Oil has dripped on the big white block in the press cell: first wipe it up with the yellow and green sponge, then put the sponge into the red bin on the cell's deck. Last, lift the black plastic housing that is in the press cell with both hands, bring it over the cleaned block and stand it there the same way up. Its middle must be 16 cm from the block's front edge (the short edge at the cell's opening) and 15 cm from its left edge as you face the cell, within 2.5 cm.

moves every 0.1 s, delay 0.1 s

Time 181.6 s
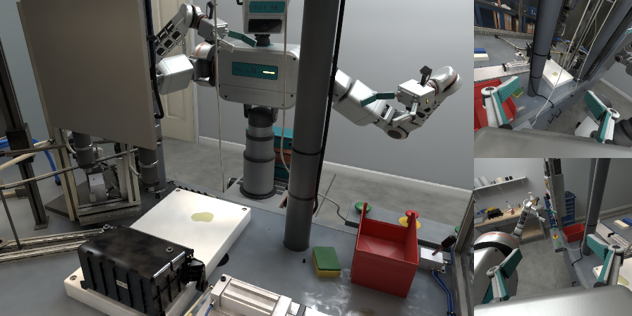C527 R506551572579534450447498415144e395589612 L608591511410531471467491594144e668631589

hold
L500497495501500499500
L499493487503501496500
L498485473506501493500
L497478458510502490500
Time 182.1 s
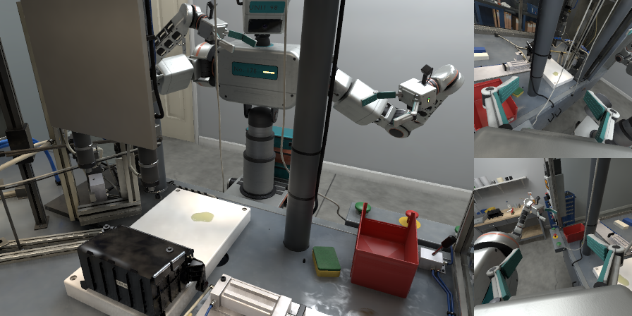C527 R506551573579534450447498415144e395589612 L608590509410534472467490594144e669629588

L496473446511501489500
L495472439512500489500
L494474434510497491500
L494477431508494494500
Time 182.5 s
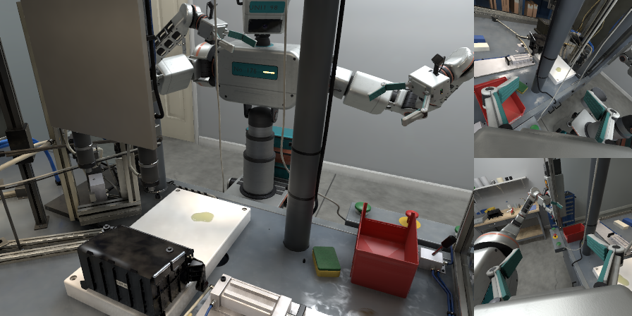C527 R506551572579534450447498415144e395589612 L607582492414547480468481593144e672604575

L494484432505490500500
L493493434502485506500
L494503442498483512500
L495510452495482516500
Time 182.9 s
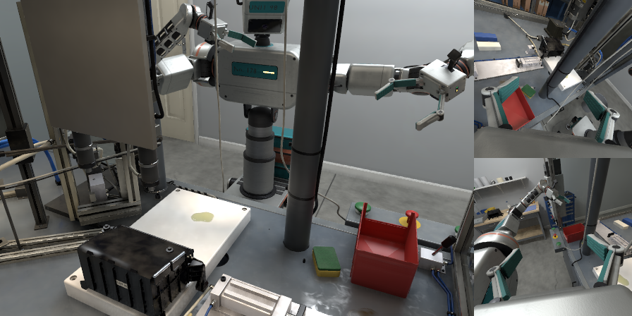C527 R506551572579534450447498415144e395589612 L604576470417549474459475588144e668578564

L496516464494482518500
L496519473493483519500
L497522479493483520500
L497524483494484521500
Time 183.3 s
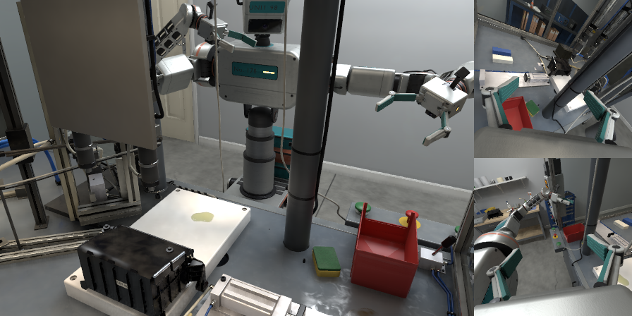C527 R506551572579534450447498415144e395589612 L602581458416531456448471580144e669584565

L498527485494485522500e508543520
L498529487495486522497e505540518
L499531488496486521500e502540516
L500533488498485521497e498546514
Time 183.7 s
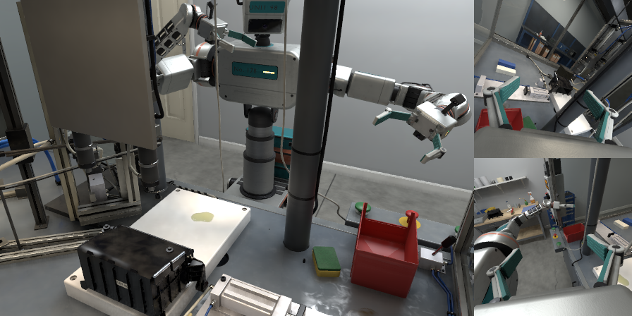C527 R506551572579534450447498415144e395589612 L601590452420508441443463573141e672597571

L500534487500485520500e494550512
L501537486502484520500e489553509
L500537485505484518500
L501537484507483517496
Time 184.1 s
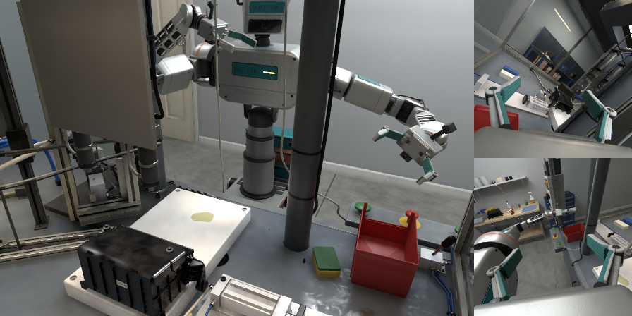C527 R506551572579534450447498415144e396589611 L602601448431491428441449563139e671613575

L501534483509483515500
L502533482510482514500
L502529482511482513500
L502528483511481512496
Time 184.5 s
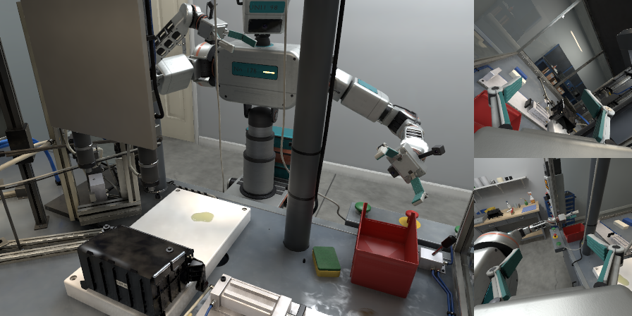C527 R506551572579534450447498415144e395589612 L602613442448489415441433545135e666625576

L502524484511481512500
L502523484511480511497
L501520484511480512500
L501518484511480511500
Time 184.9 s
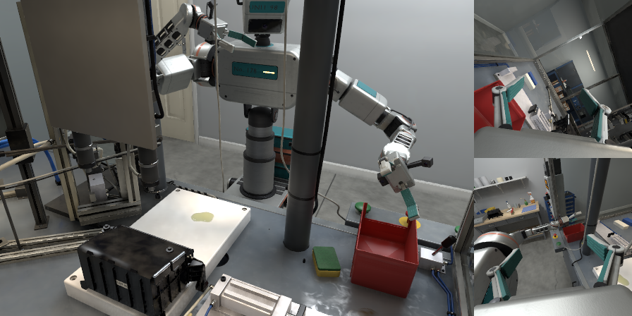C527 R506551572579534450447498415144e395589612 L602621437469494405444421523128e662630574

L500515485510480512500
L499513486510481512496
L497510487511481512500
L496507488513483512500
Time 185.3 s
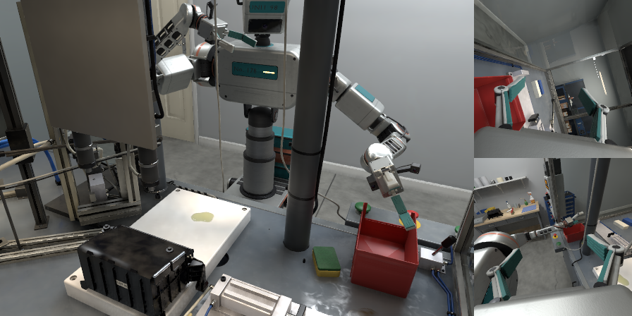C527 R506551572579534450447498415144e395589612 L602626432491503400453412501124e655636568

L493503489514484513500
L492500490516486513495
L489498493517488513500e459507469
L488497495519491513500e460502469
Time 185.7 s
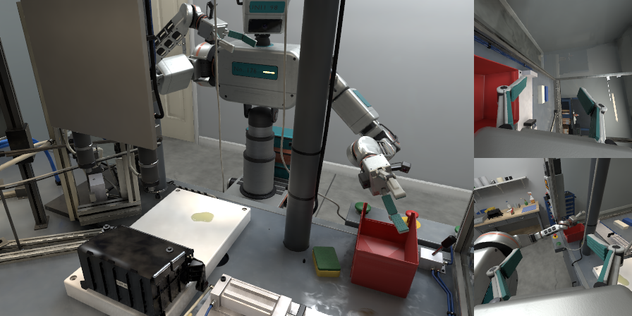C527 R506551572579534450447498415144e395589612 L600627428508519402468408479119e643641559

L487497497520493513500
L487497499521494513496
L485498501521496512500
L484499502522497512500
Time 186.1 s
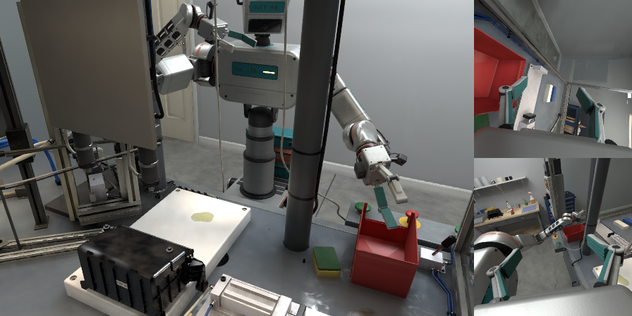C527 R506551572579534450447498415144e395589612 L596626427511542410484411457115e630641549

L483501504522499512500
L483502505522500512496
L482505507522501511500
L481507508522502511500
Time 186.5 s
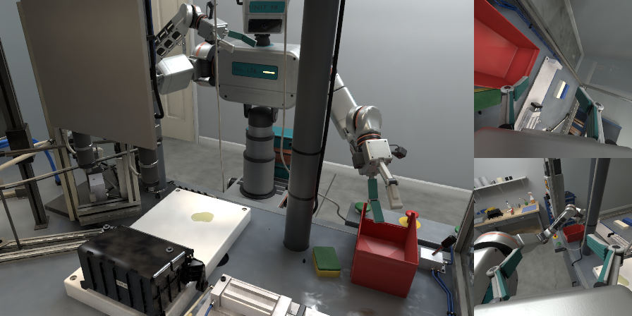C527 R506551572579534450447498415144e395589612 L591626428505564423496423436111e618636540

L480509509522503511500
L480512510522504512495
L479514512522504512500
L479517513522505512500
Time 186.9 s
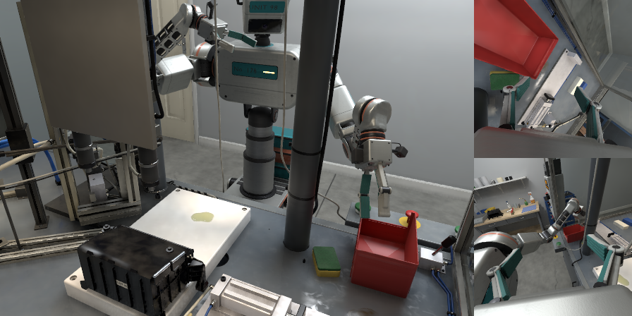C527 R506551572579534450447498415144e395589612 L584630431493581442502442419106e608630533

L477520514521506512500
L477523515520507512500
L477526516519508512500
L477528517518509513500
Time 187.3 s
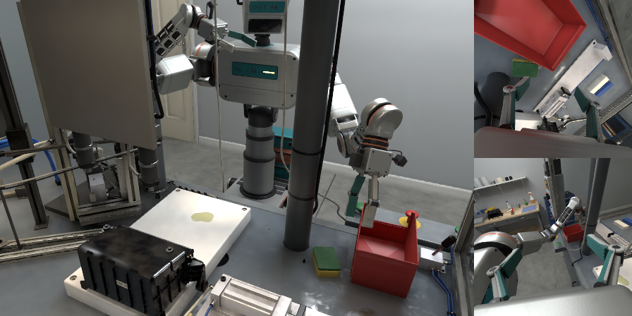C527 R506551572579534450447498415144e395589612 L577636436478591464503464407106e601624529

L479526515516508512500
L483522513512506509500
L490514508508504506500
L495508505
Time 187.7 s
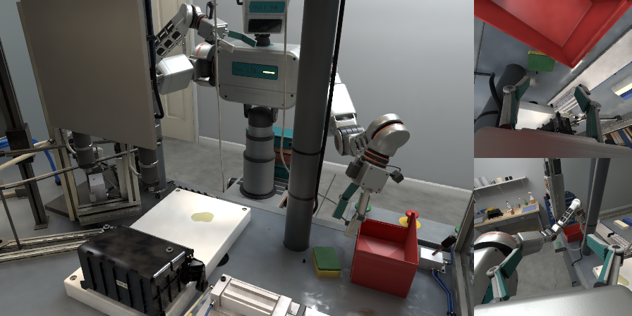C527 R506551572579534450447498415144e395589612 L570645441464592482498480402106e598622528

hold
hold
hold
hold
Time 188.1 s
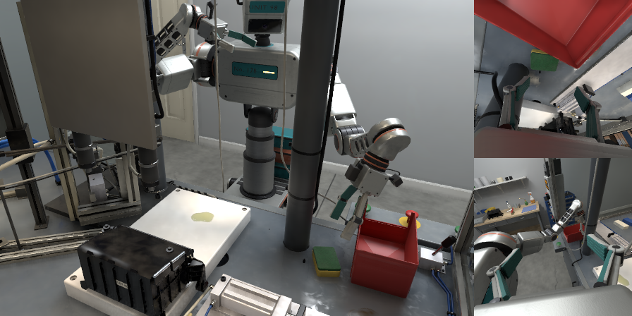C527 R506551572579534450447498415144e395589612 L569646442462591485497483402106e597622528

L498507501501500499500
L495516503503501498500
L491530506506502496500
L489539508508502494500
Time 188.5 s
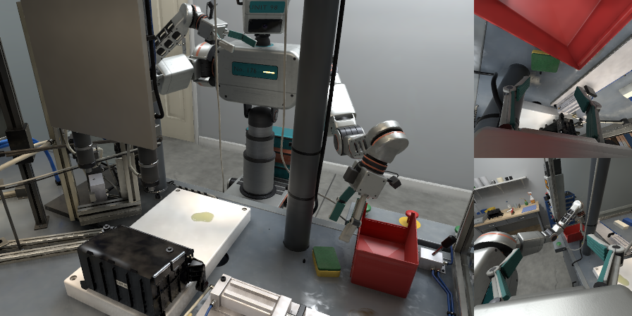C527 R506551573579534450447498415144e395589612 L568649442463592487496485401106e597622528

L489544509508502494500
L490542508507502495500
L493538506
L495533503503501498500
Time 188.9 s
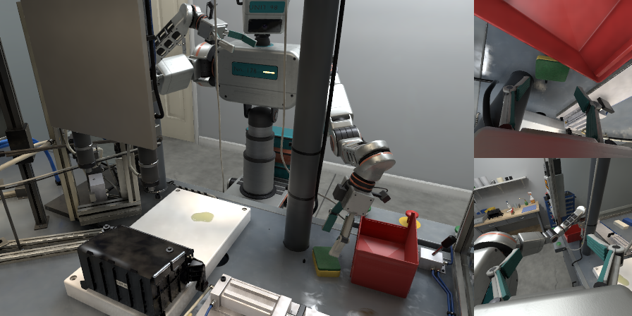C527 R506551572579534450447498415144e395589612 L565663445469595496493494400106e594623528

L497531502
L497529501
L498527500
L499523500
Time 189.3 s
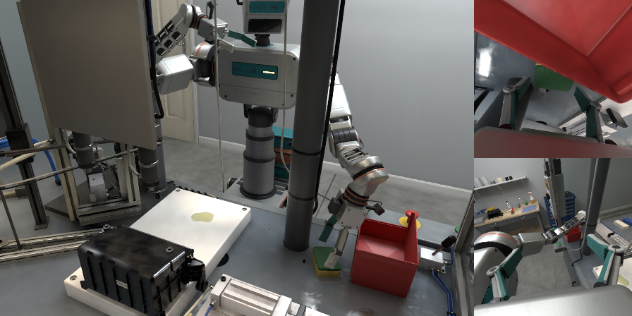C527 R506551572579534450447498415144e395589612 L564673446470595498492496400106e593625529

L500516500
hold
hold
L500500500500500500493
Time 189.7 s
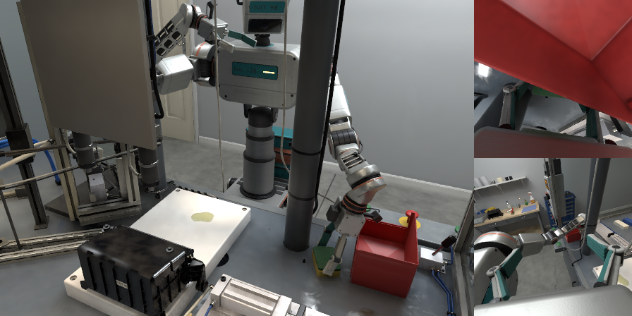C527 R506551572579534450447498415144e395589612 L563678446470595498492496400106e593627530

hold
hold
hold
L500500499500500500477
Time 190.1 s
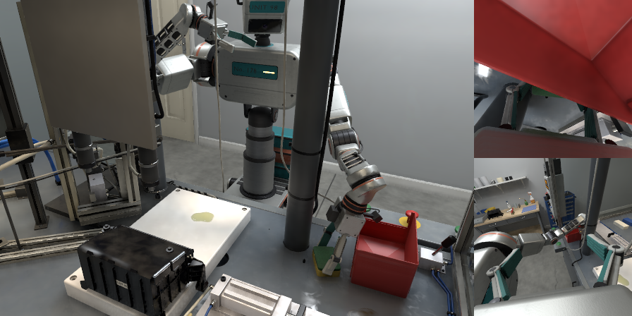C527 R506551572579534450447498415144e395589612 L563678446470595498492496400099e593627530

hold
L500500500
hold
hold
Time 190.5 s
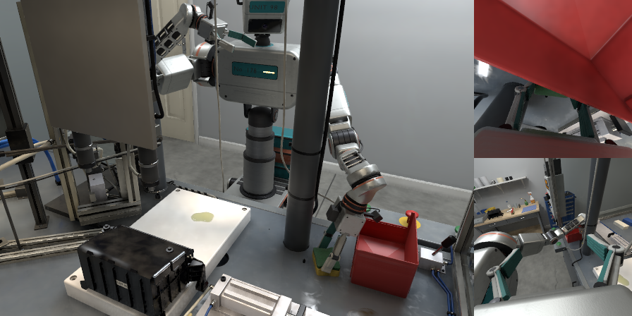C527 R506551573579534450447498415144e395589612 L563678445470595498492496400077e593626530

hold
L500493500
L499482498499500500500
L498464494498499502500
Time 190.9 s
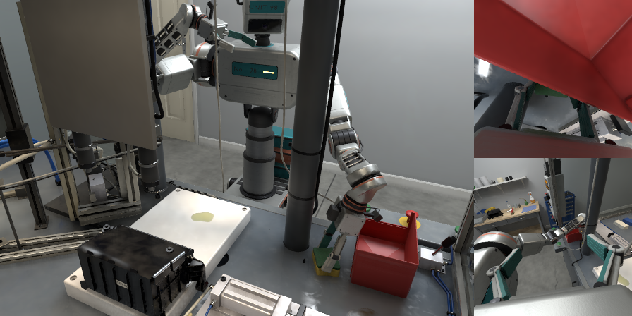C527 R506551572579534450447498415144e395589612 L563677446470595498493496400077e593626530

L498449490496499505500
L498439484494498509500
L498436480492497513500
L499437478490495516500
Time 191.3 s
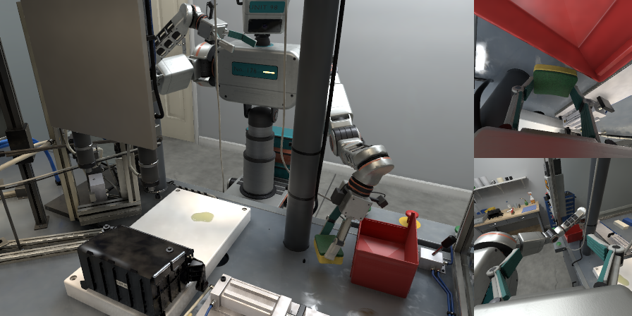C527 R506551573579534450447498415144e395589612 L563661442464593493495490401086e593623528

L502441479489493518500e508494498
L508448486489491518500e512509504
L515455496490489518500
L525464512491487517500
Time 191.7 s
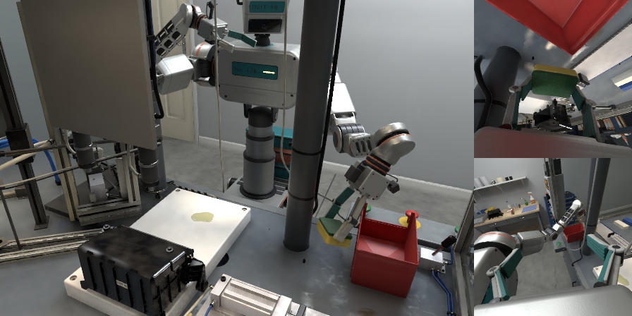C527 R506551573579534450447498415144e395589612 L564641436448583479506478403092e596620527

L533470527493485516500
L538478542495485514500
L538484552499486511500e538547539
L534490559502489509500e542540540
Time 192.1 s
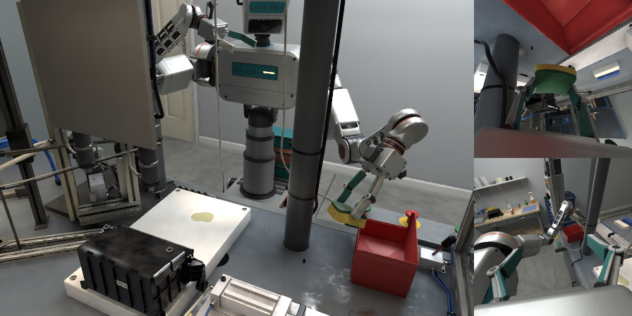C527 R506551573579534450447498415144e396589611 L574631444440570462527473408077e605634535

L529492563504491507500e547530541
L522494567506494505500e553521540
L515494569508497503500e557510540
L506494571510500501500e558501537
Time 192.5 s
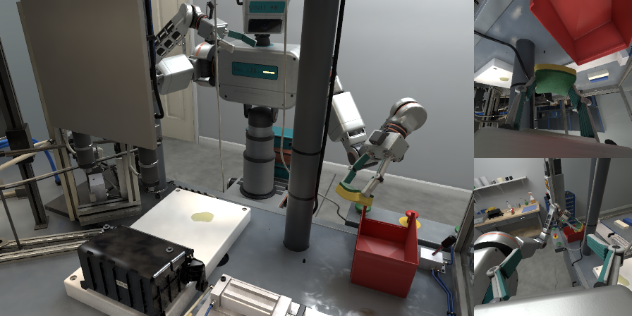C527 R506551572580534450447498415144e395589612 L584628465439567456540478411076e620646548

L498495571511502500500e557493534
L490496571512504499500e551488530
L482497570511506499500e544486526
L474498567510508499500e534487520
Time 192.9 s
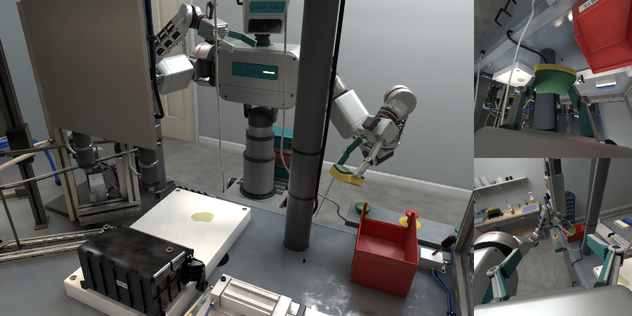C527 R506551572579534450447498415144e395589612 L584626488439571464539487409076e638647560

L467500565509509500500e524491515
L460503560507510501500e512496510
L454505556505511501500e502502505
L449507550503511502500e492508501
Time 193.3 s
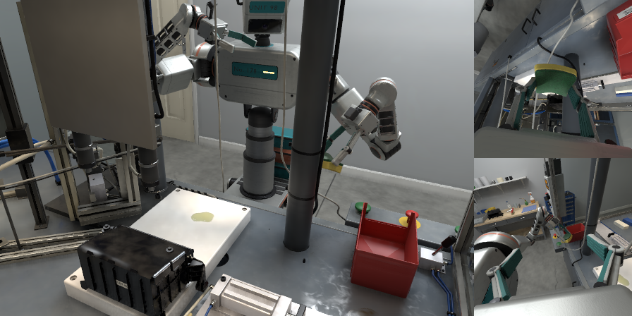C527 R506551572579534450447498415144e395589612 L573626509437574475531495405076e647644566

L445509546501511503500e482514497
L441511539500510503500e473519493
L438513533498509503500e464522490
L435514526498507503500e456524488
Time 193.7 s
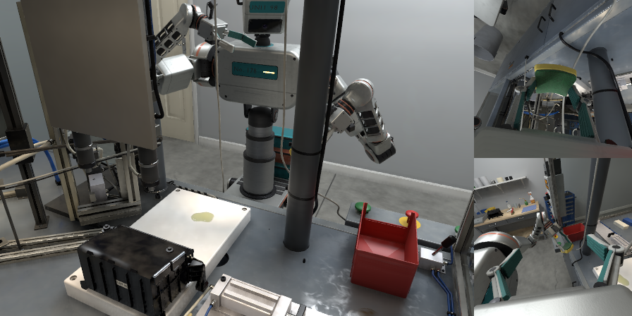C527 R506551572579534450447498415144e395589612 L555629524433572483520496402076e642647566

L433516519497505502500e449525488
L432517510e442525488
L432518502497500500500e436523490
L433519493498498499500e433521492
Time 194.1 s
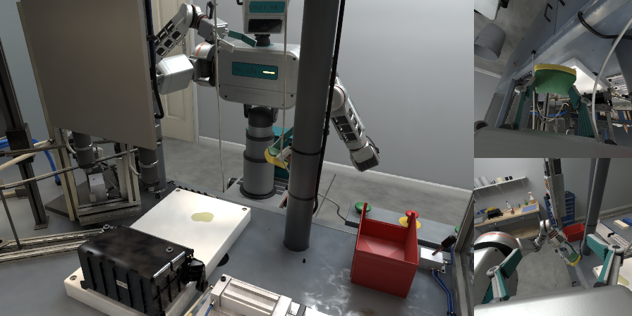C527 R506551572579534450447498415144e396589612 L533634530431571485515493401076e627655562

L434520485498496498500e431517494
L437521476499493497500e432512494
L440522469500491495500e434506493
L444522463502488493500e437499490
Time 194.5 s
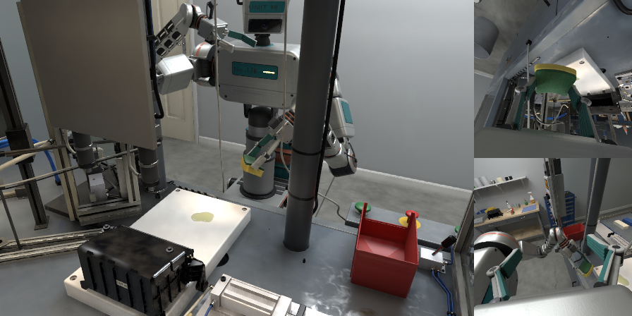C527 R506551572579534450447498415144e395589612 L512641525434572481519492402076e605660559

L447522459503487491500e439491487
L451522456505486489500e442483483
L456522454507485487500e444476480
L464521455509485485500e448470478
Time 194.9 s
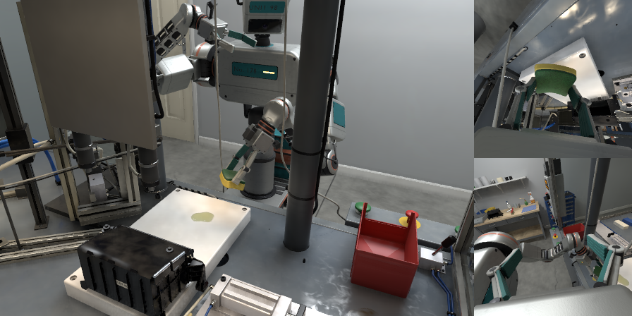C527 R506551572579534450447498415144e395589612 L494648512445580476532493405076e584658554

L471520458510485484500e451466478
L478517463510486484500
L484514468509487485500
L490510476508490487500
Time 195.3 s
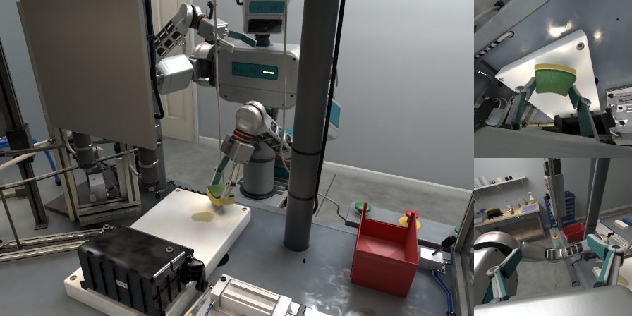C527 R506551572579534450447498415144e396589612 L484654498464591479546497411076e568647547

L495507483506493490500
L498504490
L500502495501498498500
hold
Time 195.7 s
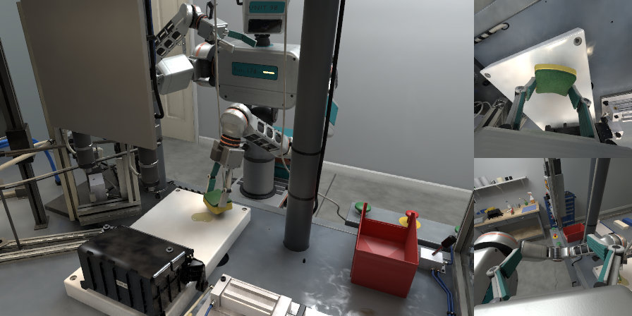C527 R506551572579534450447498415144e396589612 L482657493476596483552498415076e559638543

hold
L500501500
hold
L499504500
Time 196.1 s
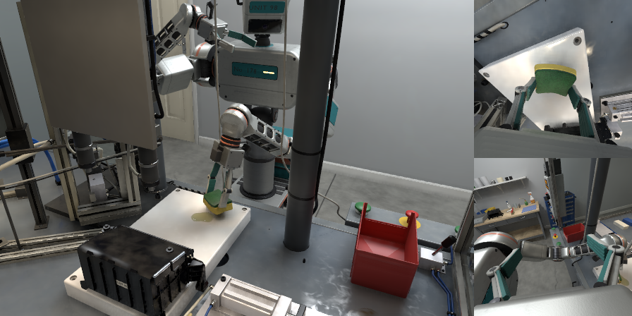C527 R506551572579534450447498415144e395589612 L482657492476596483553498415076e559638543

L497509501
L496514501
L495518501
L495519501
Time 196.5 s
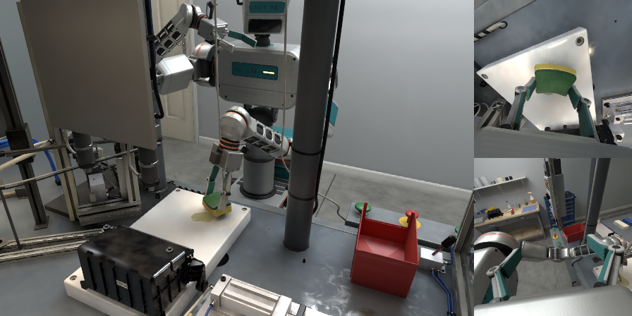C527 R506551572579534450447498415144e396589611 L482660493476596483553498415076e559639544

L495519501
L491515497
L484510490
L475506481
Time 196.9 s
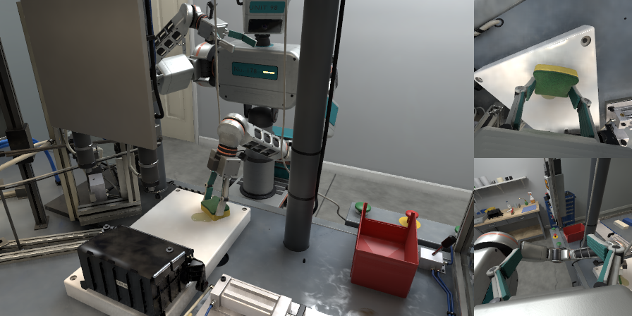C527 R507551573579534450447498415144e396589612 L479665492476596483553498415077e559640545

L468504475
L464503471
L463502469
L464502470
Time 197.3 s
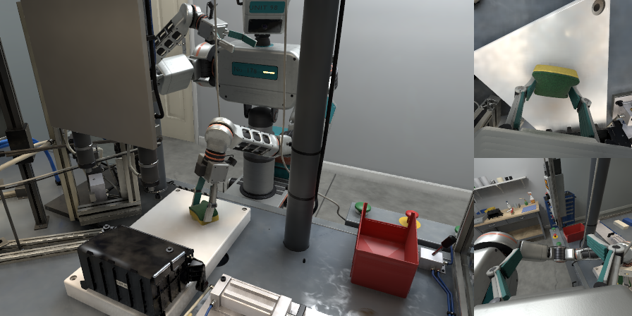C527 R506551573579534450447498415144e396589612 L469666485477596483553498415077e551631543

L467502472
L478502482
L495502496
L510502510
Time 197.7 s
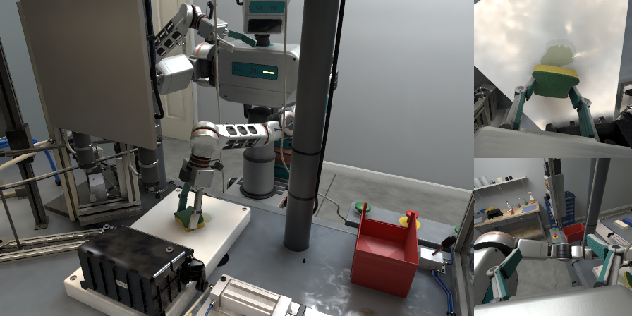C527 R506551573579534450447498415144e396589611 L460666477477596484553498415077e539614542

L522502519
L527503525
L530503527
L531503528
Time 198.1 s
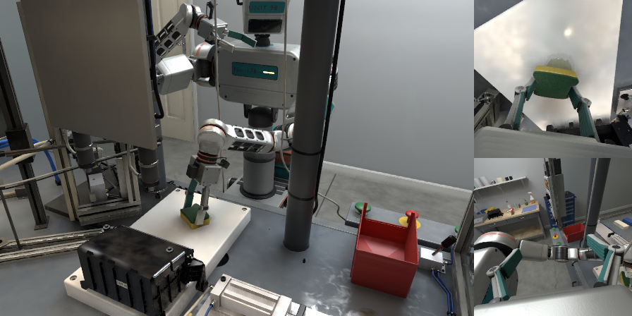C527 R506551573579534450447498415144e395589612 L466665483475595482553498415077e546625542

L531503527
L529503526
L526503523
L515503514
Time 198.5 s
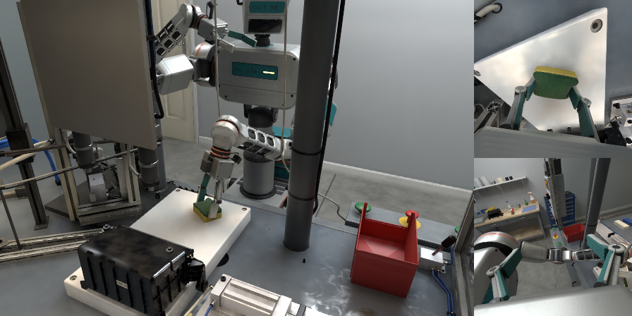C527 R506551573579534450447498415144e396589611 L475665491475595481553497415077e555638545

L498503500
L481503486
L469503477
L464502472
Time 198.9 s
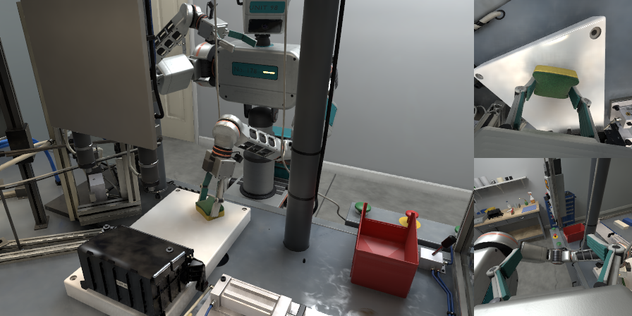C527 R507551573579534450447498415144e396589611 L474666491476595482553498415077e555639546

L461502470
L462502471
L465502473
hold
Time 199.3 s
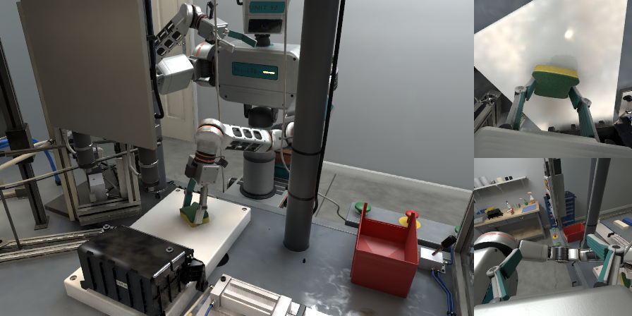C527 R506551573579534450447498415144e396589611 L462666482477596484553498415077e544624543

L498502497
L518502512
L532503521
L539503526
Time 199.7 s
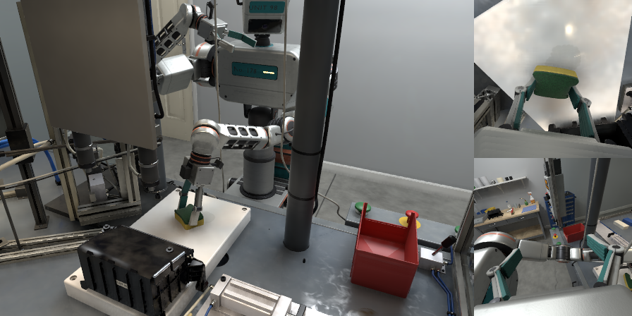C527 R506551573579534450447498415144e395589612 L461665482476595483553498415077e541619543

L542503528
L540503527
L537503525
L529499520e521521506
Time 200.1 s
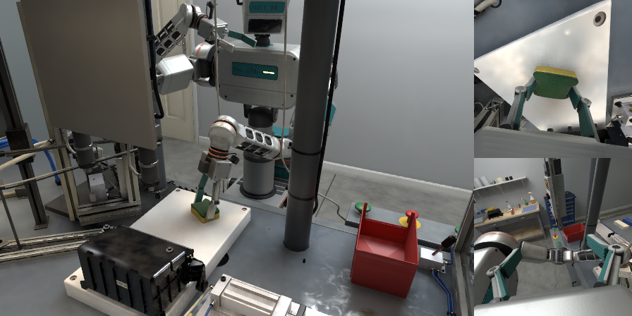C527 R506551573579534450447498415144e395589612 L474665490475595482553498415077e553637545

L519491515501499500500
L511482510500498503500
L507476508498496509500
L505475507496496512500
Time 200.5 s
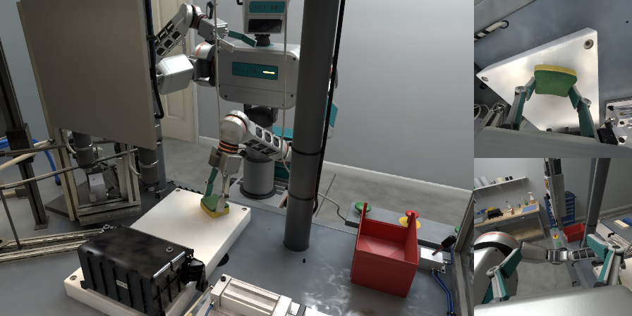C527 R506551572579534450447498415144e395589612 L480662495473594481554498416077e559643547

L504479507496496512500
L503486505497497508500
hold
hold
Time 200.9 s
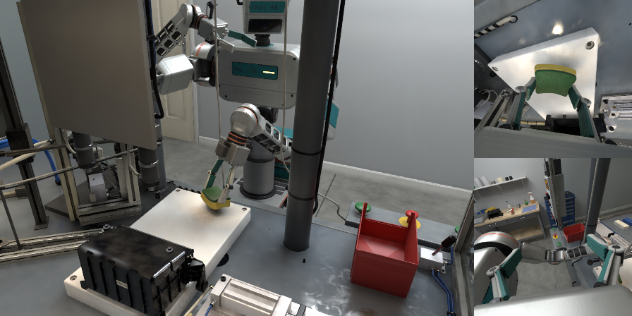C527 R506551572579534450447498415144e395589612 L482655497463589475558502418076e564647549

hold
hold
L499506498502501497500
L498512496503503493500
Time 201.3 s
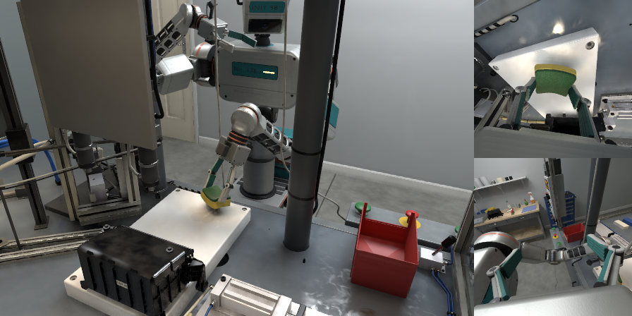C527 R506551572579534450447498415144e395589612 L482655497462589475558502419076e564647549

L496520493504504488500
L495525492505505486500
L494525492504504489500
L493523492
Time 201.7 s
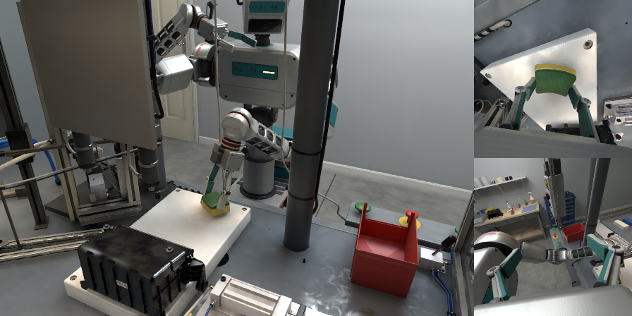C527 R506551572579534450447498415144e395589612 L480662495473595481554499416076e560643547

L487515488
L480509483
L472505476
L467504472
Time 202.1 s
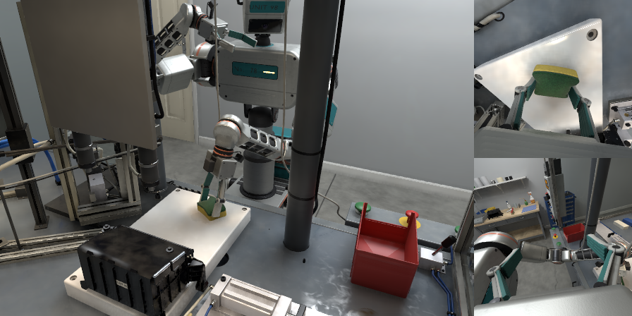C527 R507551573579534450447498415144e395589612 L476666491476596483553498415077e556639545

L464503470
L463503469499500500500
L465502471
L471502476
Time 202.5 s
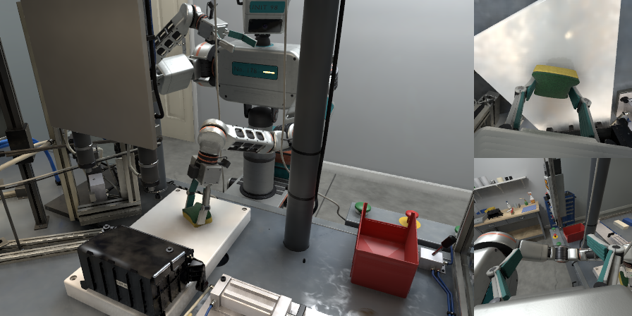C527 R507551573579534450447498415144e395589612 L464666482477596484553498415077e546625543

L489502491
L508502506
L525503520
L534503527
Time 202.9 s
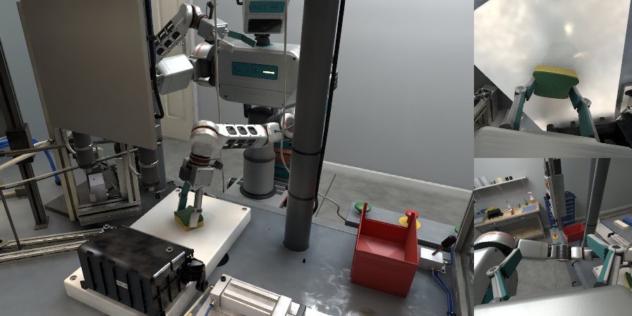C527 R506551573579534450447498415144e395589612 L461666479477596483553498415077e539616542

L538504531
L539503532
L536504530
L532502526
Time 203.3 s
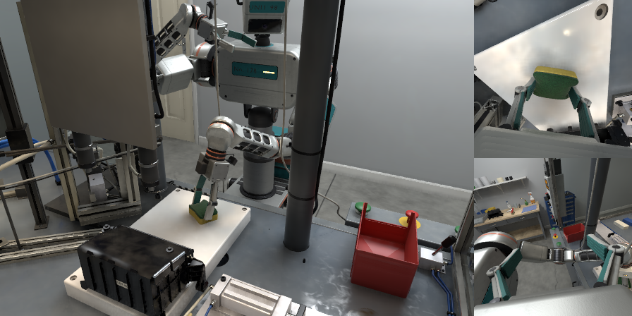C527 R506551573579534450447498415144e395589612 L472666489475595482553497415077e551635545

L523495519501500500500
L514486514501499502500
L508479510499497506500
L506475508497495511500
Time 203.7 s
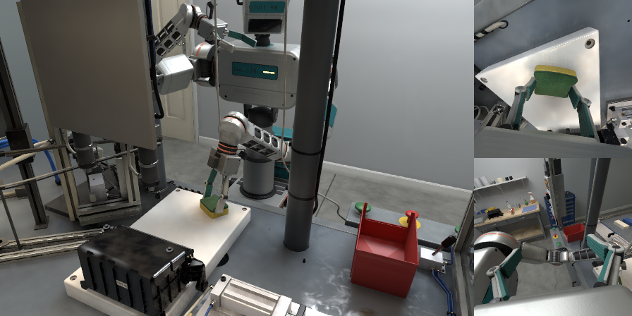C527 R506551572579534450447498415144e395589612 L480663495474595482554498416077e558643548

L505477507496495512500
L504481505496496511500
hold
L500495501
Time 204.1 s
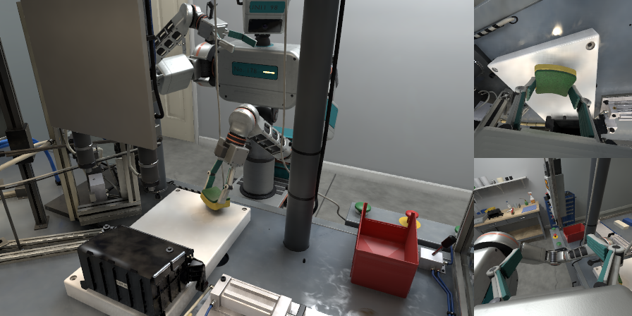C527 R506551573579534450447498415144e395589612 L481656498463590476558502418076e562647549

L500498501
hold
hold
hold
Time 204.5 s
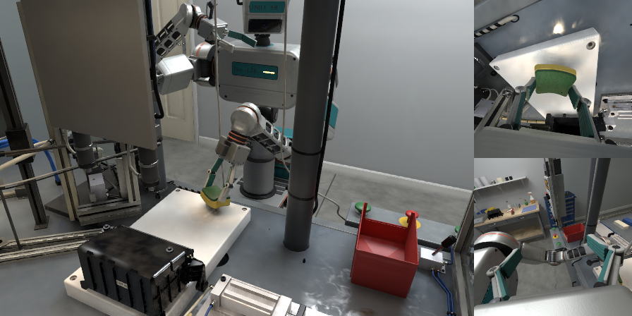C527 R506551572579534450447498415144e395589612 L481655498462589475558502419076e563648550

L504498505499502502500
L509496511497505504500
L519492521494509507500
L528490529491512509500
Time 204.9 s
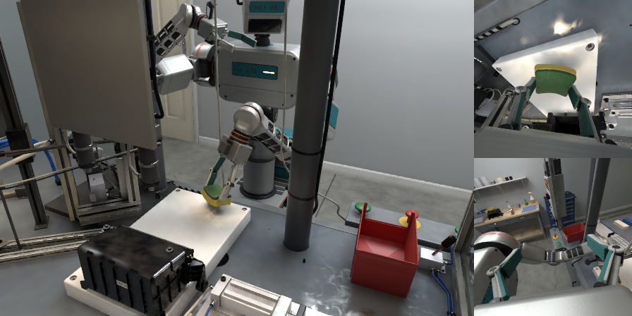C527 R506551572579534450447498415144e395589612 L483654500459588475556502417076e565649550

L538490537490515511500
L545492542490516512500e559534528
L551495544492516511500e563532534
L555497543493516511500e564528539
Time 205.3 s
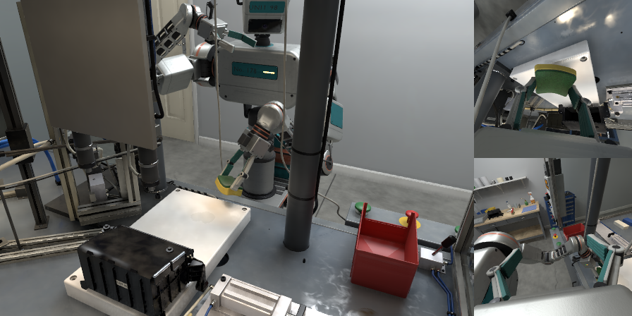C527 R506551572579534450447498415144e395589612 L495651512444578473541498409076e580659557

L558499540495515509500e566522540
L561500536496513508500e567517542
L564500531497512507500e567510540
L566498526497511505500e566503538
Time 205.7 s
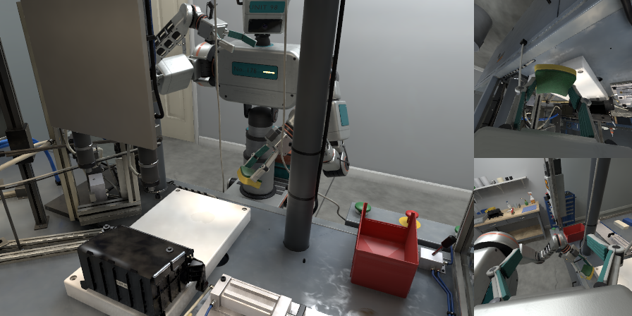C527 R506551572579534450447498415144e395589612 L515650525432570478527496404076e601668570

L568495518498510503500e565494531
L569492511498509501500e563486524
L570488503498508498500e562478514
L570485496498507496500e560472506
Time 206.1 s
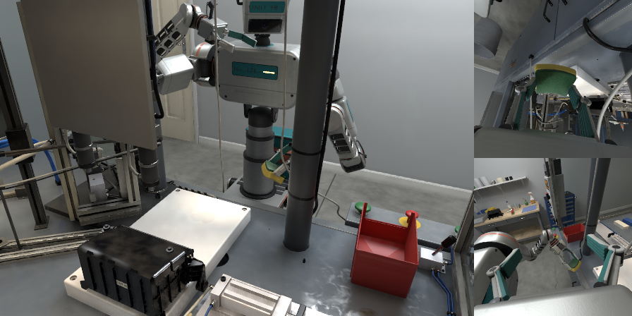C527 R506551573579534450447498415144e395589612 L537649531427566483516493402076e623668582

L568481489498506494500e557465497
L566478484498505493500e554459492
L564474479498503491500e551454486
L562471475498502489500e548448482
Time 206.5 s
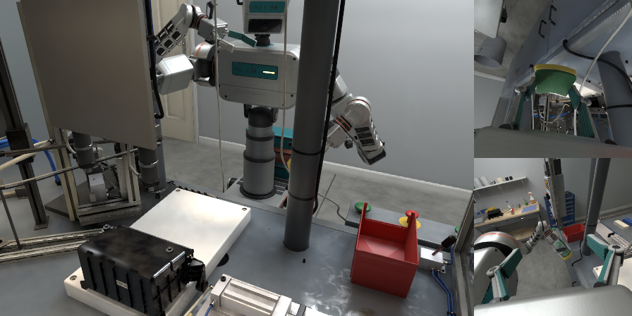C527 R506551572579534450447498415144e395589612 L560642527430570486509490401076e642658583

L558467471497500487500e545442477
L554464467497499486500e541436475
L549461463497497485500e535431472
L544459459497495484500e528428472
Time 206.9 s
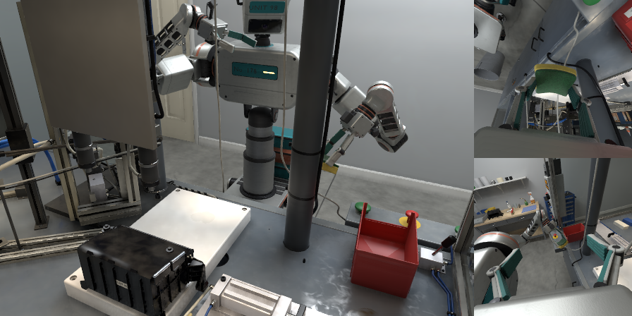C527 R506551572579534450447498415144e395589612 L579632518441579484507485401076e657640576

L539461453496493485500
L536466448495492487500
L535473443495492491500
L535480440494493494500e501468484
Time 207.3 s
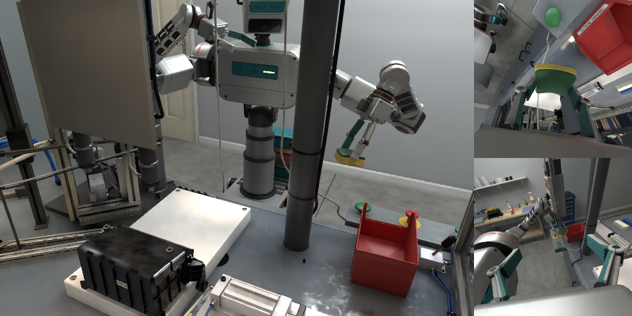C527 R506551573579534450447498415144e395589612 L592619502456587477511480403076e665617567

L536488438494495497500
L535493438493496499500
L534499437494498500500e486498479
L533504436495500500500e479506474
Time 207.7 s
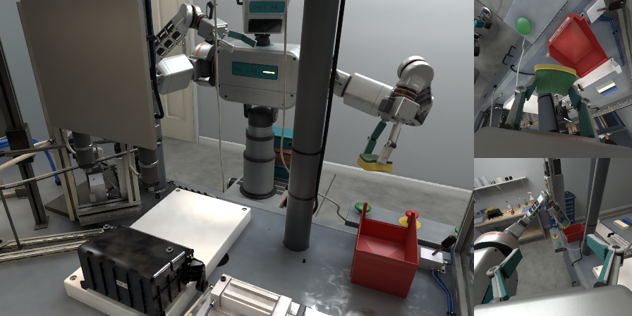C527 R506551572579534450447498415144e395589612 L603615482461587470516474405076e665606562

L530512435496502500500e470512466
L525520436498505499500e461514461
L515532441501508496500e452512456
L504542448504512493500e445507454
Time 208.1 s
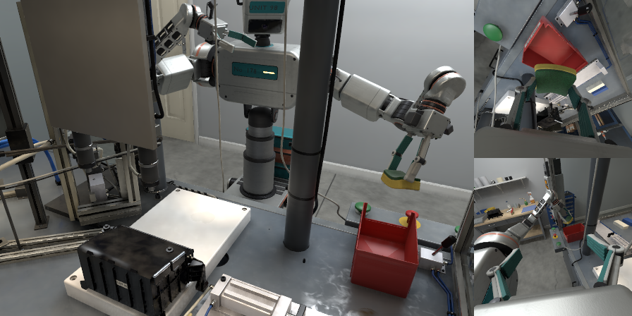C527 R506551572579534450447498415144e395589612 L614619461460586469513472405076e656608552

L491552461507516491500e443504457
L481558473509518490500e444502462
L475562485510518491500e448503468
L472565492511517491500
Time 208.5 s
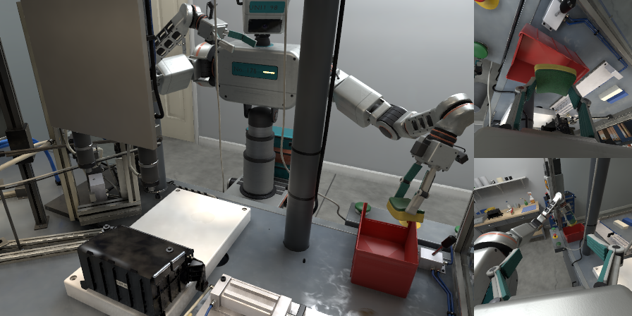C527 R506551572579534450447498415144e395589612 L613635448463592484493480402076e638609537

L473567498510515492500
L475568500509514493500
L480563501507511495500
L485555502505508497500
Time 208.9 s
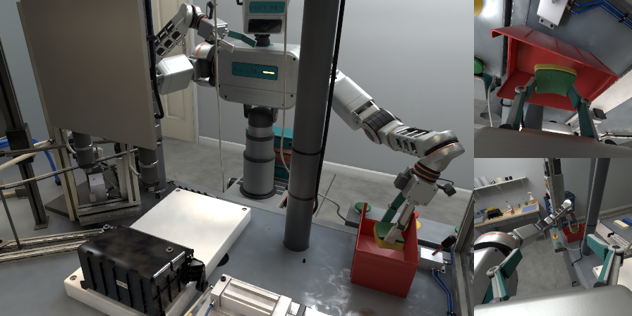C527 R506551572579534450447498415144e395589612 L605657447469595502475494403076e623610530

L490544501
L494537501501502499500
L497531500500501499500
L498525500500501499500
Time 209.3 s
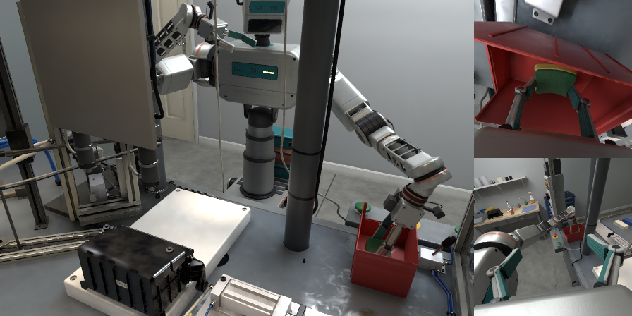C527 R506551573579534450447498415144e395589612 L602672448471595507470498405076e615611527

L498517499
hold
hold
hold
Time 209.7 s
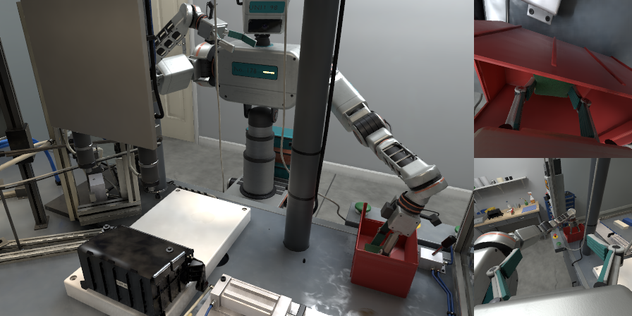C527 R506551573579534450447498415144e395589612 L601677448471596507469498405077e613612527

hold
hold
L500502501500500500524
hold
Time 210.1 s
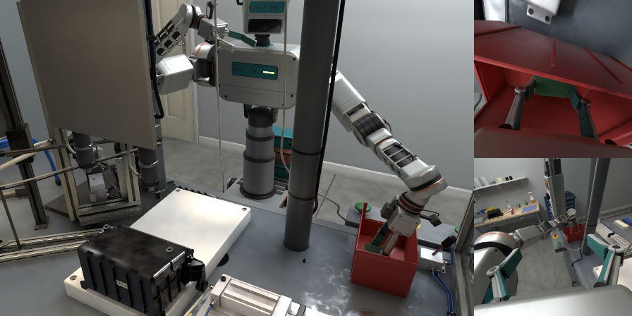C527 R506551573579534450447498415144e395589612 L601677447472596507469498405077e613612527

hold
L500500500
R496502498500500499500 L500494500
R489506495500500496500 L500485501
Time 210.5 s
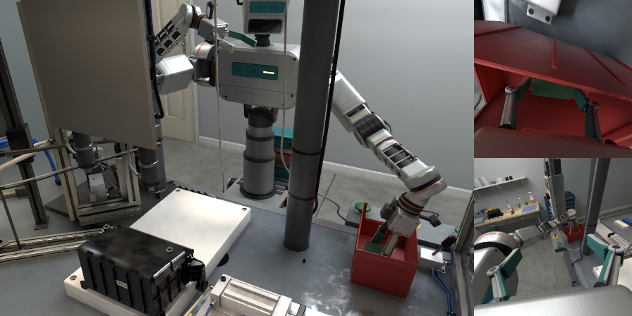C527 R506551572579534450447498415144e395589612 L601677448472596507469498405101e613613527

R478514490500501493500 L500473503498502501500
R467522485499501489500 L501460509495505502500
R459529481498502487500 L502452516492508504500
R455535479497502486500 L503449523489511506500
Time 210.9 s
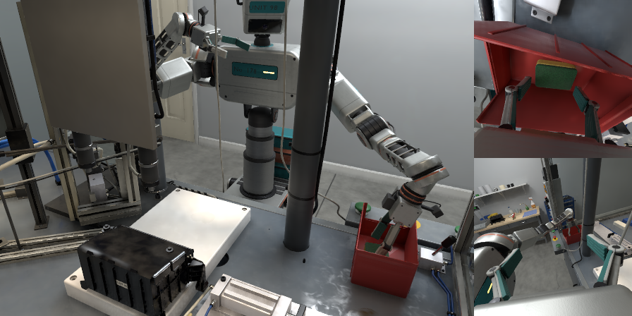C527 R499556569582527449447502415144e393598616 L601668449471596504467494406101e617615529

R454541477495502485495 L502452529487514507500
R455547477493503486500 L501457533485516507500
R457552478492504486490 L499462535485517508500
R461555479490506488500e519575559 L497466536485517508500
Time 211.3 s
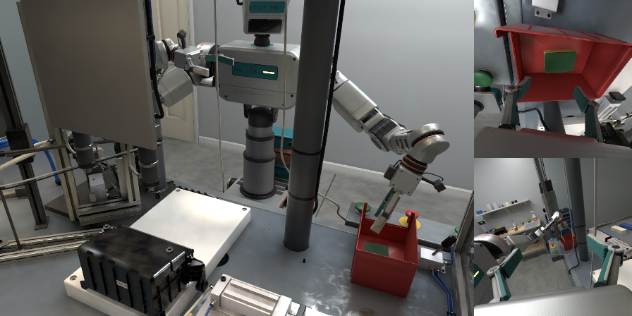C527 R484569562584510446445506416137e390625631 L602653458465593494454477414101e634621539

R466558482489508489496 L496469536485517508500
R470562484487510491500 L495470537484518507500
R475564488487513491496 L494471537484518507500
R479565493488516492500 L492471538484517507500
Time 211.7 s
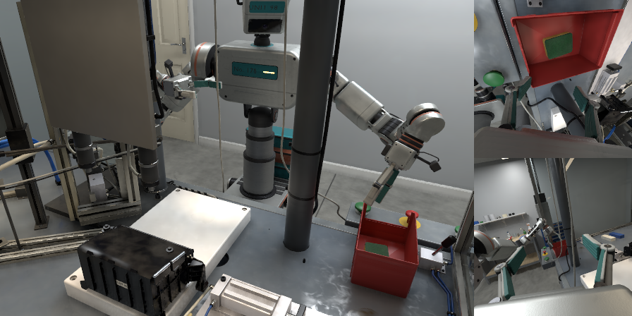C527 R472589556579492439439502421127e397649651 L601642470456588484441458431101e647625551

R483563498489518491496 L490471538485517507500
R487557503491520490500e563545565 L488470539484517507500e508518524
R489550507493520488495e570539561 L486468540484517507500e504518520
R491541511495519486500e575531556 L484467540484517507500e501518518
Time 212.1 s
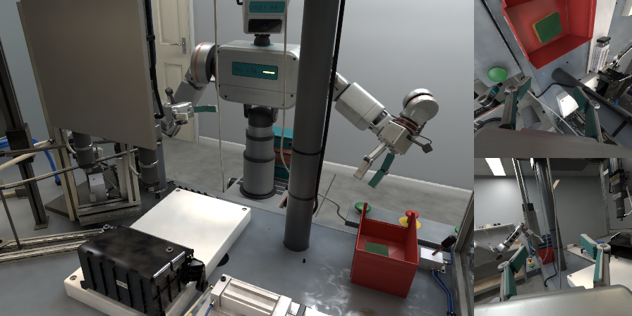C527 R466609555564476427424500435118e414666673 L598632483446581477434442452101e653630560

R492533513496517484496 L482465541485517507500e501514514
R493527514497515482500 L479463541485517507500
R493523514496514480496 L479464538487515507500
R493519514495512480500 L481470531490513506500
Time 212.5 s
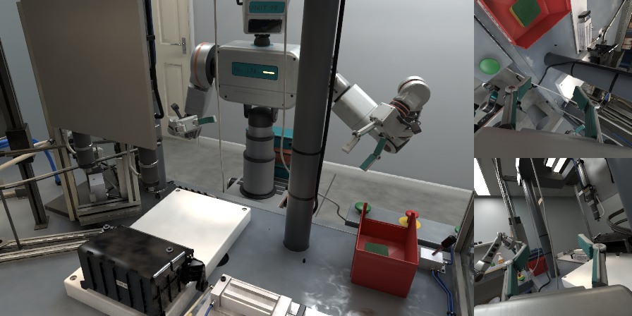C527 R464620560543462418414512450109e439675690 L592620496435572474432430477101e653636566

R493516513493511479496 L485478522494509505500
R493512511492509480500 L491487512497506503500
R494509508492507481495
R495506506493505485500
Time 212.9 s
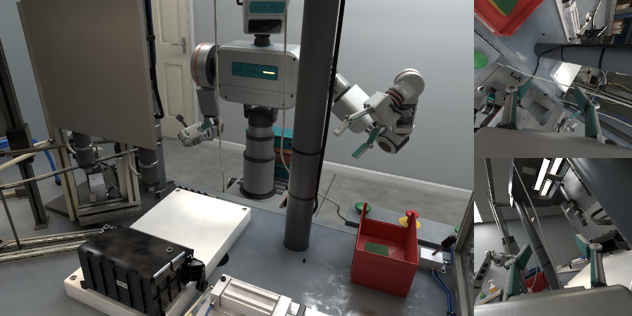C527 R461625564522449417414529459101e469676697 L587613503430567475434426489101e653637567

R496504503495503489500 L500500500
hold
R499500500
hold
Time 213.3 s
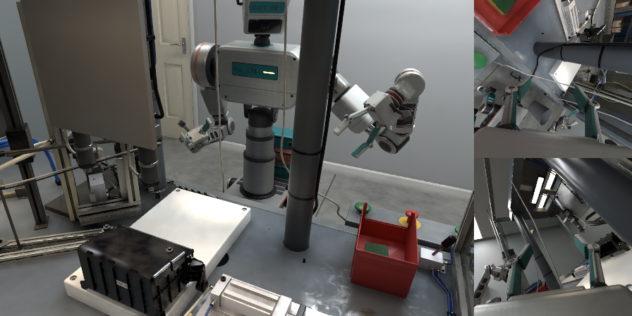C527 R460626565513442420416537460100e484674695 L587613504429566476434426489101e653637567

hold
R500501500 L500502500
R500508500e498505501 L500507500e511498508
R500517500e496514503 L500516500e521498513
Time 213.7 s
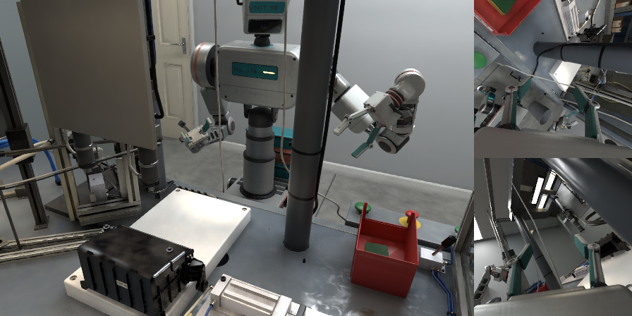C527 R460626565512442420416537460100e484674695 L587613504429566476434426489101e653637567

R501527500e494522504 L500527499e526502516
R500535499501500499500e495526504 L499535499501500500500e521510515
R500536499e496526503 L499537498e515516512
R500534499e497525502 L499534499501500500500e510519508
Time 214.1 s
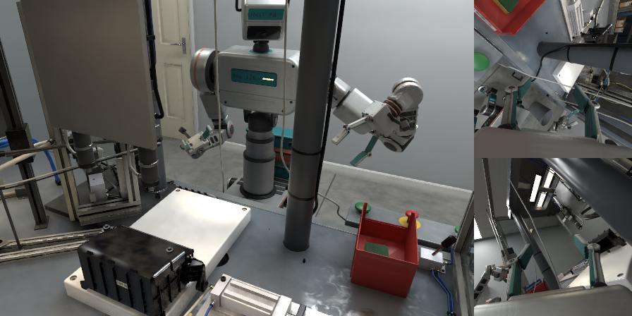C527 R460636565512442419417538460100e483680696 L587623503429567476434426489101e660637572

R500530500e497524502 L500530500e507520505
R500527500e497523501 L500527500e505521503
R500526500e497523501 L500526500e504521503
R500522500e497523501 L500522501e504521502
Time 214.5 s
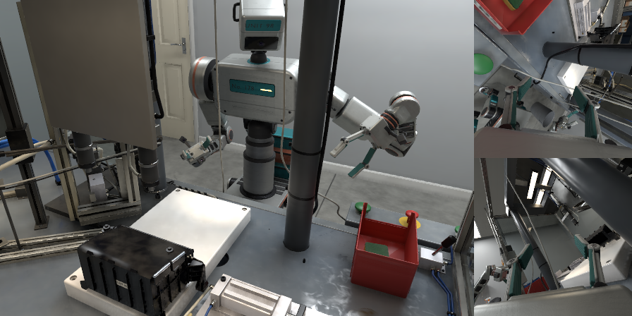C527 R460646565512443419417539460100e482688697 L587633503430567476434426488101e663644574

R500516500499500501500e495523500 L500516501499500500500e504518500
R500506501e495516500 L500506501498500501500e504510500
Re497508499 Le503504500
R500497501499500500500
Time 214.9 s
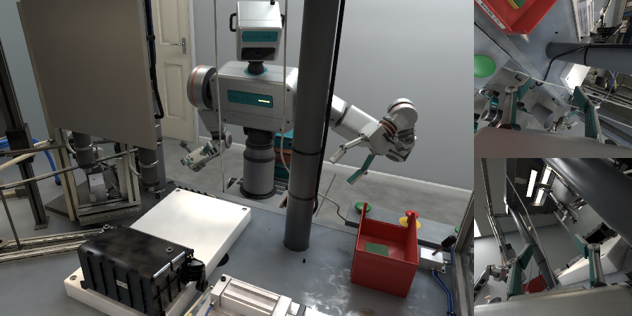C527 R460651565512442419416538460100e480695697 L587638503429566475434426489101e664650574

hold
hold
R500502500500500500500
hold
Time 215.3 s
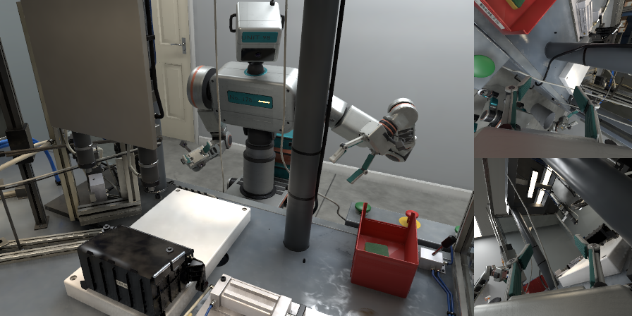C527 R460650565512442420416537460100e480696697 L587637504429566475434425489101e665650574

R500502499501501501500 L498501503499501500500
R499504496503503502500 L493502507498504500500
R497506492507506503500 L485503513496508501500
R496508488511509505500 L476505520493513503500
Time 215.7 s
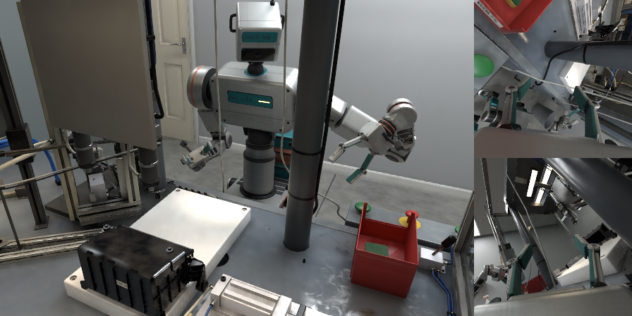C527 R460651564512443419415537462100e480695697 L586638505428565476434425492101e664651575

R494509485514511507500 L468507525491516504503
R494510484516513509500 L463509528489518504500
R492510484516514509500 L463509527488518504500
R493507486513514509500 L466509524489517504496
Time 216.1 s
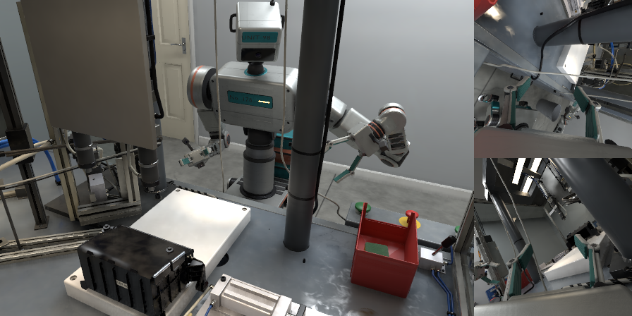C527 R459654559505457410409534479100e478696699 L576640513422561482437423511104e662657575

R493505488511513508500e422508499 L469509521489516505495
R493504488509514510500e413507490 L468510520489516505500
R492506488510516511503e425506481 L464511521488517505505
R491506487510518513503 L461512521486517505500
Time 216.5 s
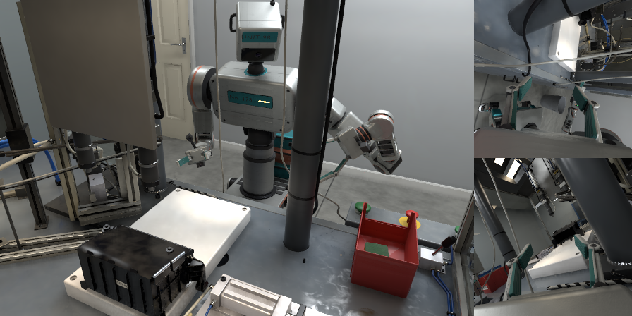C527 R456655555494469405404526497100e457698699 L565643520417554490446423533099e656665575

R492503487510518514497 L460513521485518506500e468533495
R494498488509517516500 L459513519485517506500e463535496
R495493490508515517495 L457513518484517506500e460534496
R497484494506511519500 L456514515484516506503e458533496
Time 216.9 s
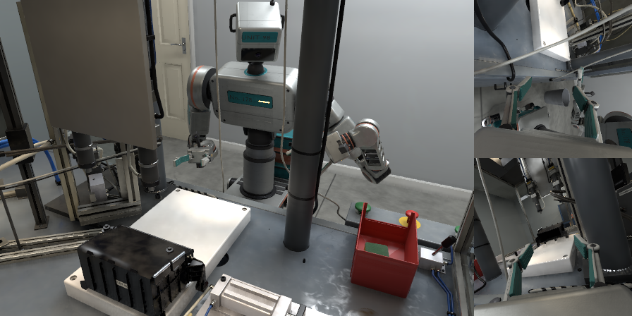C527 R454656551479476405402509519097e447700691 L551647527412548499459427555099e646675574

R499476497505507521500 L455515514483515506500e455533498
R501473497504504522500 L453515511482514506500e450533499
R504475494503502523500 L451515509481512506496
R505484483504502523500 L449515505480510505500
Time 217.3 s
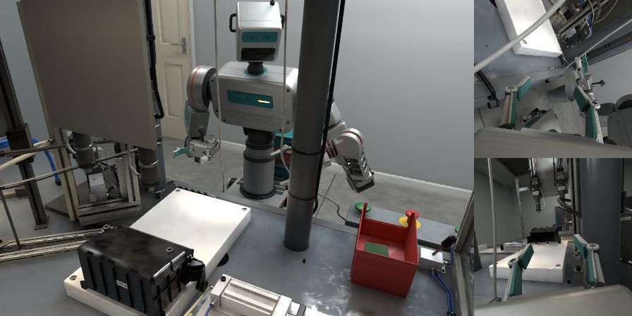C527 R453648549476477406405485528097e443702683 L536652532409542506476438575102e631686573

R503493470504502522503 L446516501479508503495
R500499453505503518500 L445514494478503501500e434523501
R498500441505503513500 L445513487477498498500e431520502
R495496434505503507496 L448509479479493496500e431515503
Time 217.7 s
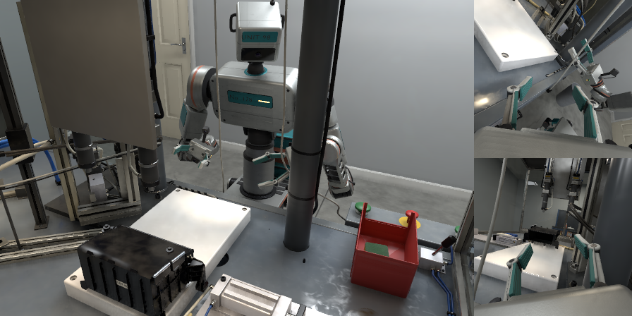C527 R454646539479476405413461529100e435701670 L518657532408540503485457589097e612695573

R494492431505502502500 L453505472481488494500e434509502
R492488431504500498500 L459501466484484493500e438504502
R492486431504499495504 L464499462486481493503e440501503
R490485431504498492500 L469496457488479494503e442498502
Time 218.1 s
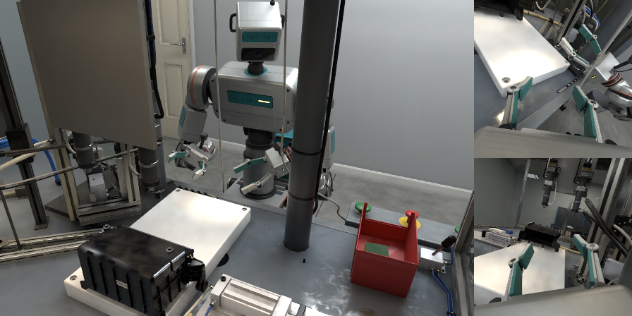C527 R452643516477479405415457530094e435699647 L502659523412544483472479593097e589699574

R489484432505498491500 L472493453490477495503e445496501
R487486432505498489500 L475490447492476496495e449492497
R485488432506498488500 L476488443493476497500e454488493
R482492432506499486500 L479487438494476498500e460485486
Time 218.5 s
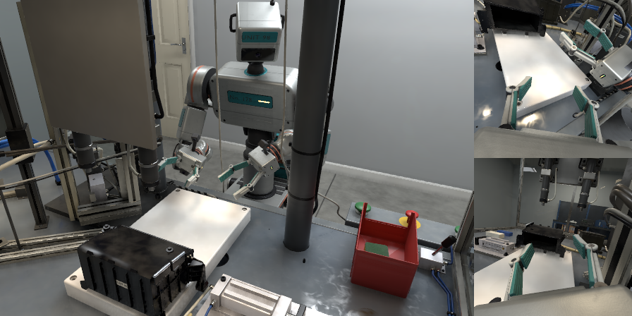C527 R448638493477486404410464526094e436692626 L492657507422546458449491585095e571698573

R480497432507500485500 L481486435495477499500e465482480
R476506434508503483500 L483485432497478499500e470479474
R473513437508505482500 L484484431498480500500e474476470
R469523443508509481500 L486485431498481501500e478474468
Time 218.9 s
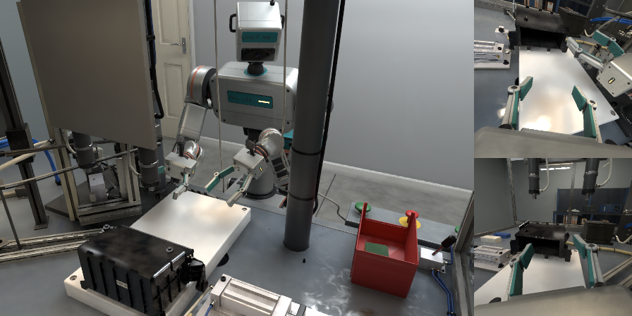C527 R441637471475497403406478525094e438681608 L485652486435545438430496571095e558692567

R467532449508511482500 L488487431498482501500e483474467
R469538460507513484500 L489490430497484502500e488473467
R473538470506513487503e517472476 L491490429497485502503e493472466
R479534481504512490503e512478483 L493494428495487503500e499474467
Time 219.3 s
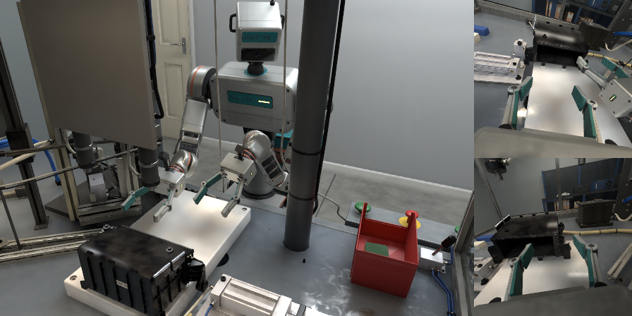C527 R430647454464511407407493536094e445669595 L480647464448543426418497557095e551683556

R482530487503510492503 L495499428494489504497e504476468
R488522492502507495503 L498508429492491505500
R493511496501504497495 L501513432490493505500
L504519440488496505500
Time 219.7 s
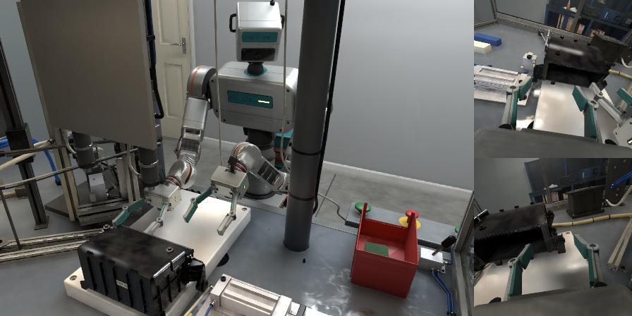C527 R425656450455517412411500545098e448663590 L477647441456536418412498547094e551674546

L506522450487499505500
R500501500500500500500 L507524462488501504500
L507523472489501504500
L506517483493501503500
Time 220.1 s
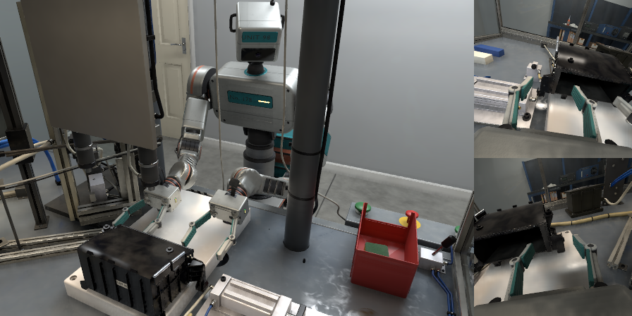C527 R425657450455518413411500546092e449662589 L477654425456523413411500545094e557672540

L505510491496501502503
L503504497498501501503
L502501499499500500503
L501501500500500500496
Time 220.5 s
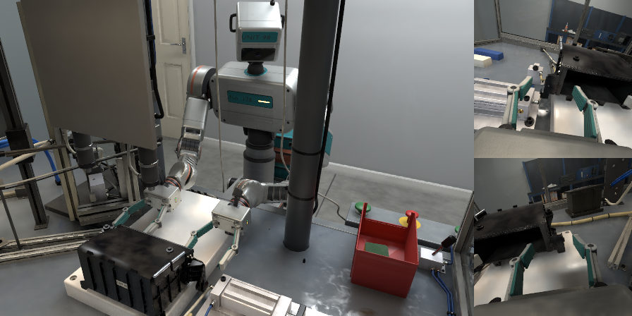C527 R425657450455517412411500546092e449662590 L478657422454518413411501546097e561673539

hold
hold
hold
R496503493500499500497 L496503493500499500496
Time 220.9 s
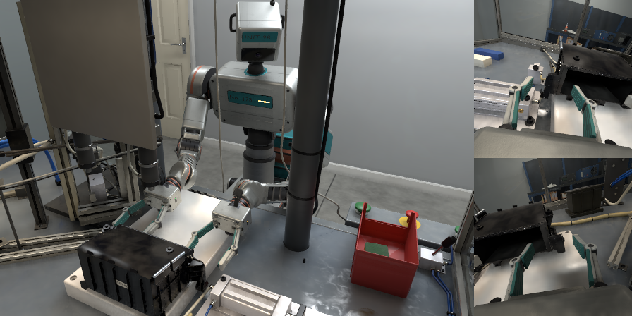C527 R425657450455517412411500546092e449662590 L479657422454518413411501546093e561673539

R492506486500499500492 L491505487500498500492e484490498
R487508478 L486508480
R486509475500498500496 L484508478500498500496
R487507475 L486507477
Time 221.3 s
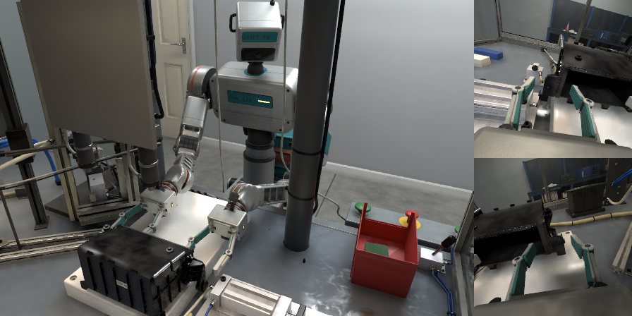C527 R422659445455517412411500545081e448658587 L475659418456518412411501545081e558670538

R489506478 L488505480
R492504486 L492503487
hold
hold
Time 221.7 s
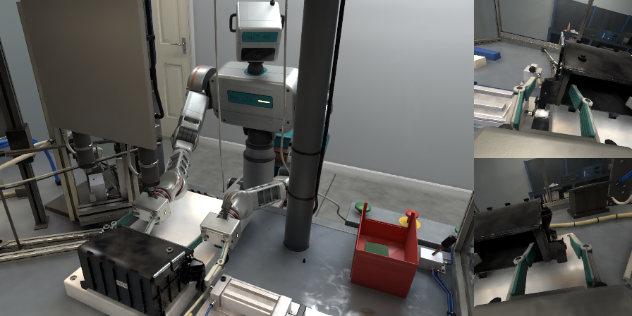C527 R418660438457517411410500544080e447644581 L472660411457517412410501544081e552663535

R500500499500500500488 L500500500500500500487
hold
hold
hold
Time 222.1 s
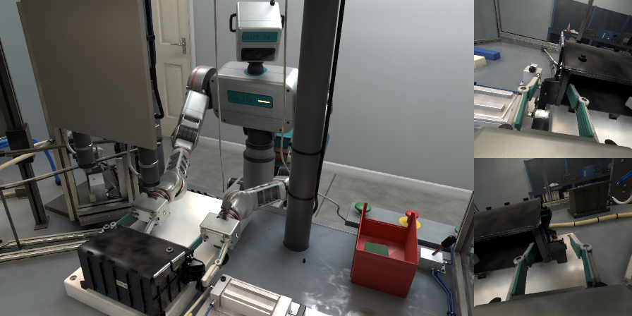C527 R418661438457517411410500544074e447643580 L472660411457517412410501544068e552662535

hold
hold
R500500500500500500460 L500501500500500500460
R500500500500500500460 L500500500500500500460
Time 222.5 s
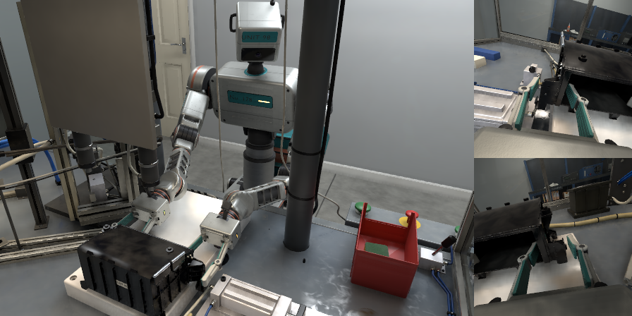C527 R418660438457517411410500544064e448642580 L472660411457517412410501544064e552662535

R501500500500500500460 L500500500500500500460
R502500500500500499490 L498500501501500500490
R501500500500500499490 L499500501501500500490
R501500500500500500490 L499500501500500501490
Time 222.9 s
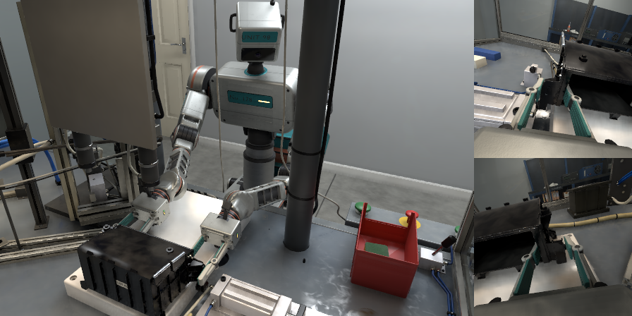C527 R418660438457517412410500544054e447643580 L472660411457518411410501544045e552662534

hold
hold
L498500500500500500500
hold
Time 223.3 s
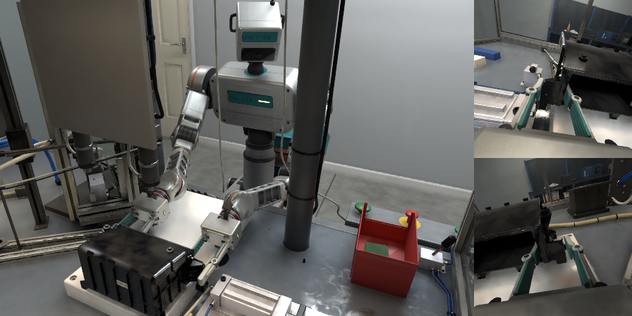C527 R418660438457517411410500544054e447643580 L472660411456517412410500544045e552662534

hold
hold
hold
R502495500 L499496501
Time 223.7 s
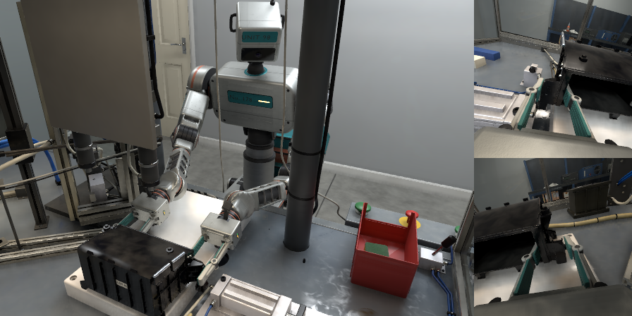C527 R418660438457517412410500544054e447643580 L472660411456517412410501544045e552662534

R502490500 L499491501
R502484501 L500484502
R503478503 L500478504
R505475505 L501474506
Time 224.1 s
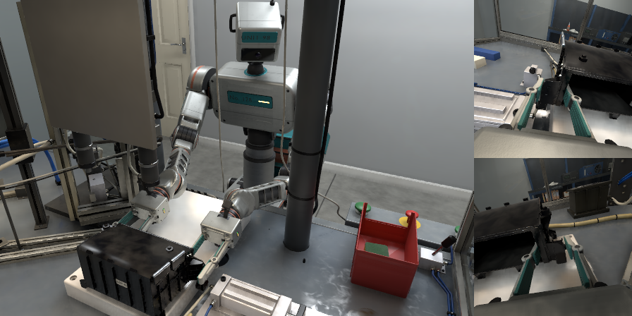C527 R418658438457518412410499544054e447643580 L472658411456518412410500544045e553662534

R505475507 L502475507
R505478506499500500500 L502478507e498502502
R505481505 L502481506
R504487504
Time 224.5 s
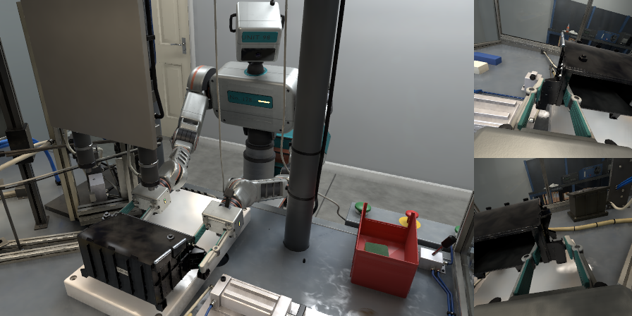C527 R419651440457518412410499544054e446647582 L473651413456518412411501545045e554662533

L499493503
hold
hold
L498497501
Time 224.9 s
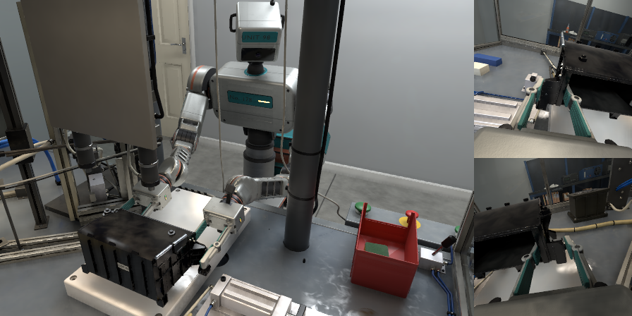C527 R420649441457518412410499544054e446648582 L474649414456518412411501545045e554662533

hold
R503498503 L500498504
R505498508 L502498509
R509498517 L506498518
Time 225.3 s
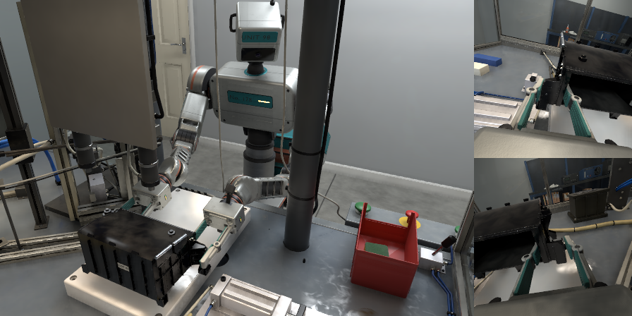C527 R420649441457518412410499544054e446648582 L474649414456518412411501545045e554662533

R512498526e499536518 L510498527
R516498534e498542523 L513498535
R519498541e501544527 L516498542
R521498545 L518498545
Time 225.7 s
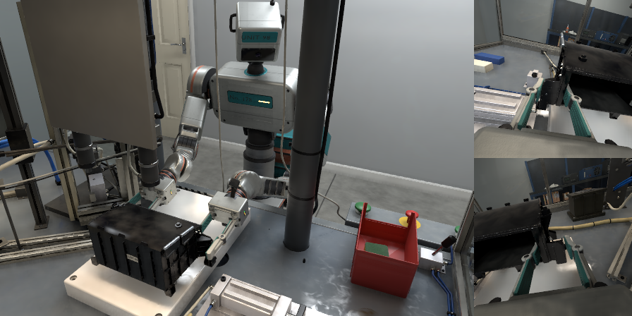C527 R423649449457518412410499544054e446658588 L478649422456518412411501545045e557669537

R522498547 L519498547e510533531
R521498547 L518499548
R519500547 L516500548
R517500547 L513500548
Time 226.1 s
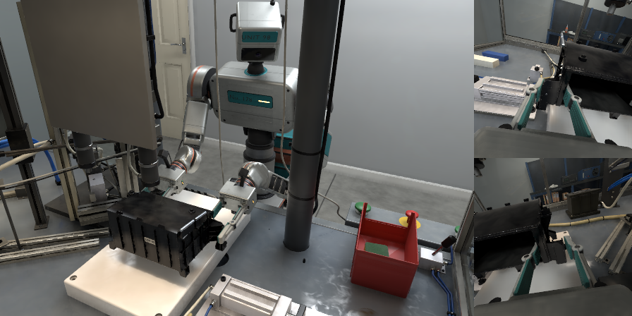C527 R430649465457518412410499544054e448672597 L484649438456518412411501545045e562680546

R514499547e502529530 L511499548
R513499547e496526529 L509500548
R511500547 L508500548
R511502545 L507502547e498519536
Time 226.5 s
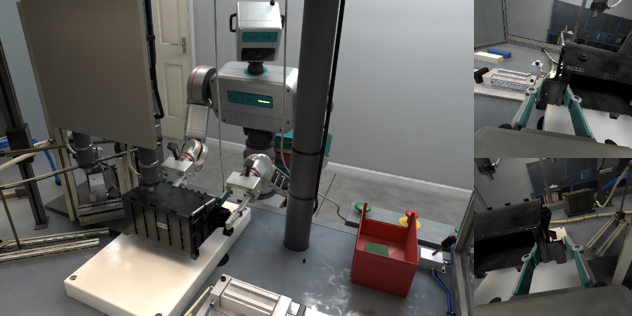C527 R434650480457518411410499544054e449682607 L488649453456518412411501545045e565688556

R510502542e496519528 L507502544
R509504539499500500500e491516527 L506504541
R509505537e492515526 L506505538
R509507534 L505507535500499501500
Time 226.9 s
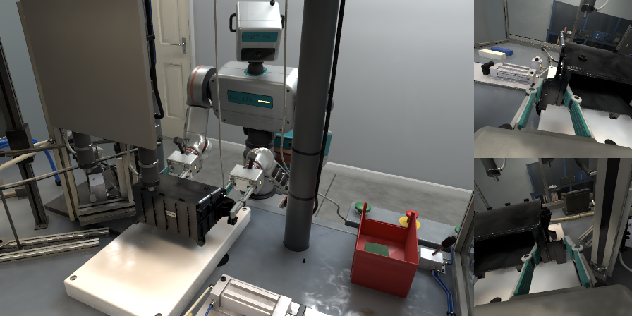C527 R436651494457518411410499543054e447689617 L491651467456518412410501545045e566694567

R509508531 L505508532
R508509525 L504509527
R506510518 L502510519
R504511511 L501510512
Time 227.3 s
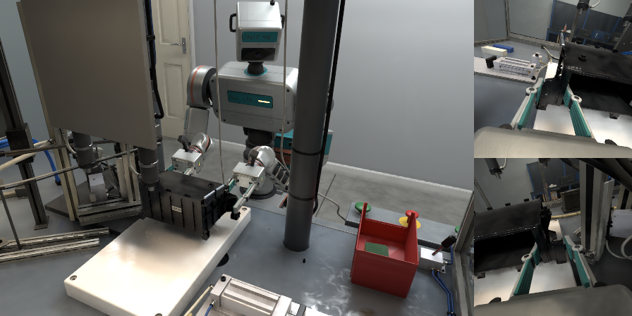C527 R439654504458518411410499543054e446694625 L493654477456518412410501544045e569698576

R503512505 L499511506
R503513502 L499512503
R502513501 L498512502
R502510500 L498510502
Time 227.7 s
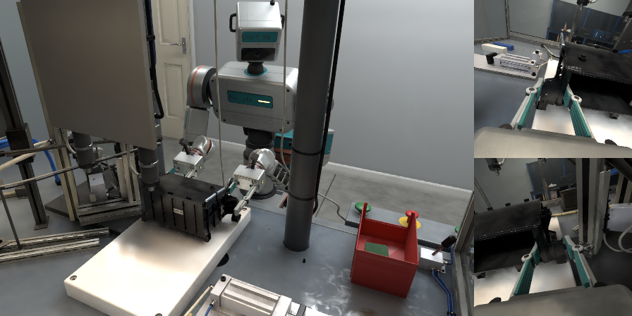C527 R439658506457518411410499543054e446696629 L494658479456518412411501545045e571700579

R502506500
hold
L498502501501499500500
hold
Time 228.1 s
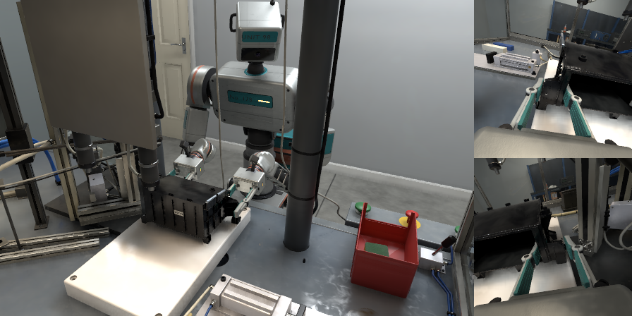C527 R439660506457516411410499543054e445696631 L494660479456517412410501544045e574700580

hold
R502501500501501499524 L498501501501499500525
hold
hold
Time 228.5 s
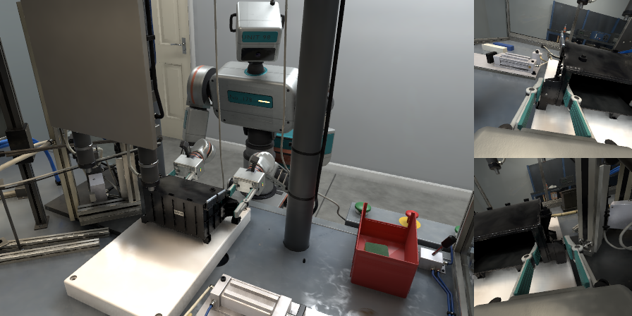C527 R439660506457516411410500543054e445696631 L494660479456516412410501544046e574700580

hold
hold
hold
R500500501 L501500501
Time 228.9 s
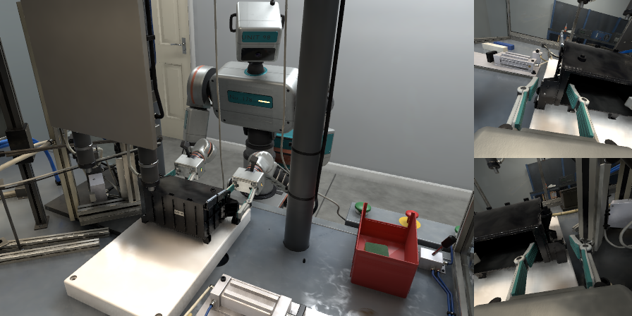C527 R440660506457517411410500544078e446696631 L493660480457517411410500544070e573700581

R503499507 L504499506
R507497514 L507497514
R511495523 L511495523e503505518
R514493528 L514492529e503505523
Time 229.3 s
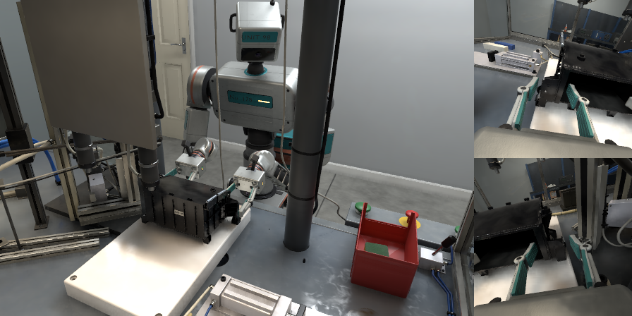C527 R441660509457517411410500544078e447697632 L495660482457517411410500544070e573701582

R515490533 L515490533
R517486535 L517486535
R518482538500500500500 L518482537
R518480538e515504512 L518480538
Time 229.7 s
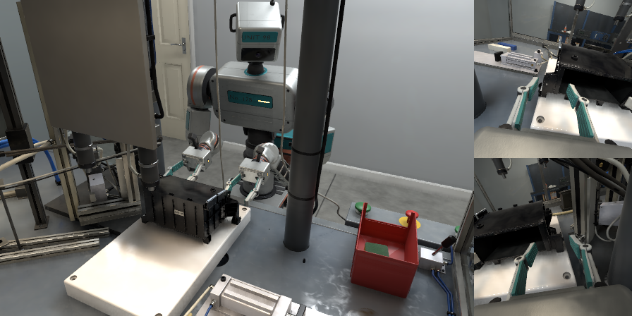C527 R446657520457517411410500544078e450699637 L500656493457517411410500544070e575702590

R515481533e512503509 L516481533
R512485526e510502505 L512484526
R507491515e507501503 L507491515
hold
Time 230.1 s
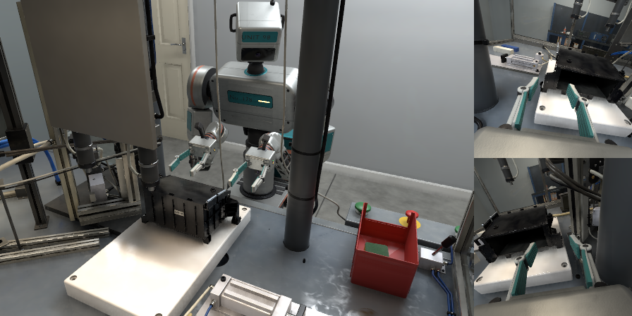C527 R451651530457517411410500543078e455701641 L505650504457517411410500544070e575703597

hold
hold
L500500500
hold
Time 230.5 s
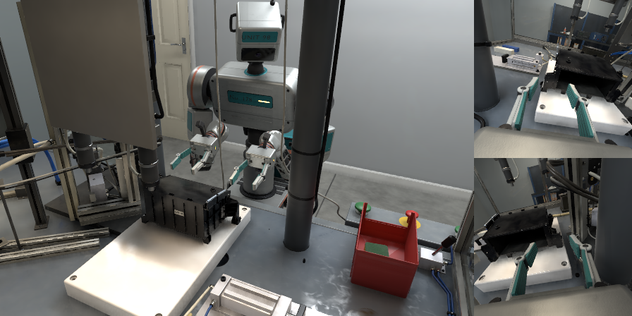C527 R452650531457517411410500544078e456701641 L505650505457517411410500544070e575703598

hold
hold
hold
hold
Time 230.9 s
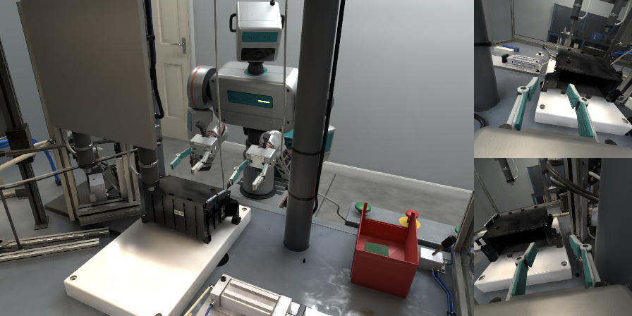C527 R452650531457517411410500544078e456701641 L505650505457517411410500544070e575703598

hold
hold
hold
hold
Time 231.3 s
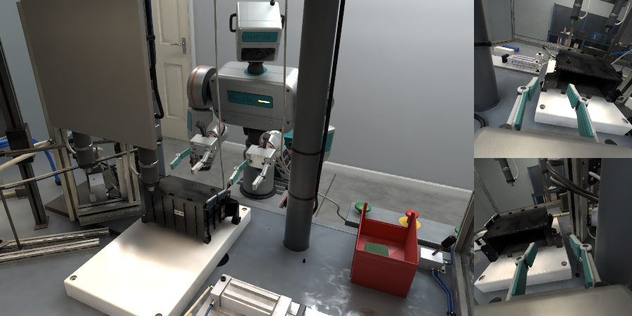C527 R452650531457517411410500544078e456701641 L505650505457517411410500544070e575703598

hold
hold
hold
hold
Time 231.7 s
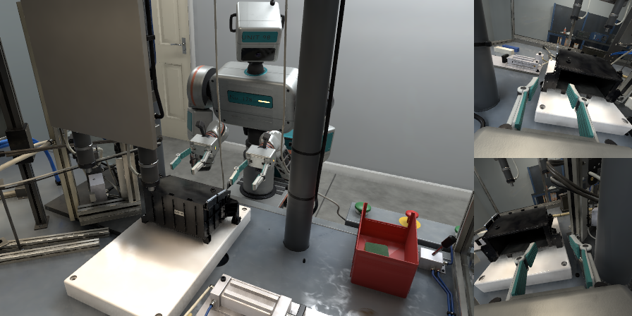C527 R452650531457517411410500544078e456701641 L505650505457517411410500544070e575703598

done
